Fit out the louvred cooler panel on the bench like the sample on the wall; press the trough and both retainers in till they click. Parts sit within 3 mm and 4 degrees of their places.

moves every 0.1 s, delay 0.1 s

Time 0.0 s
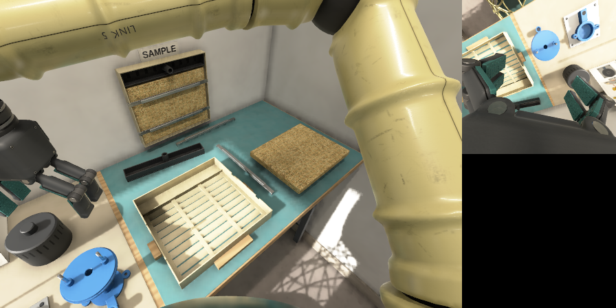C543 R427575302500600500400500502112e539509344

hold
B497500495
B488500484
B478501468
B468501453
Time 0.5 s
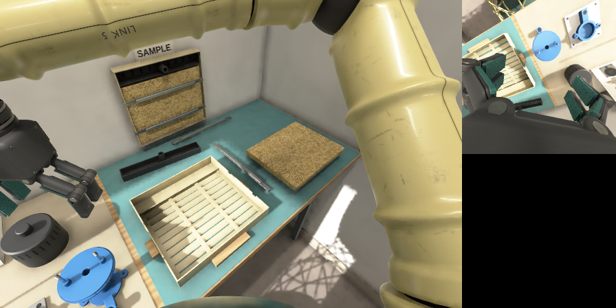C543 R427575302500600500400500502112e539509343

R502499498 B460502443
B454503435
R500500500 B450503430
B450503431
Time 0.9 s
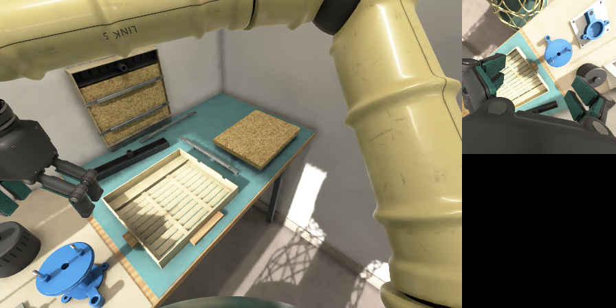C543 R427575302500600500400500502112e539509344

B454503435
R499500501 B459502444
B467502456
B477501468
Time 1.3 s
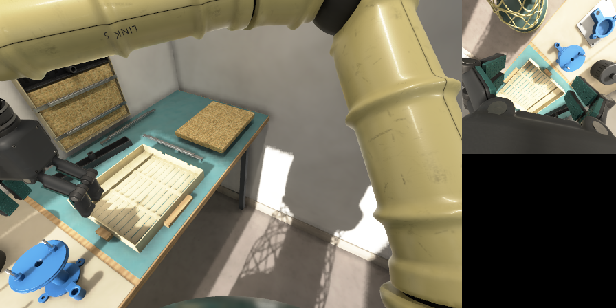C542 R427575302500600500400500502112e539509344

R499500501 B488500485
R498501501
hold
hold
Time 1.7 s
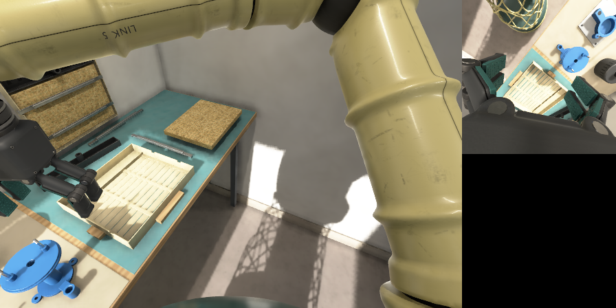C543 R427575302500600500400500502112e539509343

hold
R506507508503501504500
R513516519505503508500
R522522529507505512500
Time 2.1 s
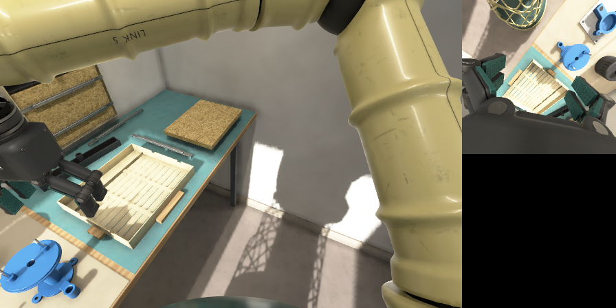C543 R429578305494600504400494504112e545509345

R526525535508505515500
R528526537509505516500
R529525538509506515500
R530524540508506515500
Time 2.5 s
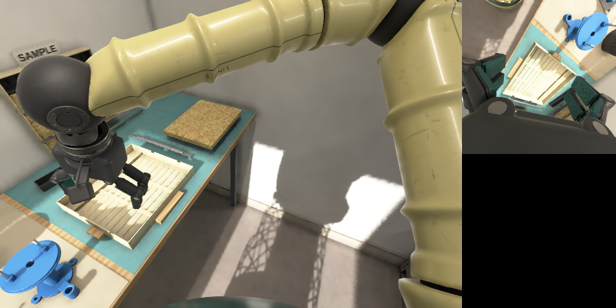C543 R441589321473595518405471510112e569516348

R529524540507505515500
R529524541507504514500e558535502
R528522541507504514460e556539500
R527520542506505514460e556541496
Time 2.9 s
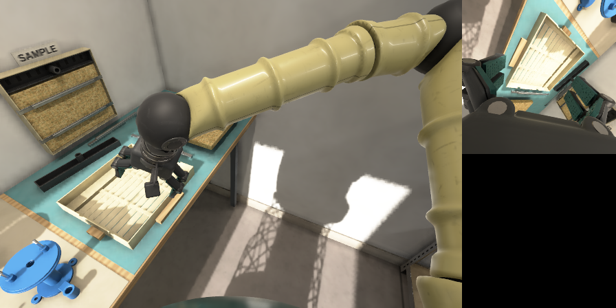C543 R453600339455584529414450512109e595530348

R528518544506504513460e556543492
R530518545505504513460e555545488
R530517544505504513473e553545484
R530516543504503512500e549544481
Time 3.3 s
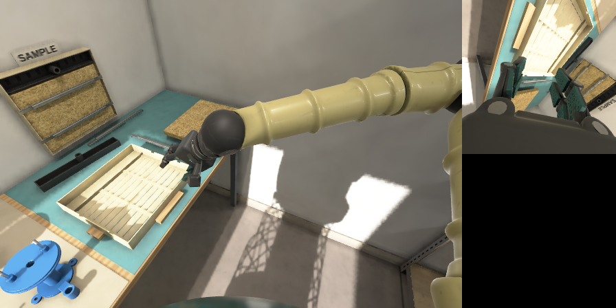C543 R466607358441571538427433512041e618549343

R529514544504503512500e546542479
R529514545504503512500e541538478
R529515545503502512500e537536477
R530513545502501512500e532531477
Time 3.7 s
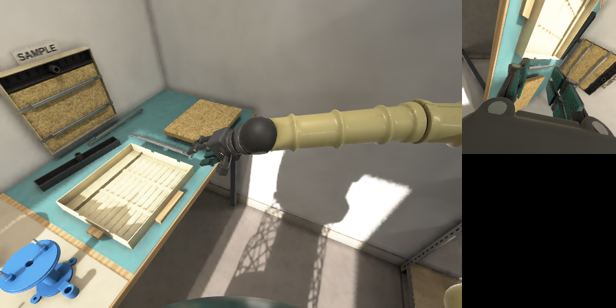C543 R478613378431558543440421511042e636565334

R530511545502501511500e527526479
R529510545502501511500e521518482
R529510546501501511500e516509485
R529508546500501510500e509498490
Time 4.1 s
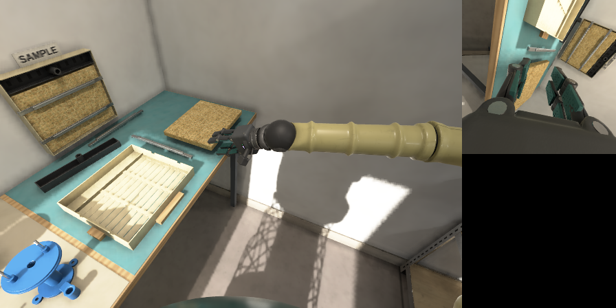C543 R491619397423545545454412510042e645573326

R528505545500500509500e503483495
R522501536501500507500
R514500525500500505500
R511501520500500504500e484455507
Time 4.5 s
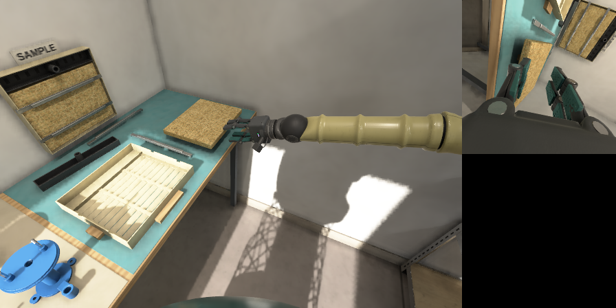C543 R501619413418536544465407510042e644559326

R512499521500501503500e484463506
R515502523499500504500e483470507
R521502533499499506500e478470511
R523503538499499506500e477477513
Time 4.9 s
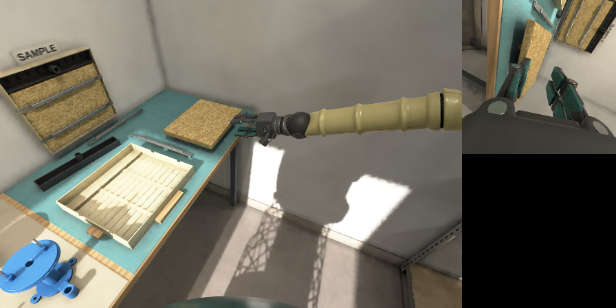C543 R508620424415529544472405510042e636544329

R519503535499499505500
R514502525499499504500
R508500512
R502500503
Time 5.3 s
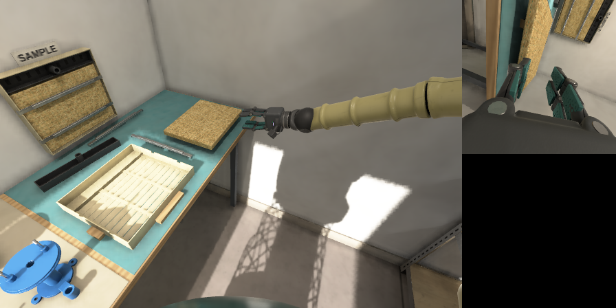C543 R515621435413525542478403511042e629541333

hold
hold
hold
hold
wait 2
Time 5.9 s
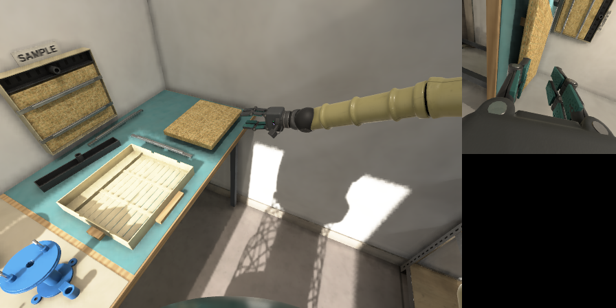C543 R515621435413525542477403511042e630542333

hold
R499499499
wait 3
R494509502502500504500
R488518504503500507500e502537510
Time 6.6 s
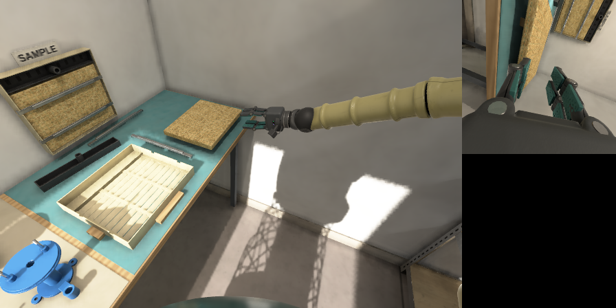C543 R514621435413524542478403510042e630545334

R485528508505500510500e497547515
R481531510506500513500e492555517
R476529510506501512500e487554518
R475523511504501509500e484544516
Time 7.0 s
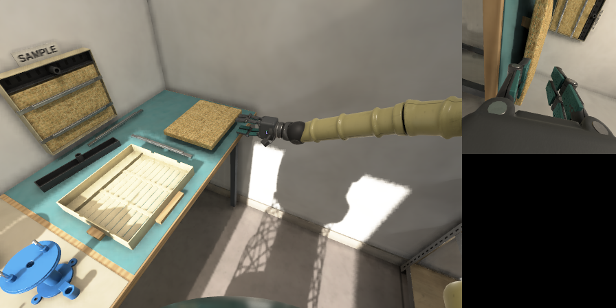C543 R507633439410507543493400503042e627565341

R476512511503500505500e482528514
R477507510502500503500e482517512
R479501510
R481501508
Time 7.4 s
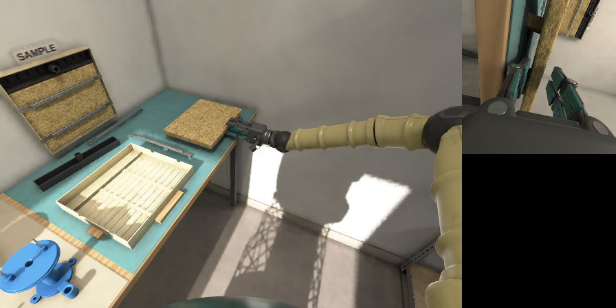C543 R497638443410499543501400500042e619573347

R488500504
hold
hold
hold
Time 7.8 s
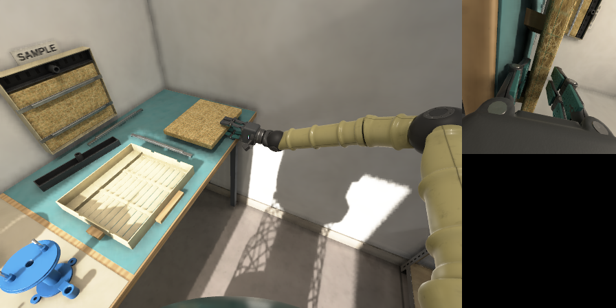C543 R493638445410499544501400500042e617574348

R500500501500500500460
R500500500500500500460
R500500500500500500460
hold
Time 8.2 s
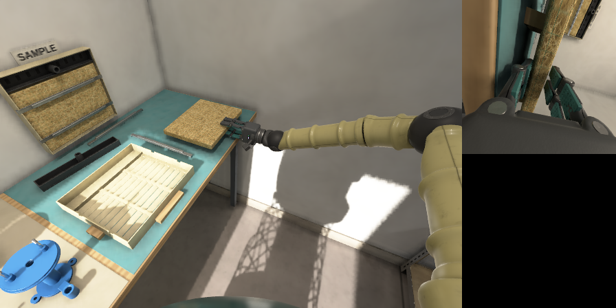C543 R493638445410499544501400500024e617574348

R500499500
hold
hold
R500499500500500500500
hold
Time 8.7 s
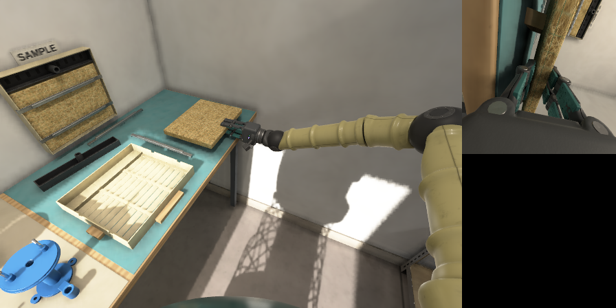C543 R493638445410500544500400500024e617574348

hold
hold
R499486499
R498472496501500501500
R495462485
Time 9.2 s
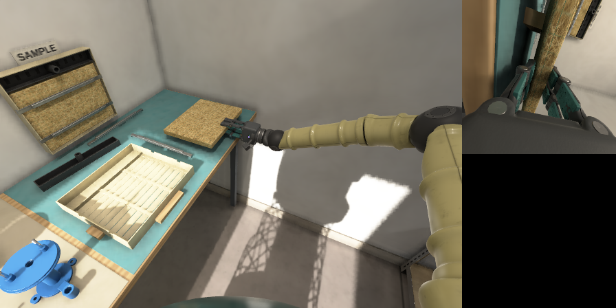C543 R493634445410499544501400500024e618571347

R490461473501500501500
R484471462501500500500
R480486454501499499500e517502489
R478494451501499498500
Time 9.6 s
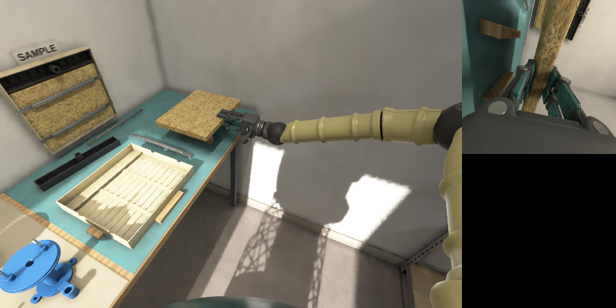C543 R488621432410499545500400499024e627568341

R479496451500499497500
R480497450500499497500
R479496450500500498500e502490498
R478496450500500498500e493477503
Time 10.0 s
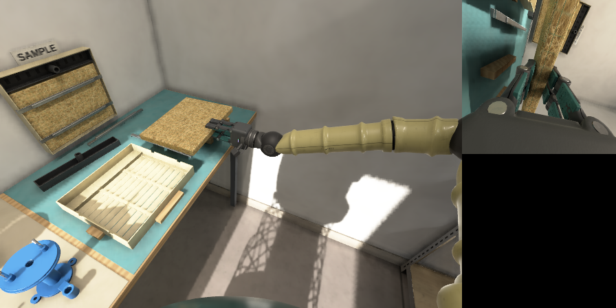C543 R479619411410504544496400499024e631568339

R477496449500499497500e487469506
R477497449500499497500e483468507
R477498450500499497500e478468509
R477498451500500497500e475469510
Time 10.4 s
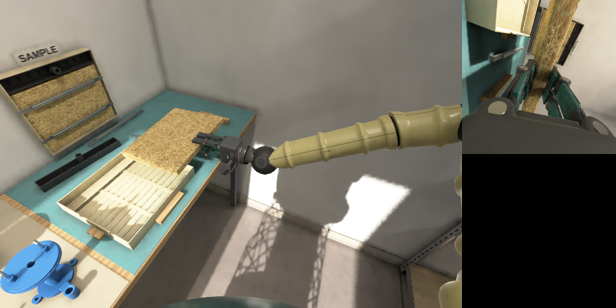C543 R470618389411507544491400499024e623554342

R477495451500500497500e472470510
R478496450500499497500e470473510
R479496451500499497500e467475510
R479498451500500497500e462476511
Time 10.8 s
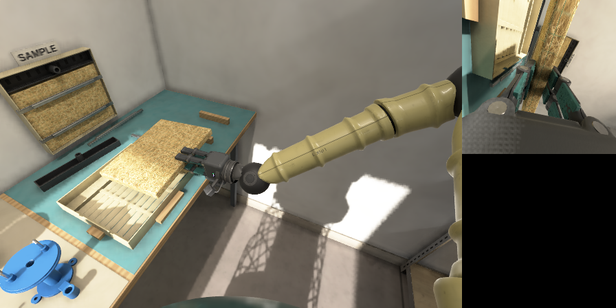C543 R461617367411512544487401499024e610542346

R479502453500500497500e450469511
R484508465e456479511
R490513479500500499500e472498510
R496510491e489507506
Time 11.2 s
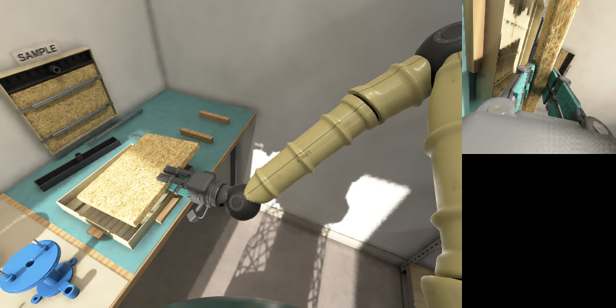C543 R454619350412515545483402499024e593534351

R499504497500499500500e497504502
Re501500501
R499499500
hold
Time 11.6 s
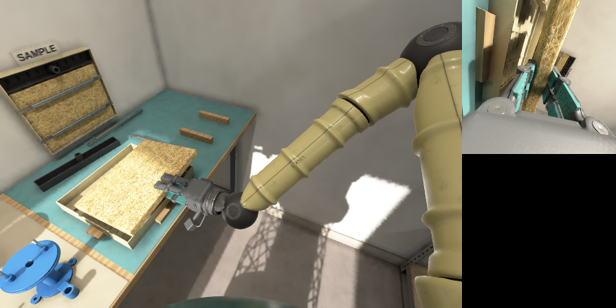C543 R453621348412516544482402499024e592535352

hold
hold
R500499500
hold
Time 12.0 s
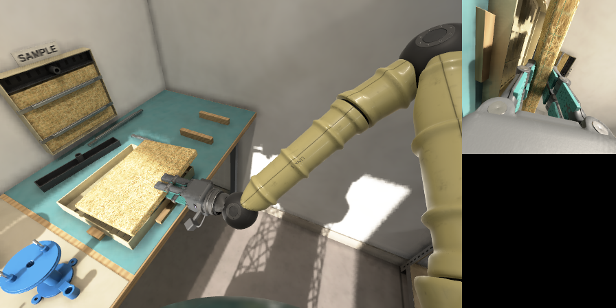C543 R453621348412516544482402499024e592535351

hold
hold
R501499500
hold
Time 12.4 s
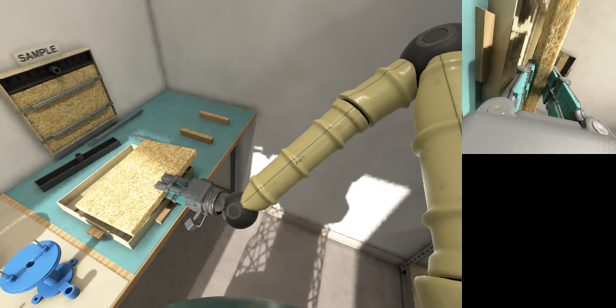C543 R453621348412516544482402499024e592535351

R500500500
hold
hold
R499510499502501500500
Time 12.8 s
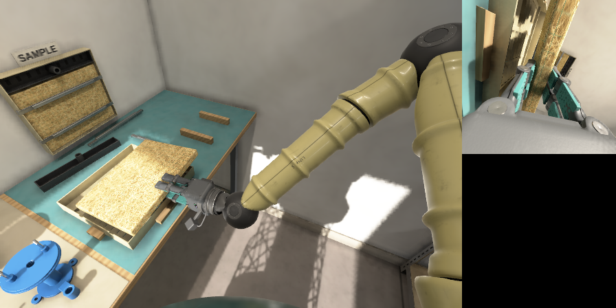C543 R453621348412516544482402499024e592535351

R498520498503501499500e490518509
R497522499
R499517498501500500500
R499509495
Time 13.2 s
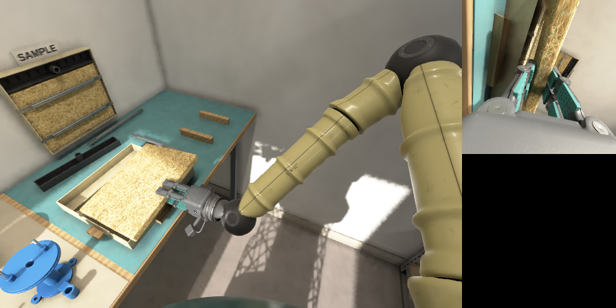C543 R452629348412515545481402496024e588542354

R498503495
R498505498497500501500
R500509501494499503500
R501511501493499504500e512520502
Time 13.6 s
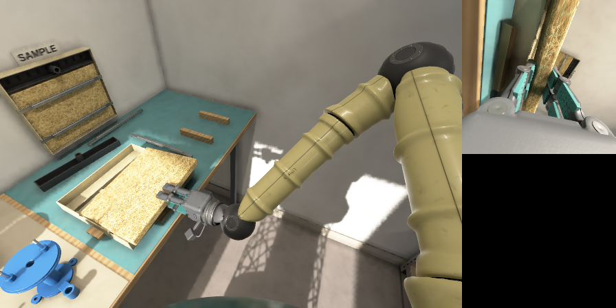C543 R452632347412515545483401501024e589546355

R501509501494499503500e511518501
R500506500496500502500e506511501
Re502505500
hold
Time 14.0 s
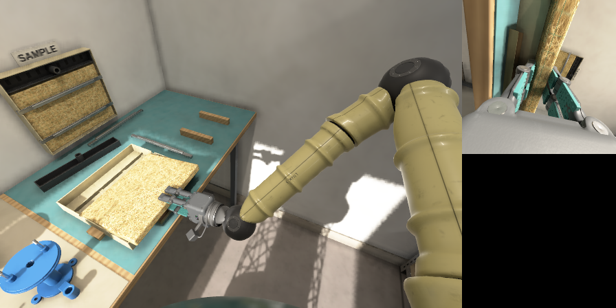C543 R452635348411515543486401507024e591551356

hold
hold
hold
R501500501
R502500502500500500515
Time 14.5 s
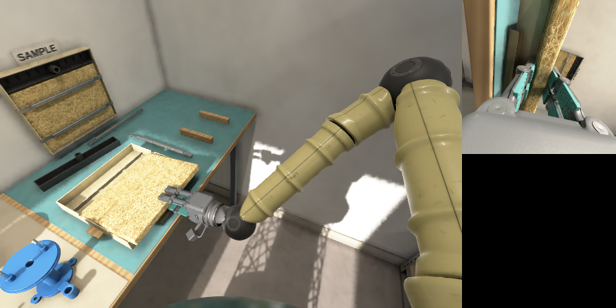C543 R452634348411515543486401507024e592551356

R501500502500500500510
R500501501
hold
hold
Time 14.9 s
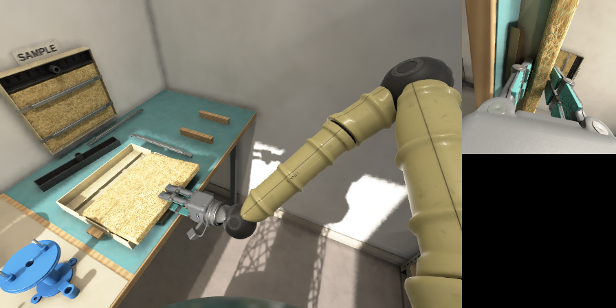C543 R453635348411515543486401507034e592551356

hold
R502499499
R510498495
R517495491e519498493
R518489490
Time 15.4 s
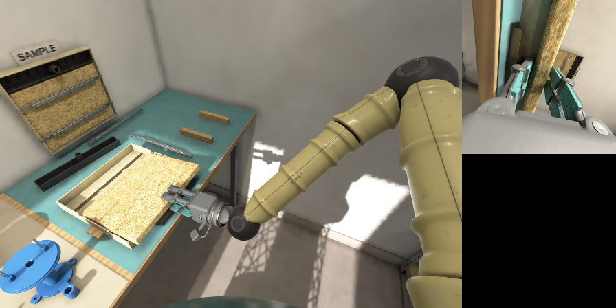C543 R457634346411515543486401507034e596550354

R513485493
R498489500
R485495506
R479500510e482501507
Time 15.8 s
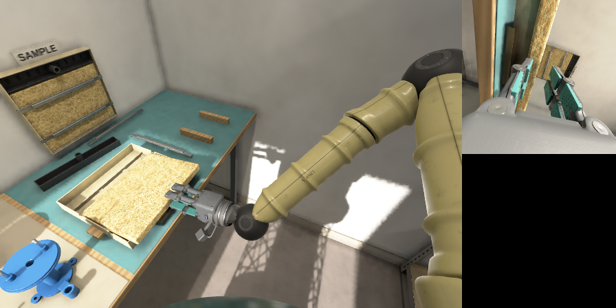C543 R457629346411515543486401507034e597545353

R479501510e482503508
R483501508e484502506
R487501506
R493501503
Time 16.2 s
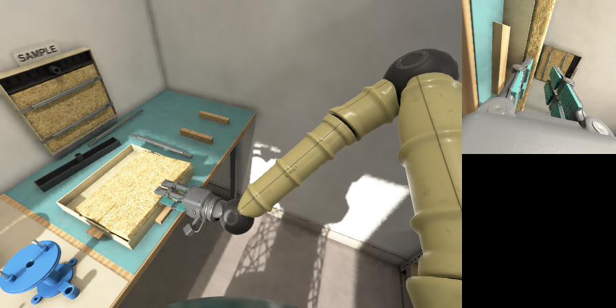C543 R450630350411515543486401507034e590546355

R499497501
R504487500
R508477504498498499504e517477488
R509476518493495498500e532475481
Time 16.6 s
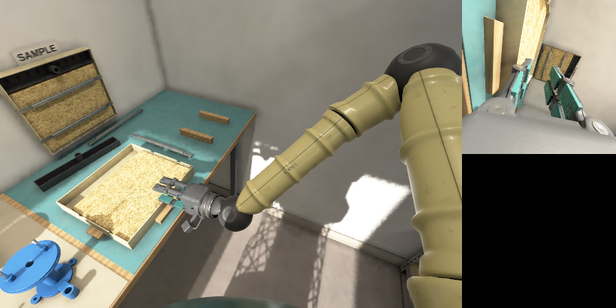C543 R451625350411516542486401508038e593541353

R510480534489492497500e541483478
R509486543486490495500e543498481
R508491546485490494500e541515486
R508493547485491494500e537533491
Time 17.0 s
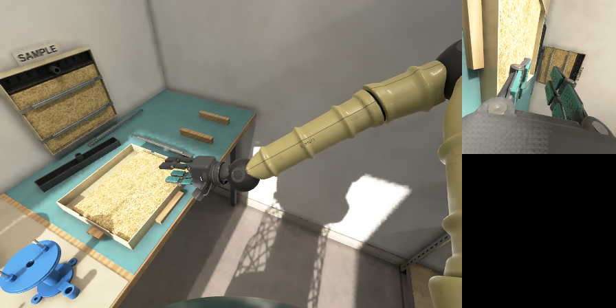C543 R454618367408528526478406524038e610540345

R508494548485492493500
R508494550485493493500e520547501
R507495549485493492500
R506495548485494492500e495534509
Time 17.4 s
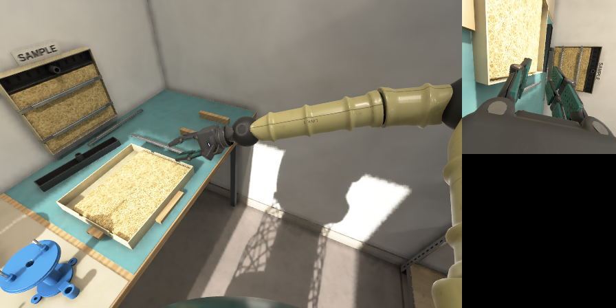C543 R457616388410543507464416541038e618558345

R505495547485495491500e484520512
R505496546485496490500e475506514
R505496545486498488500e471504515
R505496543488500487500
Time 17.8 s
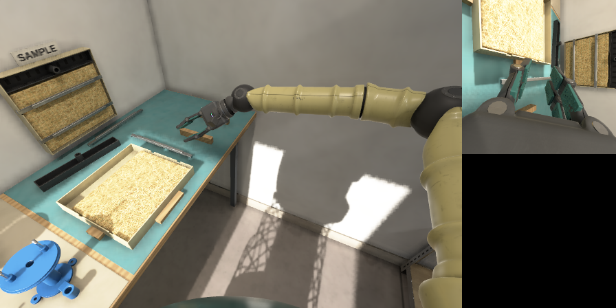C543 R460613409417556491449434556038e609564351

R504498540489501486500
R502499537490502485500
R501501534491503484500
R502503529493505483500
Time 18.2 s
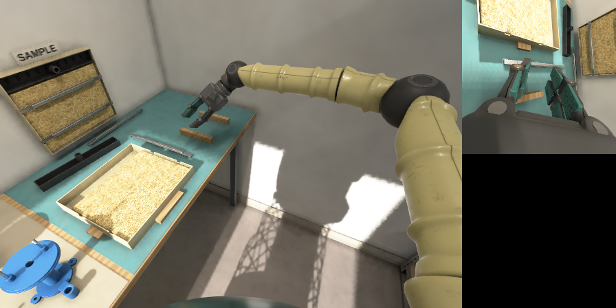C543 R462613425431570482439456566038e592558357

R503504525495506483500
R503504520497507483500e463473504
R502505518499508482500
R501505514500508482500
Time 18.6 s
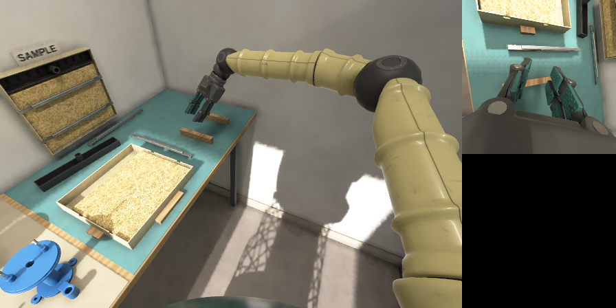C543 R463615435448584483438476574038e576548359

R500505511501508482500
R501505509502508483500
R501506506503509483500
R501506504503509483500
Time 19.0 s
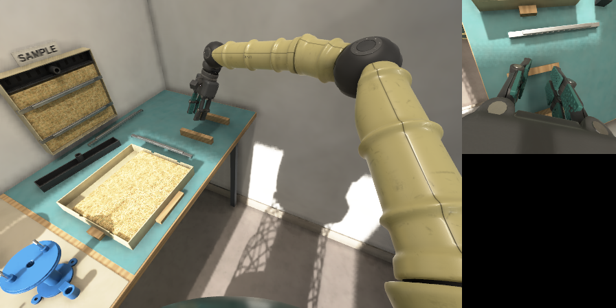C543 R464618439468594489443491582038e562540359

R500506503504509483500
R499507501505508483500
R499507499505508484500
R500505499504507487500
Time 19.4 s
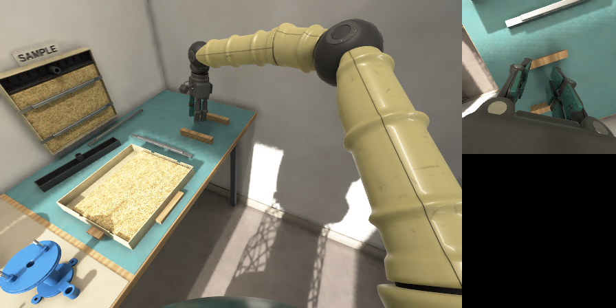C543 R464620440491600497453499588038e549533357

R500504499503505490500e478489494
hold
R499500499
hold
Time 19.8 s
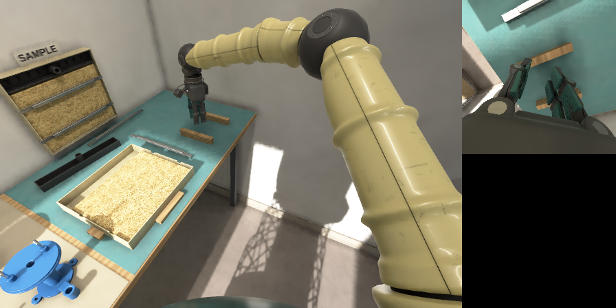C543 R464621439499600500457500590038e544531355

hold
hold
R500500500 B500500501
B500500508
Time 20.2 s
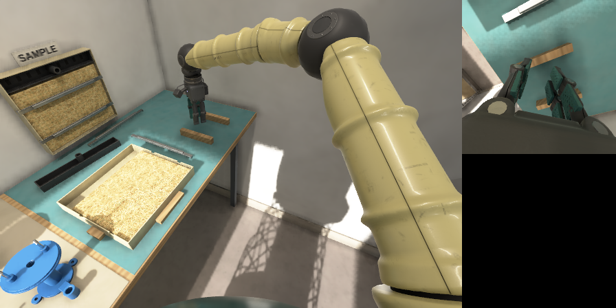C543 R464622439499600500457500590038e543531355

B501500521
R498500499 B503500535
R497500500 B505500547
R497500500 B506500558
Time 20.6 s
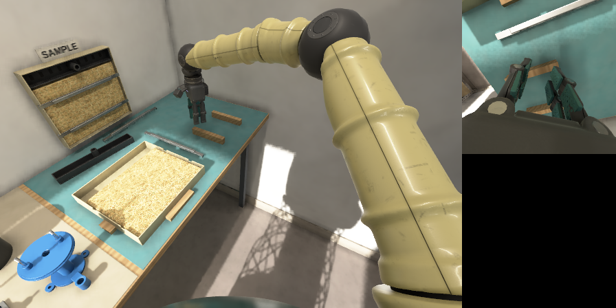C543 R464621439499600500457500590038e543531355

B507500567
R498500499 B507500572
B507500574
B507500571
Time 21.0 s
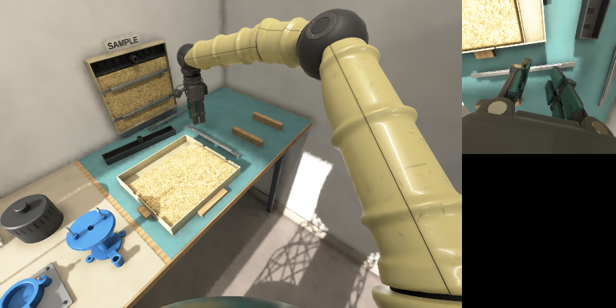C543 R463622439499600499457500590038e543531355

B507500567
B506500559
B505500549
R501499500 B504500536
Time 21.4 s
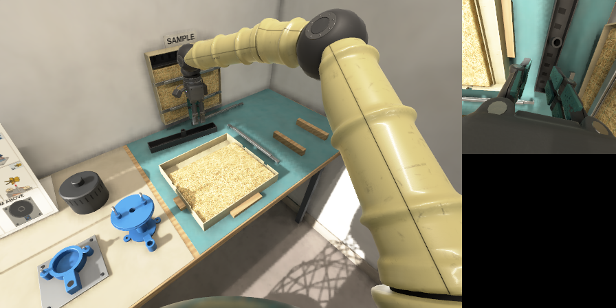C543 R463622439500600499457500590038e543531355

R502499500 B503500522
R503499500
R503499500
hold
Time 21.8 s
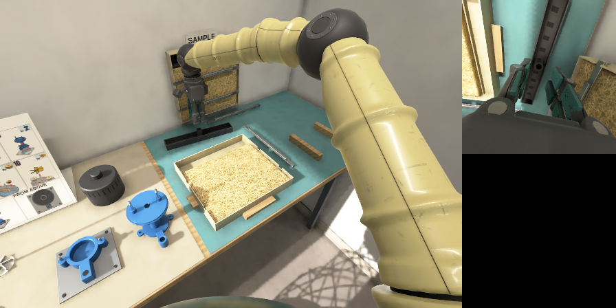C543 R464621440500600500457500590038e543531355

hold
hold
R500509500 B500500500
R501519499
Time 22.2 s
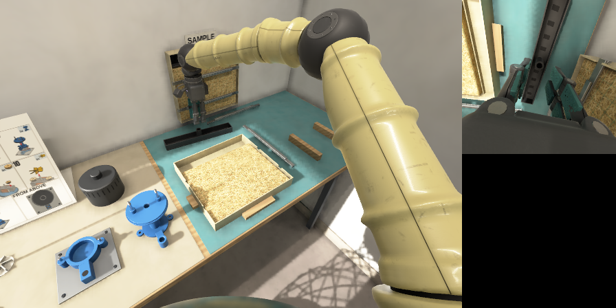C543 R464623440499600500457500590038e544532356

R501525500
R501524501
R501522500
R500518499501500499500
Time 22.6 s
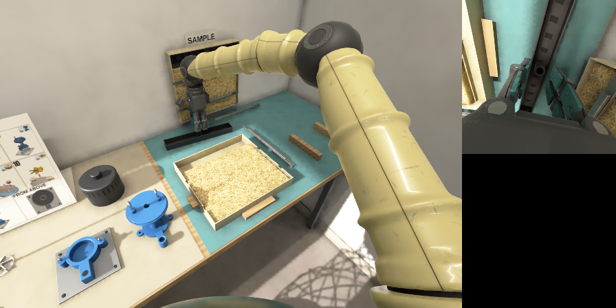C543 R464633440499600499457500590038e544537358

R500510499
hold
R500499500
R500499500500500500462
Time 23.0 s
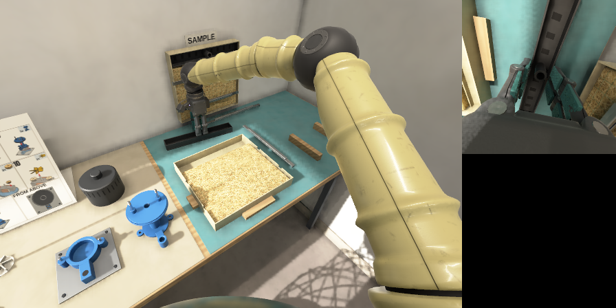C543 R464636439500600500457500590038e543538358

hold
hold
hold
hold
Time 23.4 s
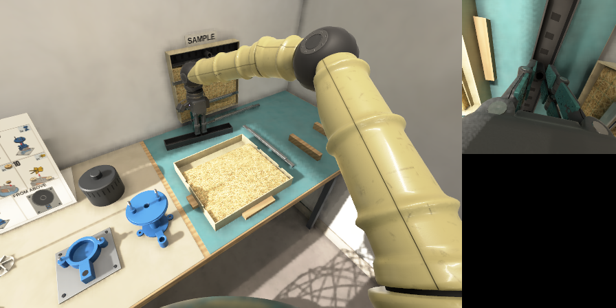C543 R464636439500600500457500590019e543538358

hold
R500489500
R500476500e501486495
R502463495e505477492
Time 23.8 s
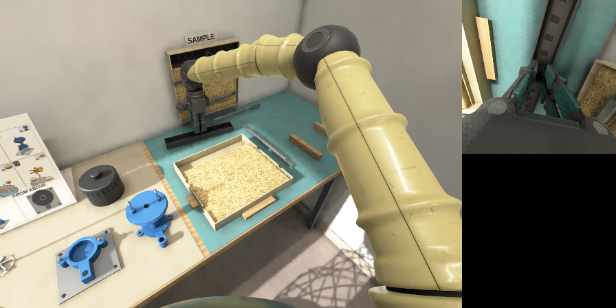C543 R464631439500600500457500590017e543535357

R506459488500499500500e512471490
R513470476500497500500e522467488
R519484464500495499500
R522495457500495499500
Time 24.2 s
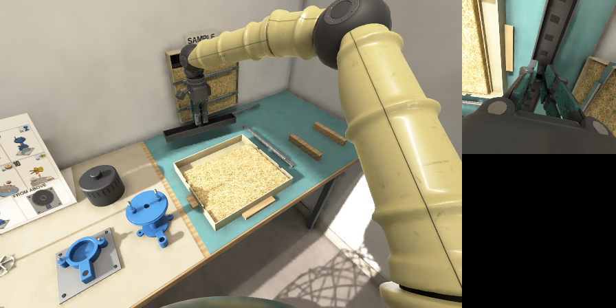C543 R470619430501600501453499588017e552521352

R523499457500495499500
R523502459499495499500
R522502462499495499500e525480486
R518505470499496499500
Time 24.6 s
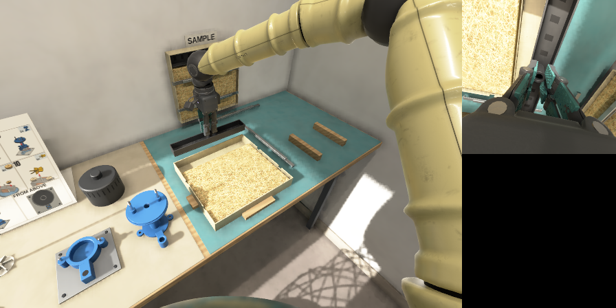C543 R479619412502600502447499584017e566511345

R512507479499497499500
R505505491
R501502498
hold
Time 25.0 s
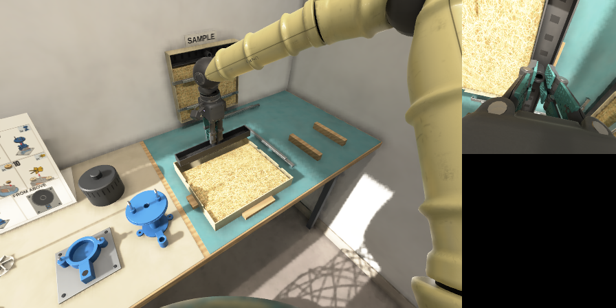C543 R483621407503600501444500583017e569509344

hold
hold
R500500500
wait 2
R500500499
R499502499501500500500
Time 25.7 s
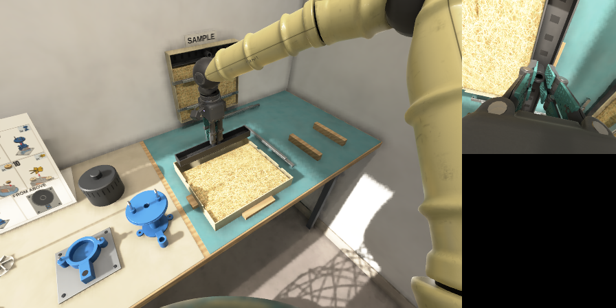C543 R483621407503600501444500583017e569509344

R499504500
R498505499
R498505499
R499505499501500499500
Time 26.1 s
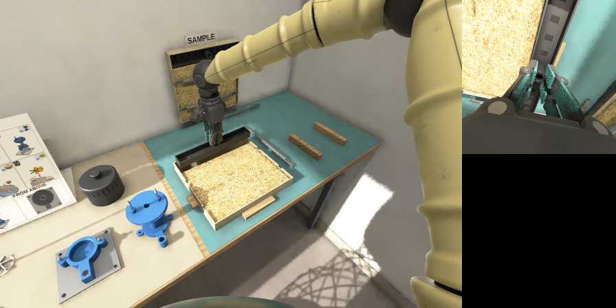C543 R482623406503600502444500583017e568510344

R499505500
R498504499
R498503498
R497502497501500501500
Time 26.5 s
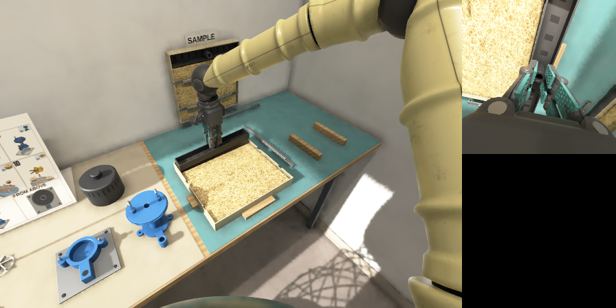C543 R481626406503600503444500583017e567510345

R498503498
R500504499500500502500
R500505499499500503500
R499505500
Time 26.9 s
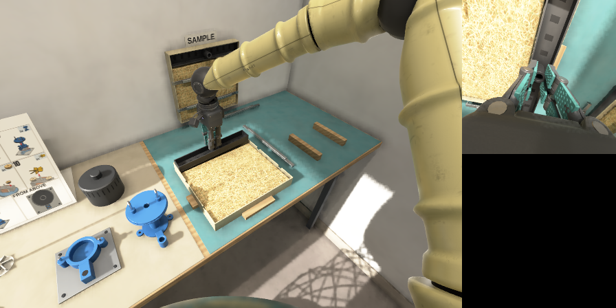C543 R481627406501600503444498583017e569512345

R499505500500500501500
R498504501
R499505501501500501500
R500506501
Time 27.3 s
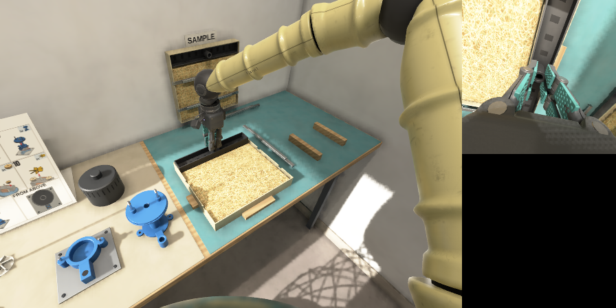C543 R481629406500600503444497583017e569513346

R500505501500500500500
R500504501
R500505500499500499500
R500505500
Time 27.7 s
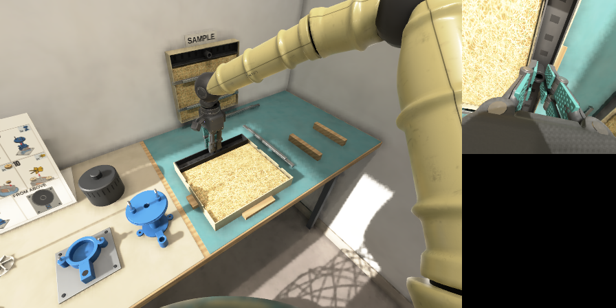C543 R481632406500600503444497583017e568515347

R500505500499500499500
R500505500
R500506500499500500500
hold
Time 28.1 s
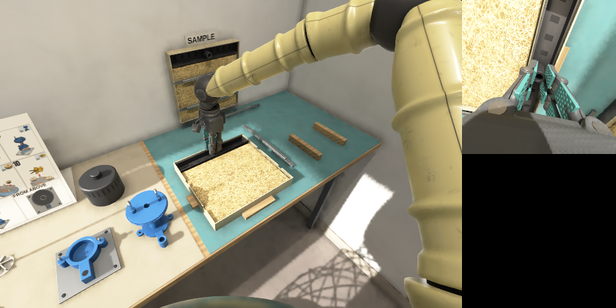C543 R481634407501600501444499583017e568516348

R500505500e497499500
R500504499e497498499
R500502499
R501500499
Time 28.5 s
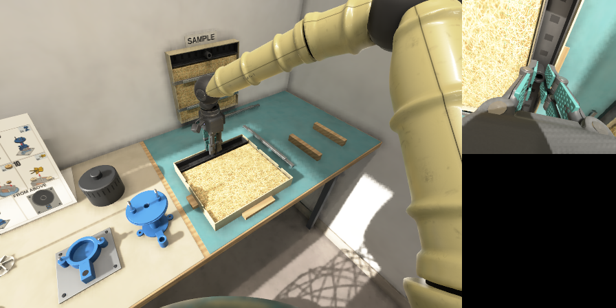C543 R481634407501600501444500583017e567516348

hold
hold
R500500499
R500499499
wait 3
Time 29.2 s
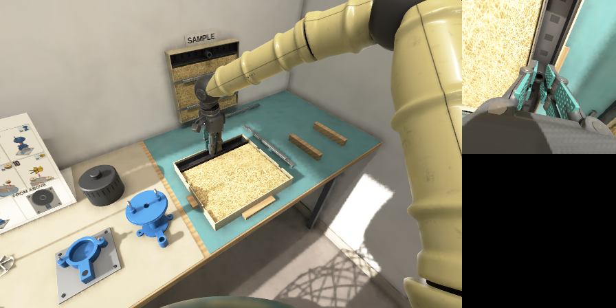C543 R481634407501600501444500583017e567515348

R500500499500500500515
hold
hold
R500497501
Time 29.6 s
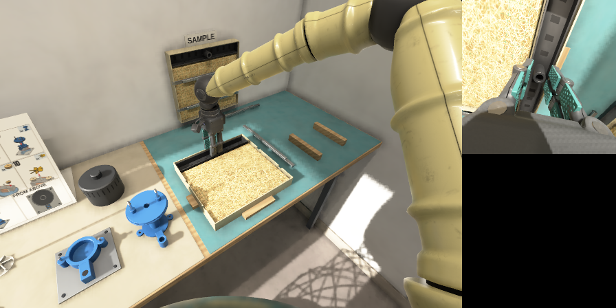C543 R481634406501600501444500583032e567516348

R500488502
R502478505501500501488
R508476519503500502500
R514480535504500503500
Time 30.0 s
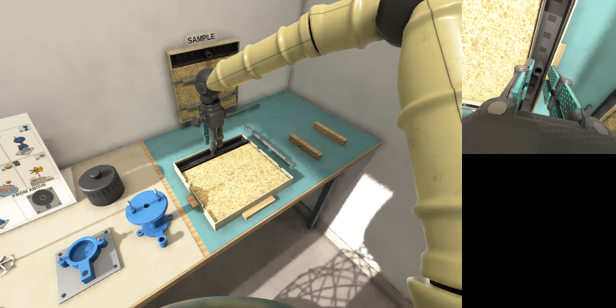C543 R483626411499600503444497583020e570513347

R517491545505500503500e511509504
R518499548506500504500e509513506
R516501547506500504500e508516507
R516501547506500504500e508518508
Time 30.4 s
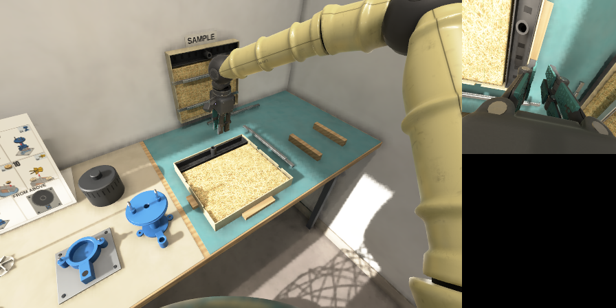C543 R490624430494599510444488582020e575520349

R517501547507500504500e507519508
R517502548507500504500e506521508
R517500548507500505500e505522508
R517498549507500505500e503522508
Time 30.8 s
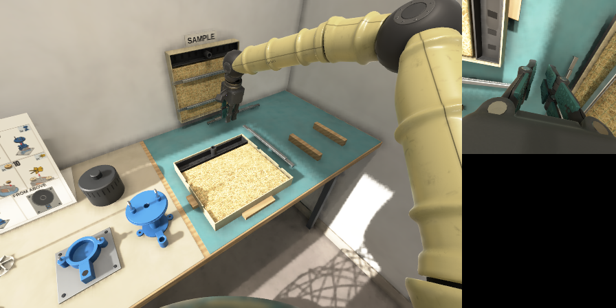C543 R498624451487597519445477581020e577528352

R518500548506501504500e502524509
R518501548507501504500e500526510
R516504547507500504500e497528510
R514507544506500504500e493530510
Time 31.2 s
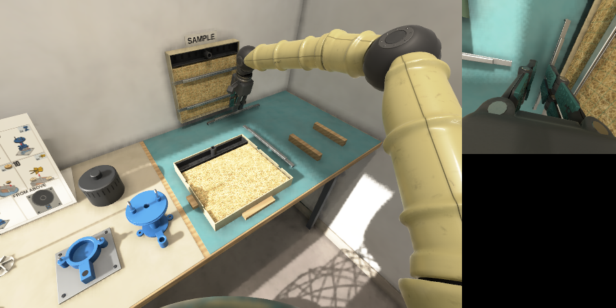C543 R506624472482595527448468579020e577540357

R506511533505500502500
R499515521503500501500
R496510510
hold
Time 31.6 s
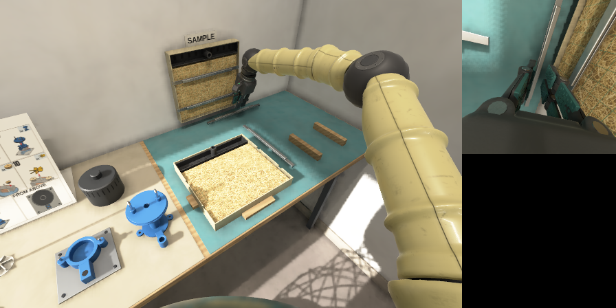C543 R507630482479593530448464577020e572550360

hold
R500500499
hold
hold
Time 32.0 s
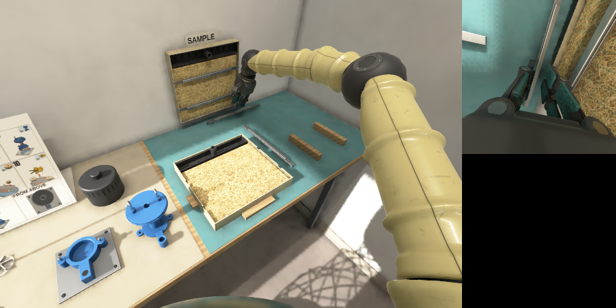C543 R507630482479593531448463577020e572550360

hold
hold
R498509503
R497518506
R496523507
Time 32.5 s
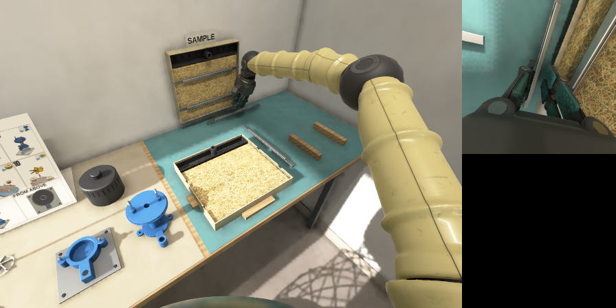C543 R506634484479593530448463577020e570553361

R497519507501500500500
R496515504
R496511504
R497511503
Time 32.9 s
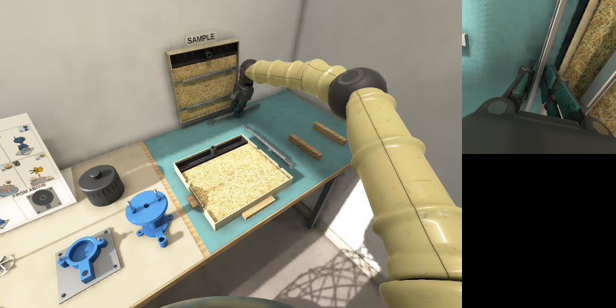C543 R505641486479593531448463577020e567559362

R498510502
R499505501
hold
hold
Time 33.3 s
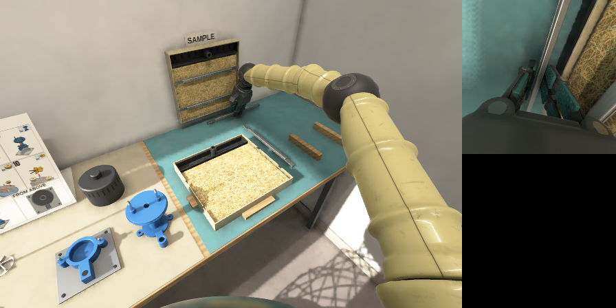C543 R504643487479593531448463577020e566561363

hold
hold
R500500500500500500480
hold
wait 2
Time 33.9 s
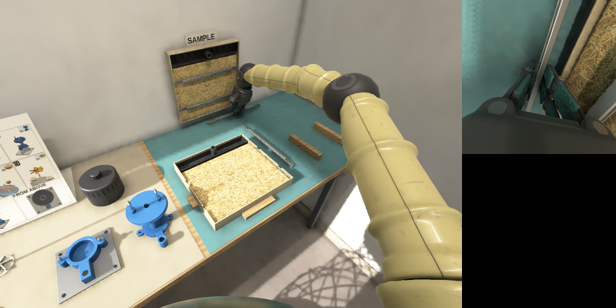C543 R505643487479593531448463577014e566561363

hold
hold
R502488496
R505474491
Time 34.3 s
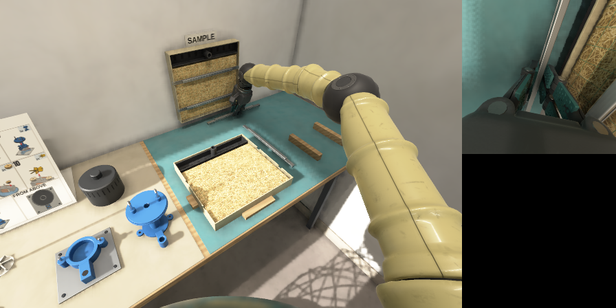C543 R505642486479593531448462577011e567560362

R510461485e520465491
R510456479e523459488
R505463469499500499500e527457485
R498476458e526459484
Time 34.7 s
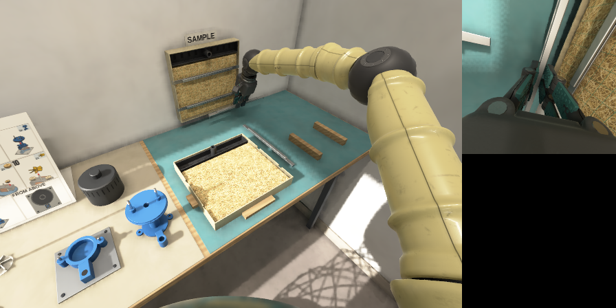C543 R508626477480593532448463577011e578543357

R493489450498499498500e523461482
R492496446e518465482
R490499446498500498500e514467483
R491500447498500498500e510470484
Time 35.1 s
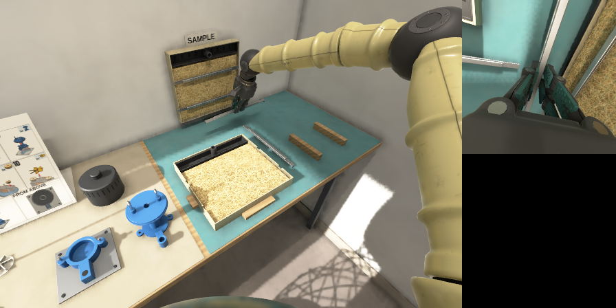C543 R505623455482594531447465577011e586526349

R491500449498499498500e506470484
R490500451
R490500451498500498500
R489500450498500498500
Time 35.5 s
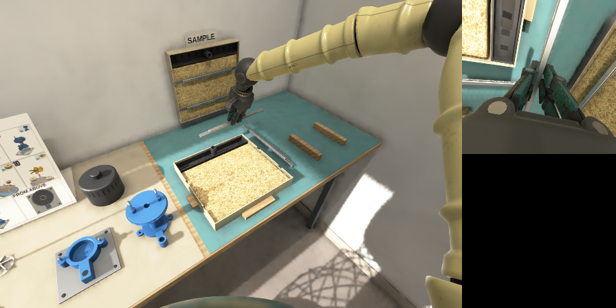C543 R501623433484594529446467577011e588514342

R489501449498500498500e495474485
R489501449498500498500e492473485
R489501448498499498500e491474485
R490501448e490475484
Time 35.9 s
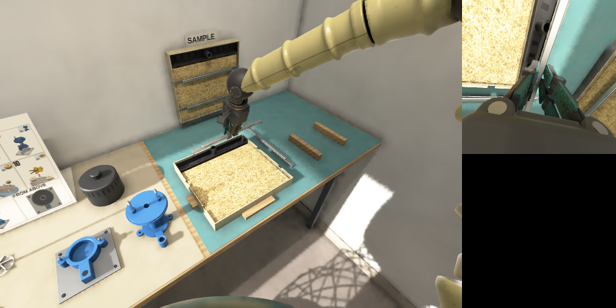C543 R497624411487595528445470578011e585502336

R490500448499500498500e489475484
R491500451498500498500e488478486
R493507464e487487492
R496515479499500499500e489497500
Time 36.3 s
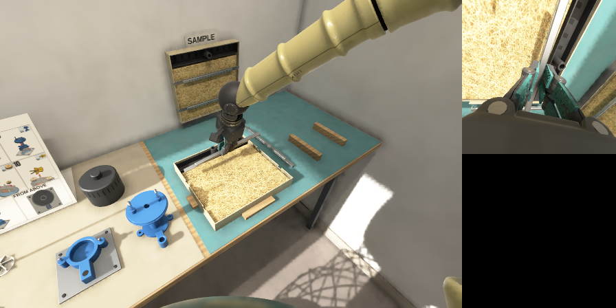C543 R493625391489596526444472578011e579493330

R499511492e494501503
R500504498e498501501
Re500501500
hold
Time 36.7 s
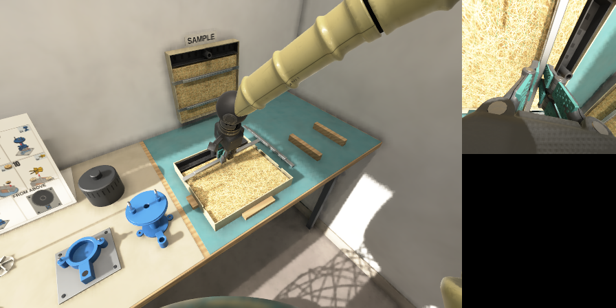C543 R493628389489596526444473578011e578493330

hold
hold
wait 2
R499502500
R499504500501500501500
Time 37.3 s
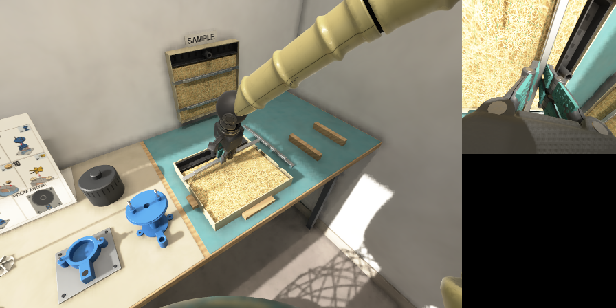C543 R493628389489596526444473578011e578493330

R500506500
R501505500501499501500
R501505500
R500505500501500501500
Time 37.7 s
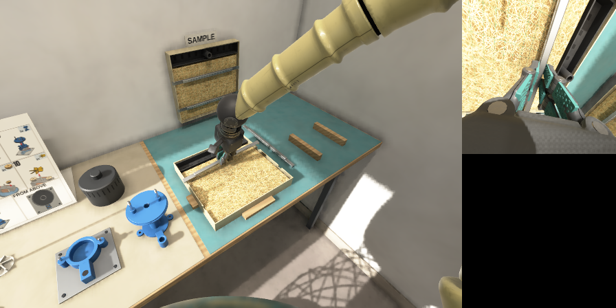C543 R493631389488595527444471577011e577494331

R499506500
R500505498
R502504497500499500500
R503504499
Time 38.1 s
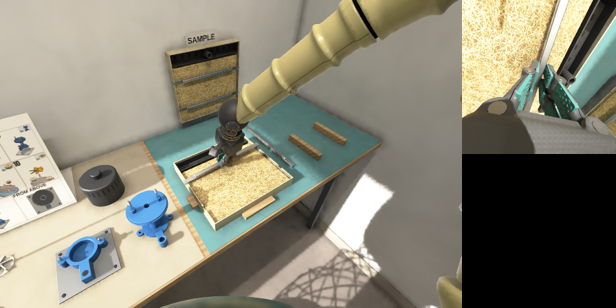C543 R493633388487595528444470577011e577494331

R504503502
R504502502500499500500
R503504501499500502500
R503505500498500502500
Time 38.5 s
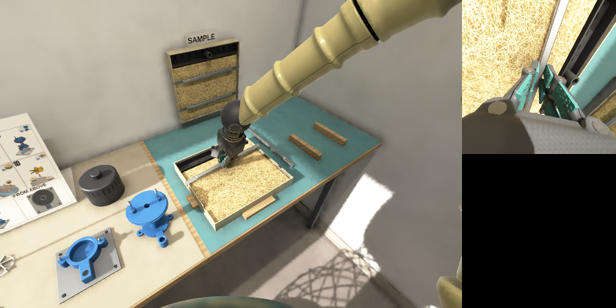C543 R494634389486595527444469577011e579496332

R503504499497501501500e506505503
R503503498496502499500
R501502501492501496500
R500502502488500494500
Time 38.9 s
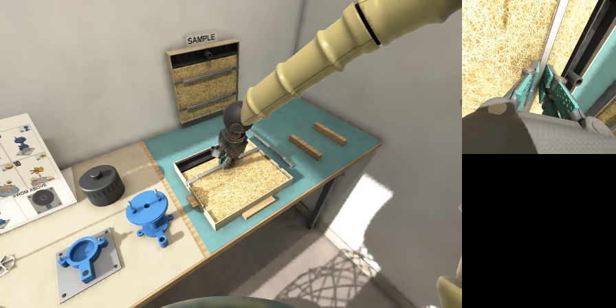C543 R495636389486596523446474580011e581499335

R499502502489500494500
R499502501494500496500
R499504500498500498500
R499506500
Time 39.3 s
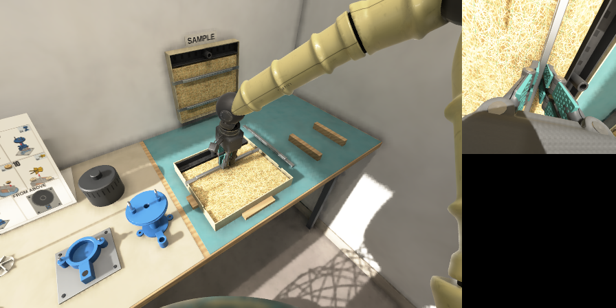C543 R494636389493599509444489582011e581505339

R500506500
hold
R500505499
R500502499
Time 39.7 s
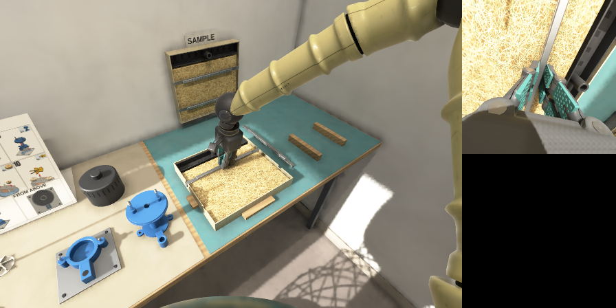C543 R494636389494599509444489582011e581505339

hold
R499501499
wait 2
R500500499
R500499500
hold
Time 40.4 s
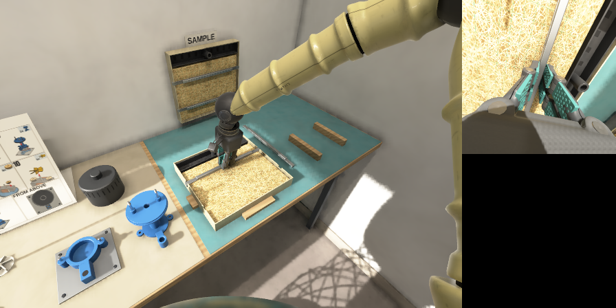C543 R494636389494599509444489582011e581505339

hold
hold
R500499500500500500515
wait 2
R500497499
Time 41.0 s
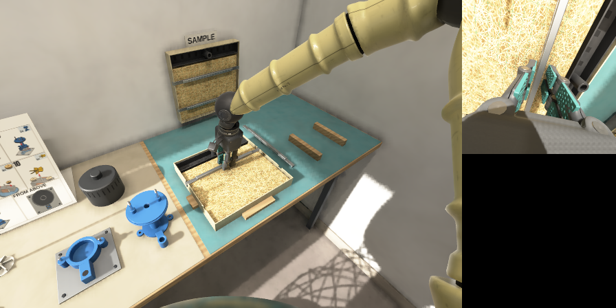C543 R494636389494599509444489582027e581505339

R499486499
R500474501500501500503e505488489
R507470505500506500500
R513474509499512500500
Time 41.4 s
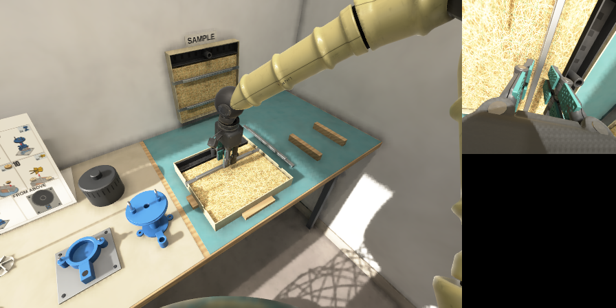C543 R494628389494599509446489583030e583500335

R516486514498516500500
R516497516498518500500
R515501516499519500500
R516501516499518500500
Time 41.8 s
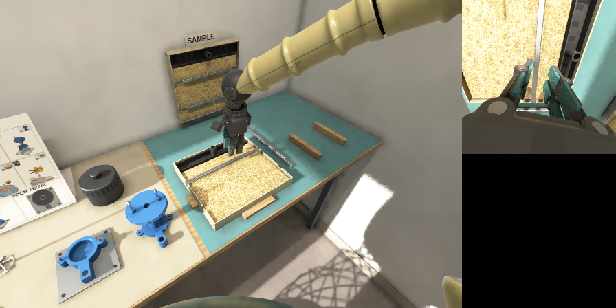C543 R501623395496600508468491594030e585499333

R517500515499518500500e498497499
R517500515499518500500e497496499
R515499515499518500500e497497499
R516500516499519500500
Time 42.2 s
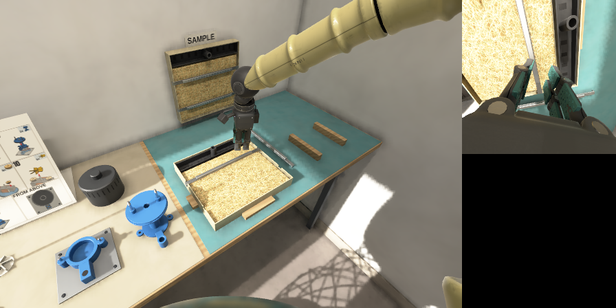C543 R509624402498600507495493600030e585499333

R516500515499519500500
R517501516499518500500
R517501515499518500500
R517500516499518500500
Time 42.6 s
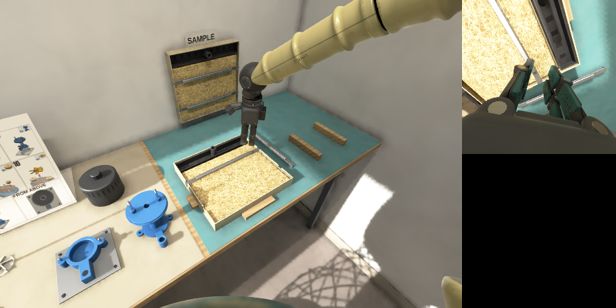C543 R516624409499600505523495597030e585499333

R517500516499518500500e496501502
R517501516499518500500e495501502
R516500516499518500500e496502503
R516499516498518500500
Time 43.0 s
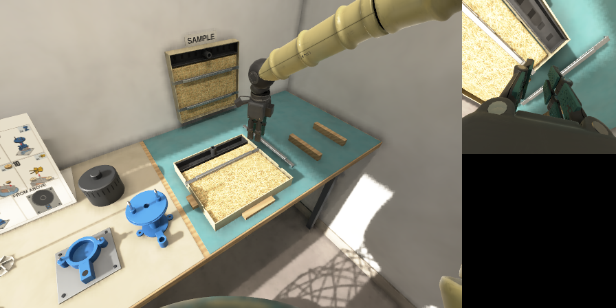C543 R524624416500600503549497587030e584500334

R516499516499519500500
R516501516499518500500
R516501515499518500500
R515502514499517500500
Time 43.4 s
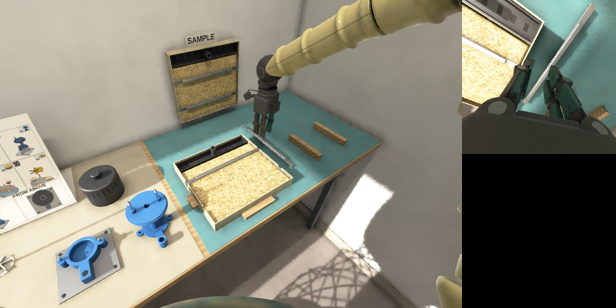C543 R531624423500600501572499570030e584502336

R512506511499513500500
R508511507500509499500e494505505
R503508504e494502503
R500502501500501500500e497500501
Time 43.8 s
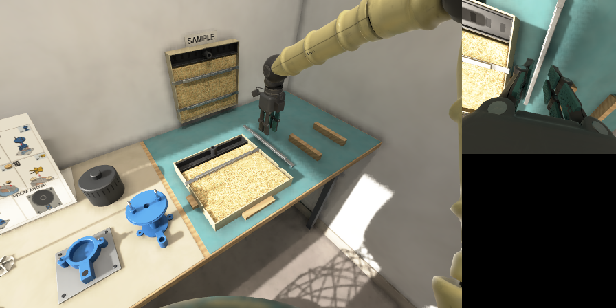C543 R535627428500600500583500556030e582505338

hold
hold
hold
hold
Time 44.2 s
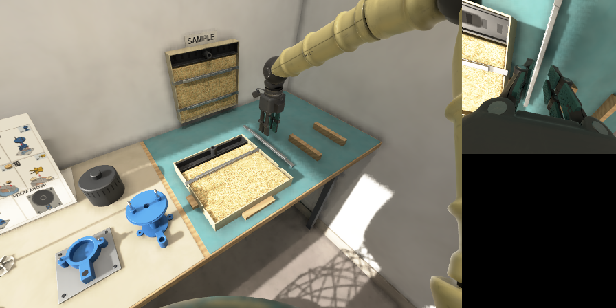C543 R536628428500600500583500556030e582505338

hold
R500511498
R499522498
R499528498
R500527499
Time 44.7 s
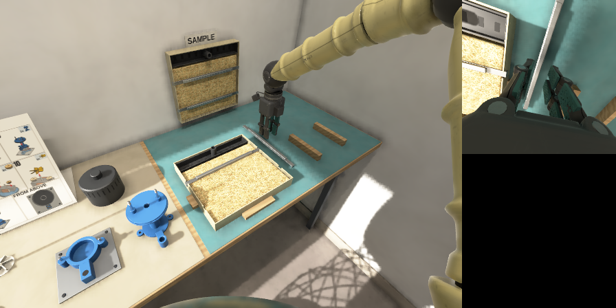C543 R535634427500600500583500556030e582508341

R500522499
R500517500
R500510500
hold
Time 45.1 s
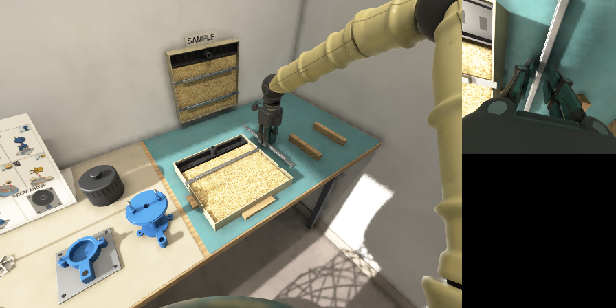C543 R536643427500600499583500556030e581512343

hold
R499499500501500500470
Re496498499
hold
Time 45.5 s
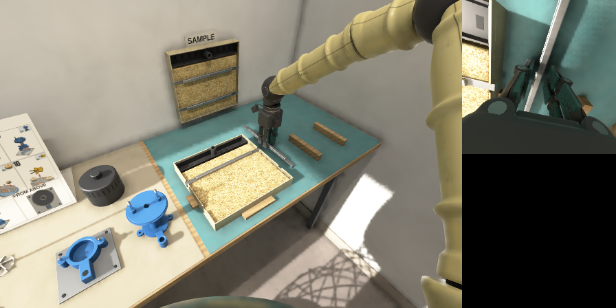C543 R536643427500600500583500556014e581512343

hold
hold
hold
R500487500
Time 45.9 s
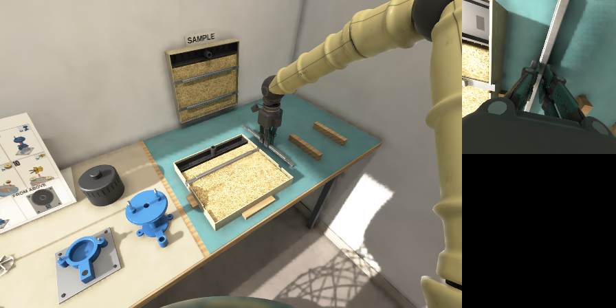C543 R535643427500600500583500556011e580511343

R499472499
R499458497500499500500e504478485
R498454493500496500500e505475482
R494465486501490499500
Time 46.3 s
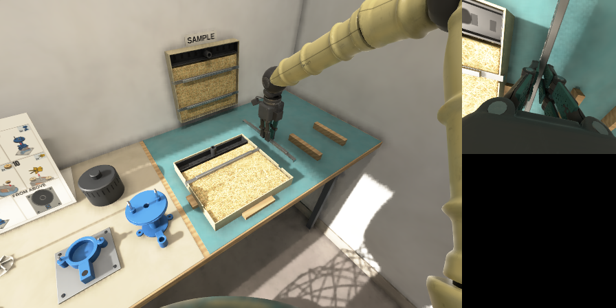C543 R535630426500600501582499557011e582503337

R491482478501484499500
R490495475502482499500
R490499475502482499500
R490500474502482499500
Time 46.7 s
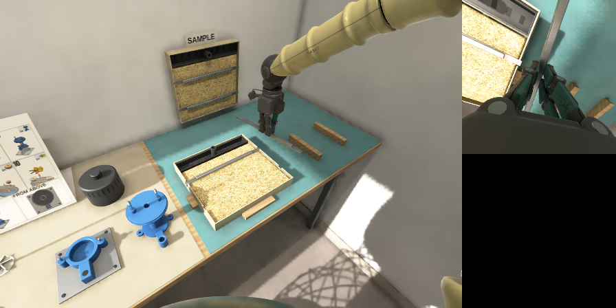C543 R532623417501600504567496574011e585497331

R489499474502482499500e503489490
R490499475502482499500
R490499475502482498500
R490500474502482499500
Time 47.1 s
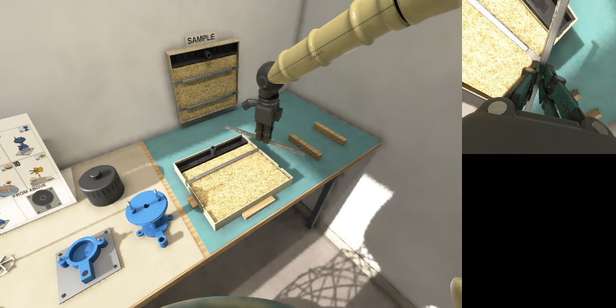C543 R527623406502600508544492590011e587492327

R490500474502483499500
R489500474502483499500
R488500474501482499500e501492491
R489499474502482499500e501491491
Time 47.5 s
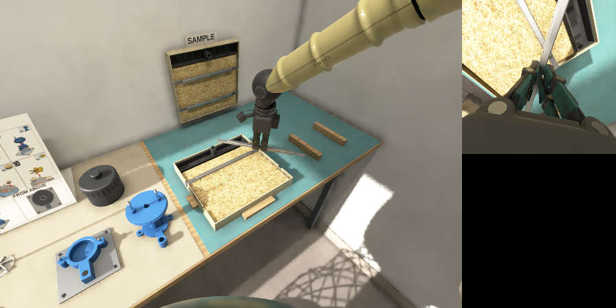C543 R523624395501599512518488598011e588489323

R490499474502482499500e503493491
R490499474502482499500e504494492
R490500475502482499500
R490500476502482499500
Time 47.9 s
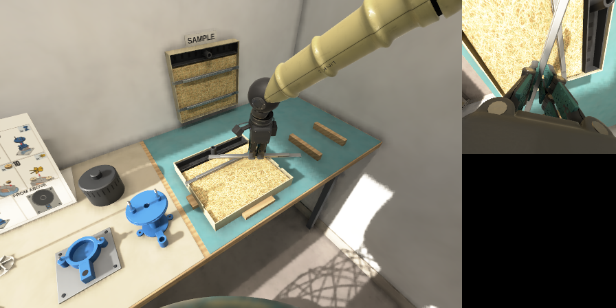C543 R518623383499599515490485598011e589485319

R489501475502482499500
R490501475502483499500
R491501475502483499500
R490501475502482499500e498495495
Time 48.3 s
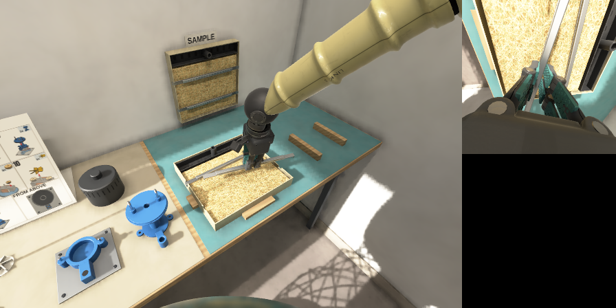C543 R514624372496598518464482592011e591484316

R489502477502483498500e495495496
R491508482501487499500e493499502
R495514488500492500500e491502506
R498511495e494503505
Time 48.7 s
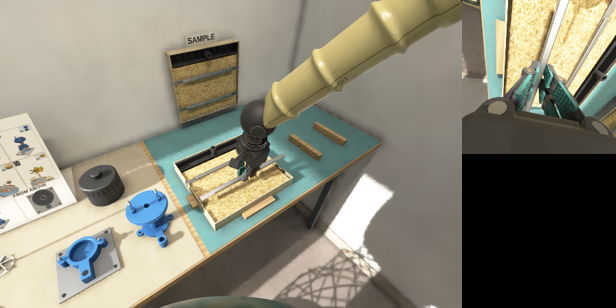C543 R510627364494598520444480581011e587483317

R499504499e498502502
Re500501500
hold
hold
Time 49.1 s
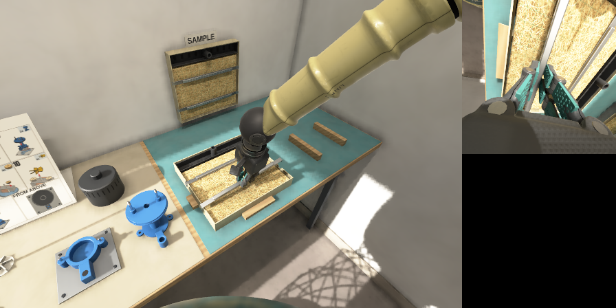C543 R510628363493598519443480580011e587483317

hold
hold
R500500499
R500502500501500500500
R500504501502500500500
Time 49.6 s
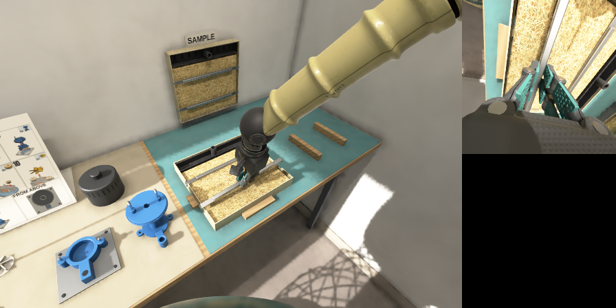C543 R510629363493598520443480580011e586483317

R500505501502499501500
R500505500502499501500
R501505500502500501500
R501505500502500501500
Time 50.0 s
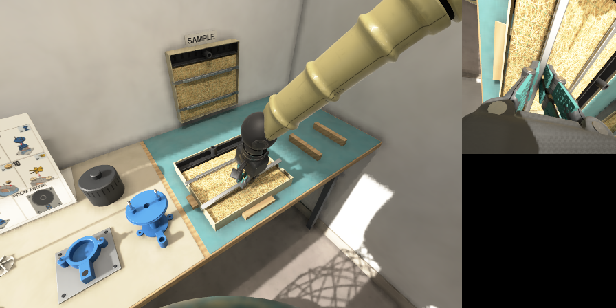C543 R510631363492597523443477579011e583482317

R500505500
R501505499501499500500
R501505498
R502504499
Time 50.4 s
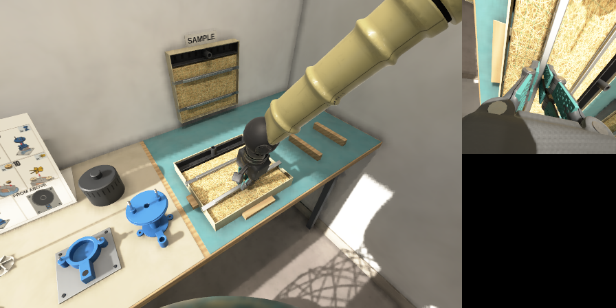C543 R510634363490597524443475578011e581482318

R502501501500499500500
R504502502499499501500
R503504502498499502500
R502504501498500502500
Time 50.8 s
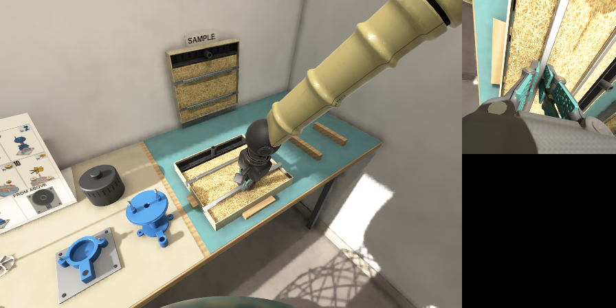C543 R511635364488597522444475579011e585484319

R503503499498502501500
R503502498497503499500
R501501500492501496500
R500501502488501493500
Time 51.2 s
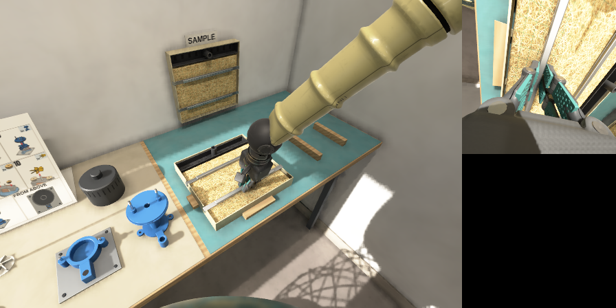C543 R512636363491598516445482581011e589488322

R499502501490500494500
R498502501494500496500
R498503500497500498500
R499505499
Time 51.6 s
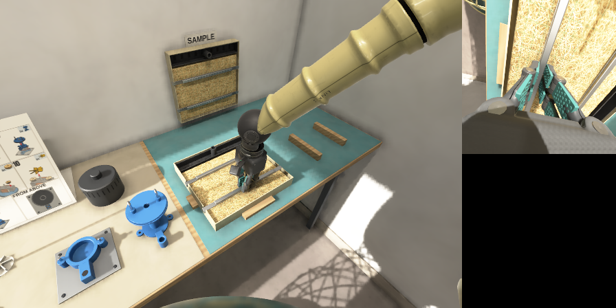C543 R511636364497600504444495583011e590494327

R500505499
hold
R500503499
R500501499
R500500499
hold
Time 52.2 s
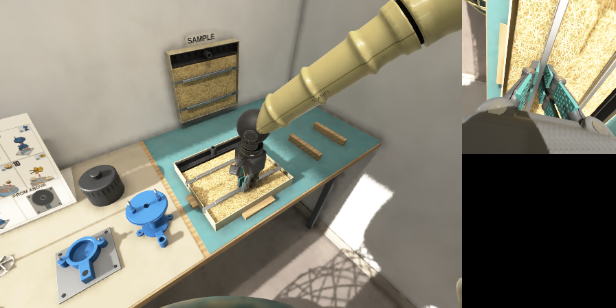C543 R511636364497600504444495583011e590494327

hold
R500499499
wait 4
R500499500501500500515
hold
hold
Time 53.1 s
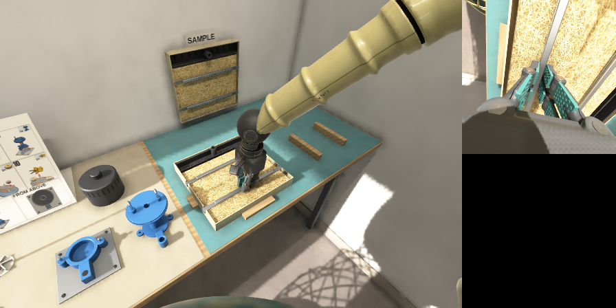C543 R511636364497600505444495583025e590493327

R499498500
R499489500
R500478499e508491488
R502466497e513486481
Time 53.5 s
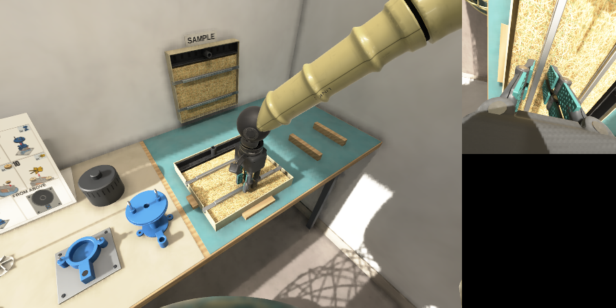C543 R511631364497600505444494583026e592491324

R503459495500500500540e519485476
R505457490499500500540e522485473
R509458485499500500540
R511459483500500500530
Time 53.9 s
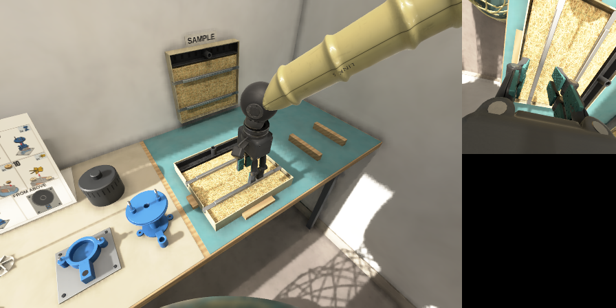C543 R513613359497600505444494583068e601485312

R512462483
R510470486
R506478490
R503489495499500499500
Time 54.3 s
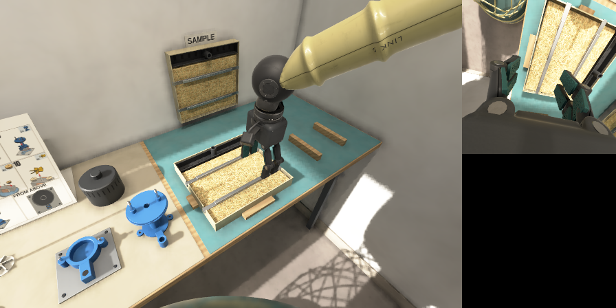C543 R517600354497600506444494583075e610481301

Re498497497
hold
hold
hold
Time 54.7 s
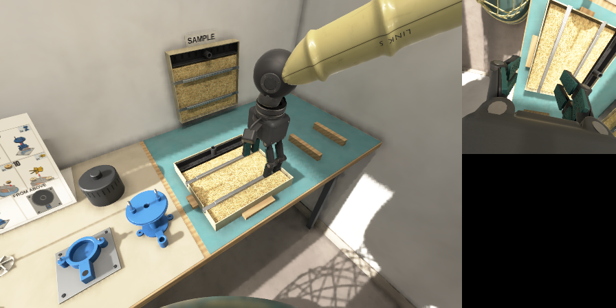C543 R518599353497600505444495583075e610480300

hold
hold
hold
hold
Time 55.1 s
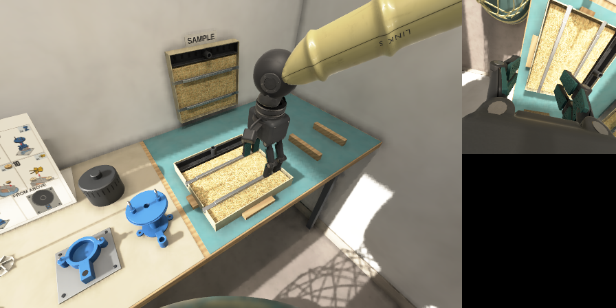C543 R518599353497600505444495583075e610480300

hold
hold
hold
hold
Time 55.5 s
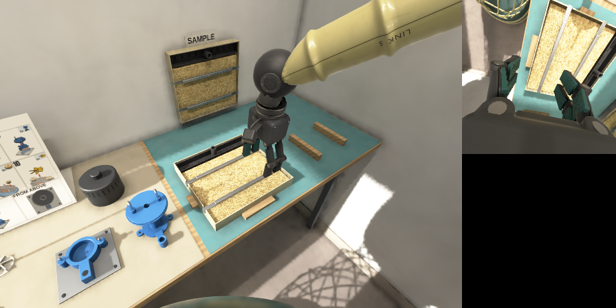C543 R518599353497600505444495583075e610480300

done
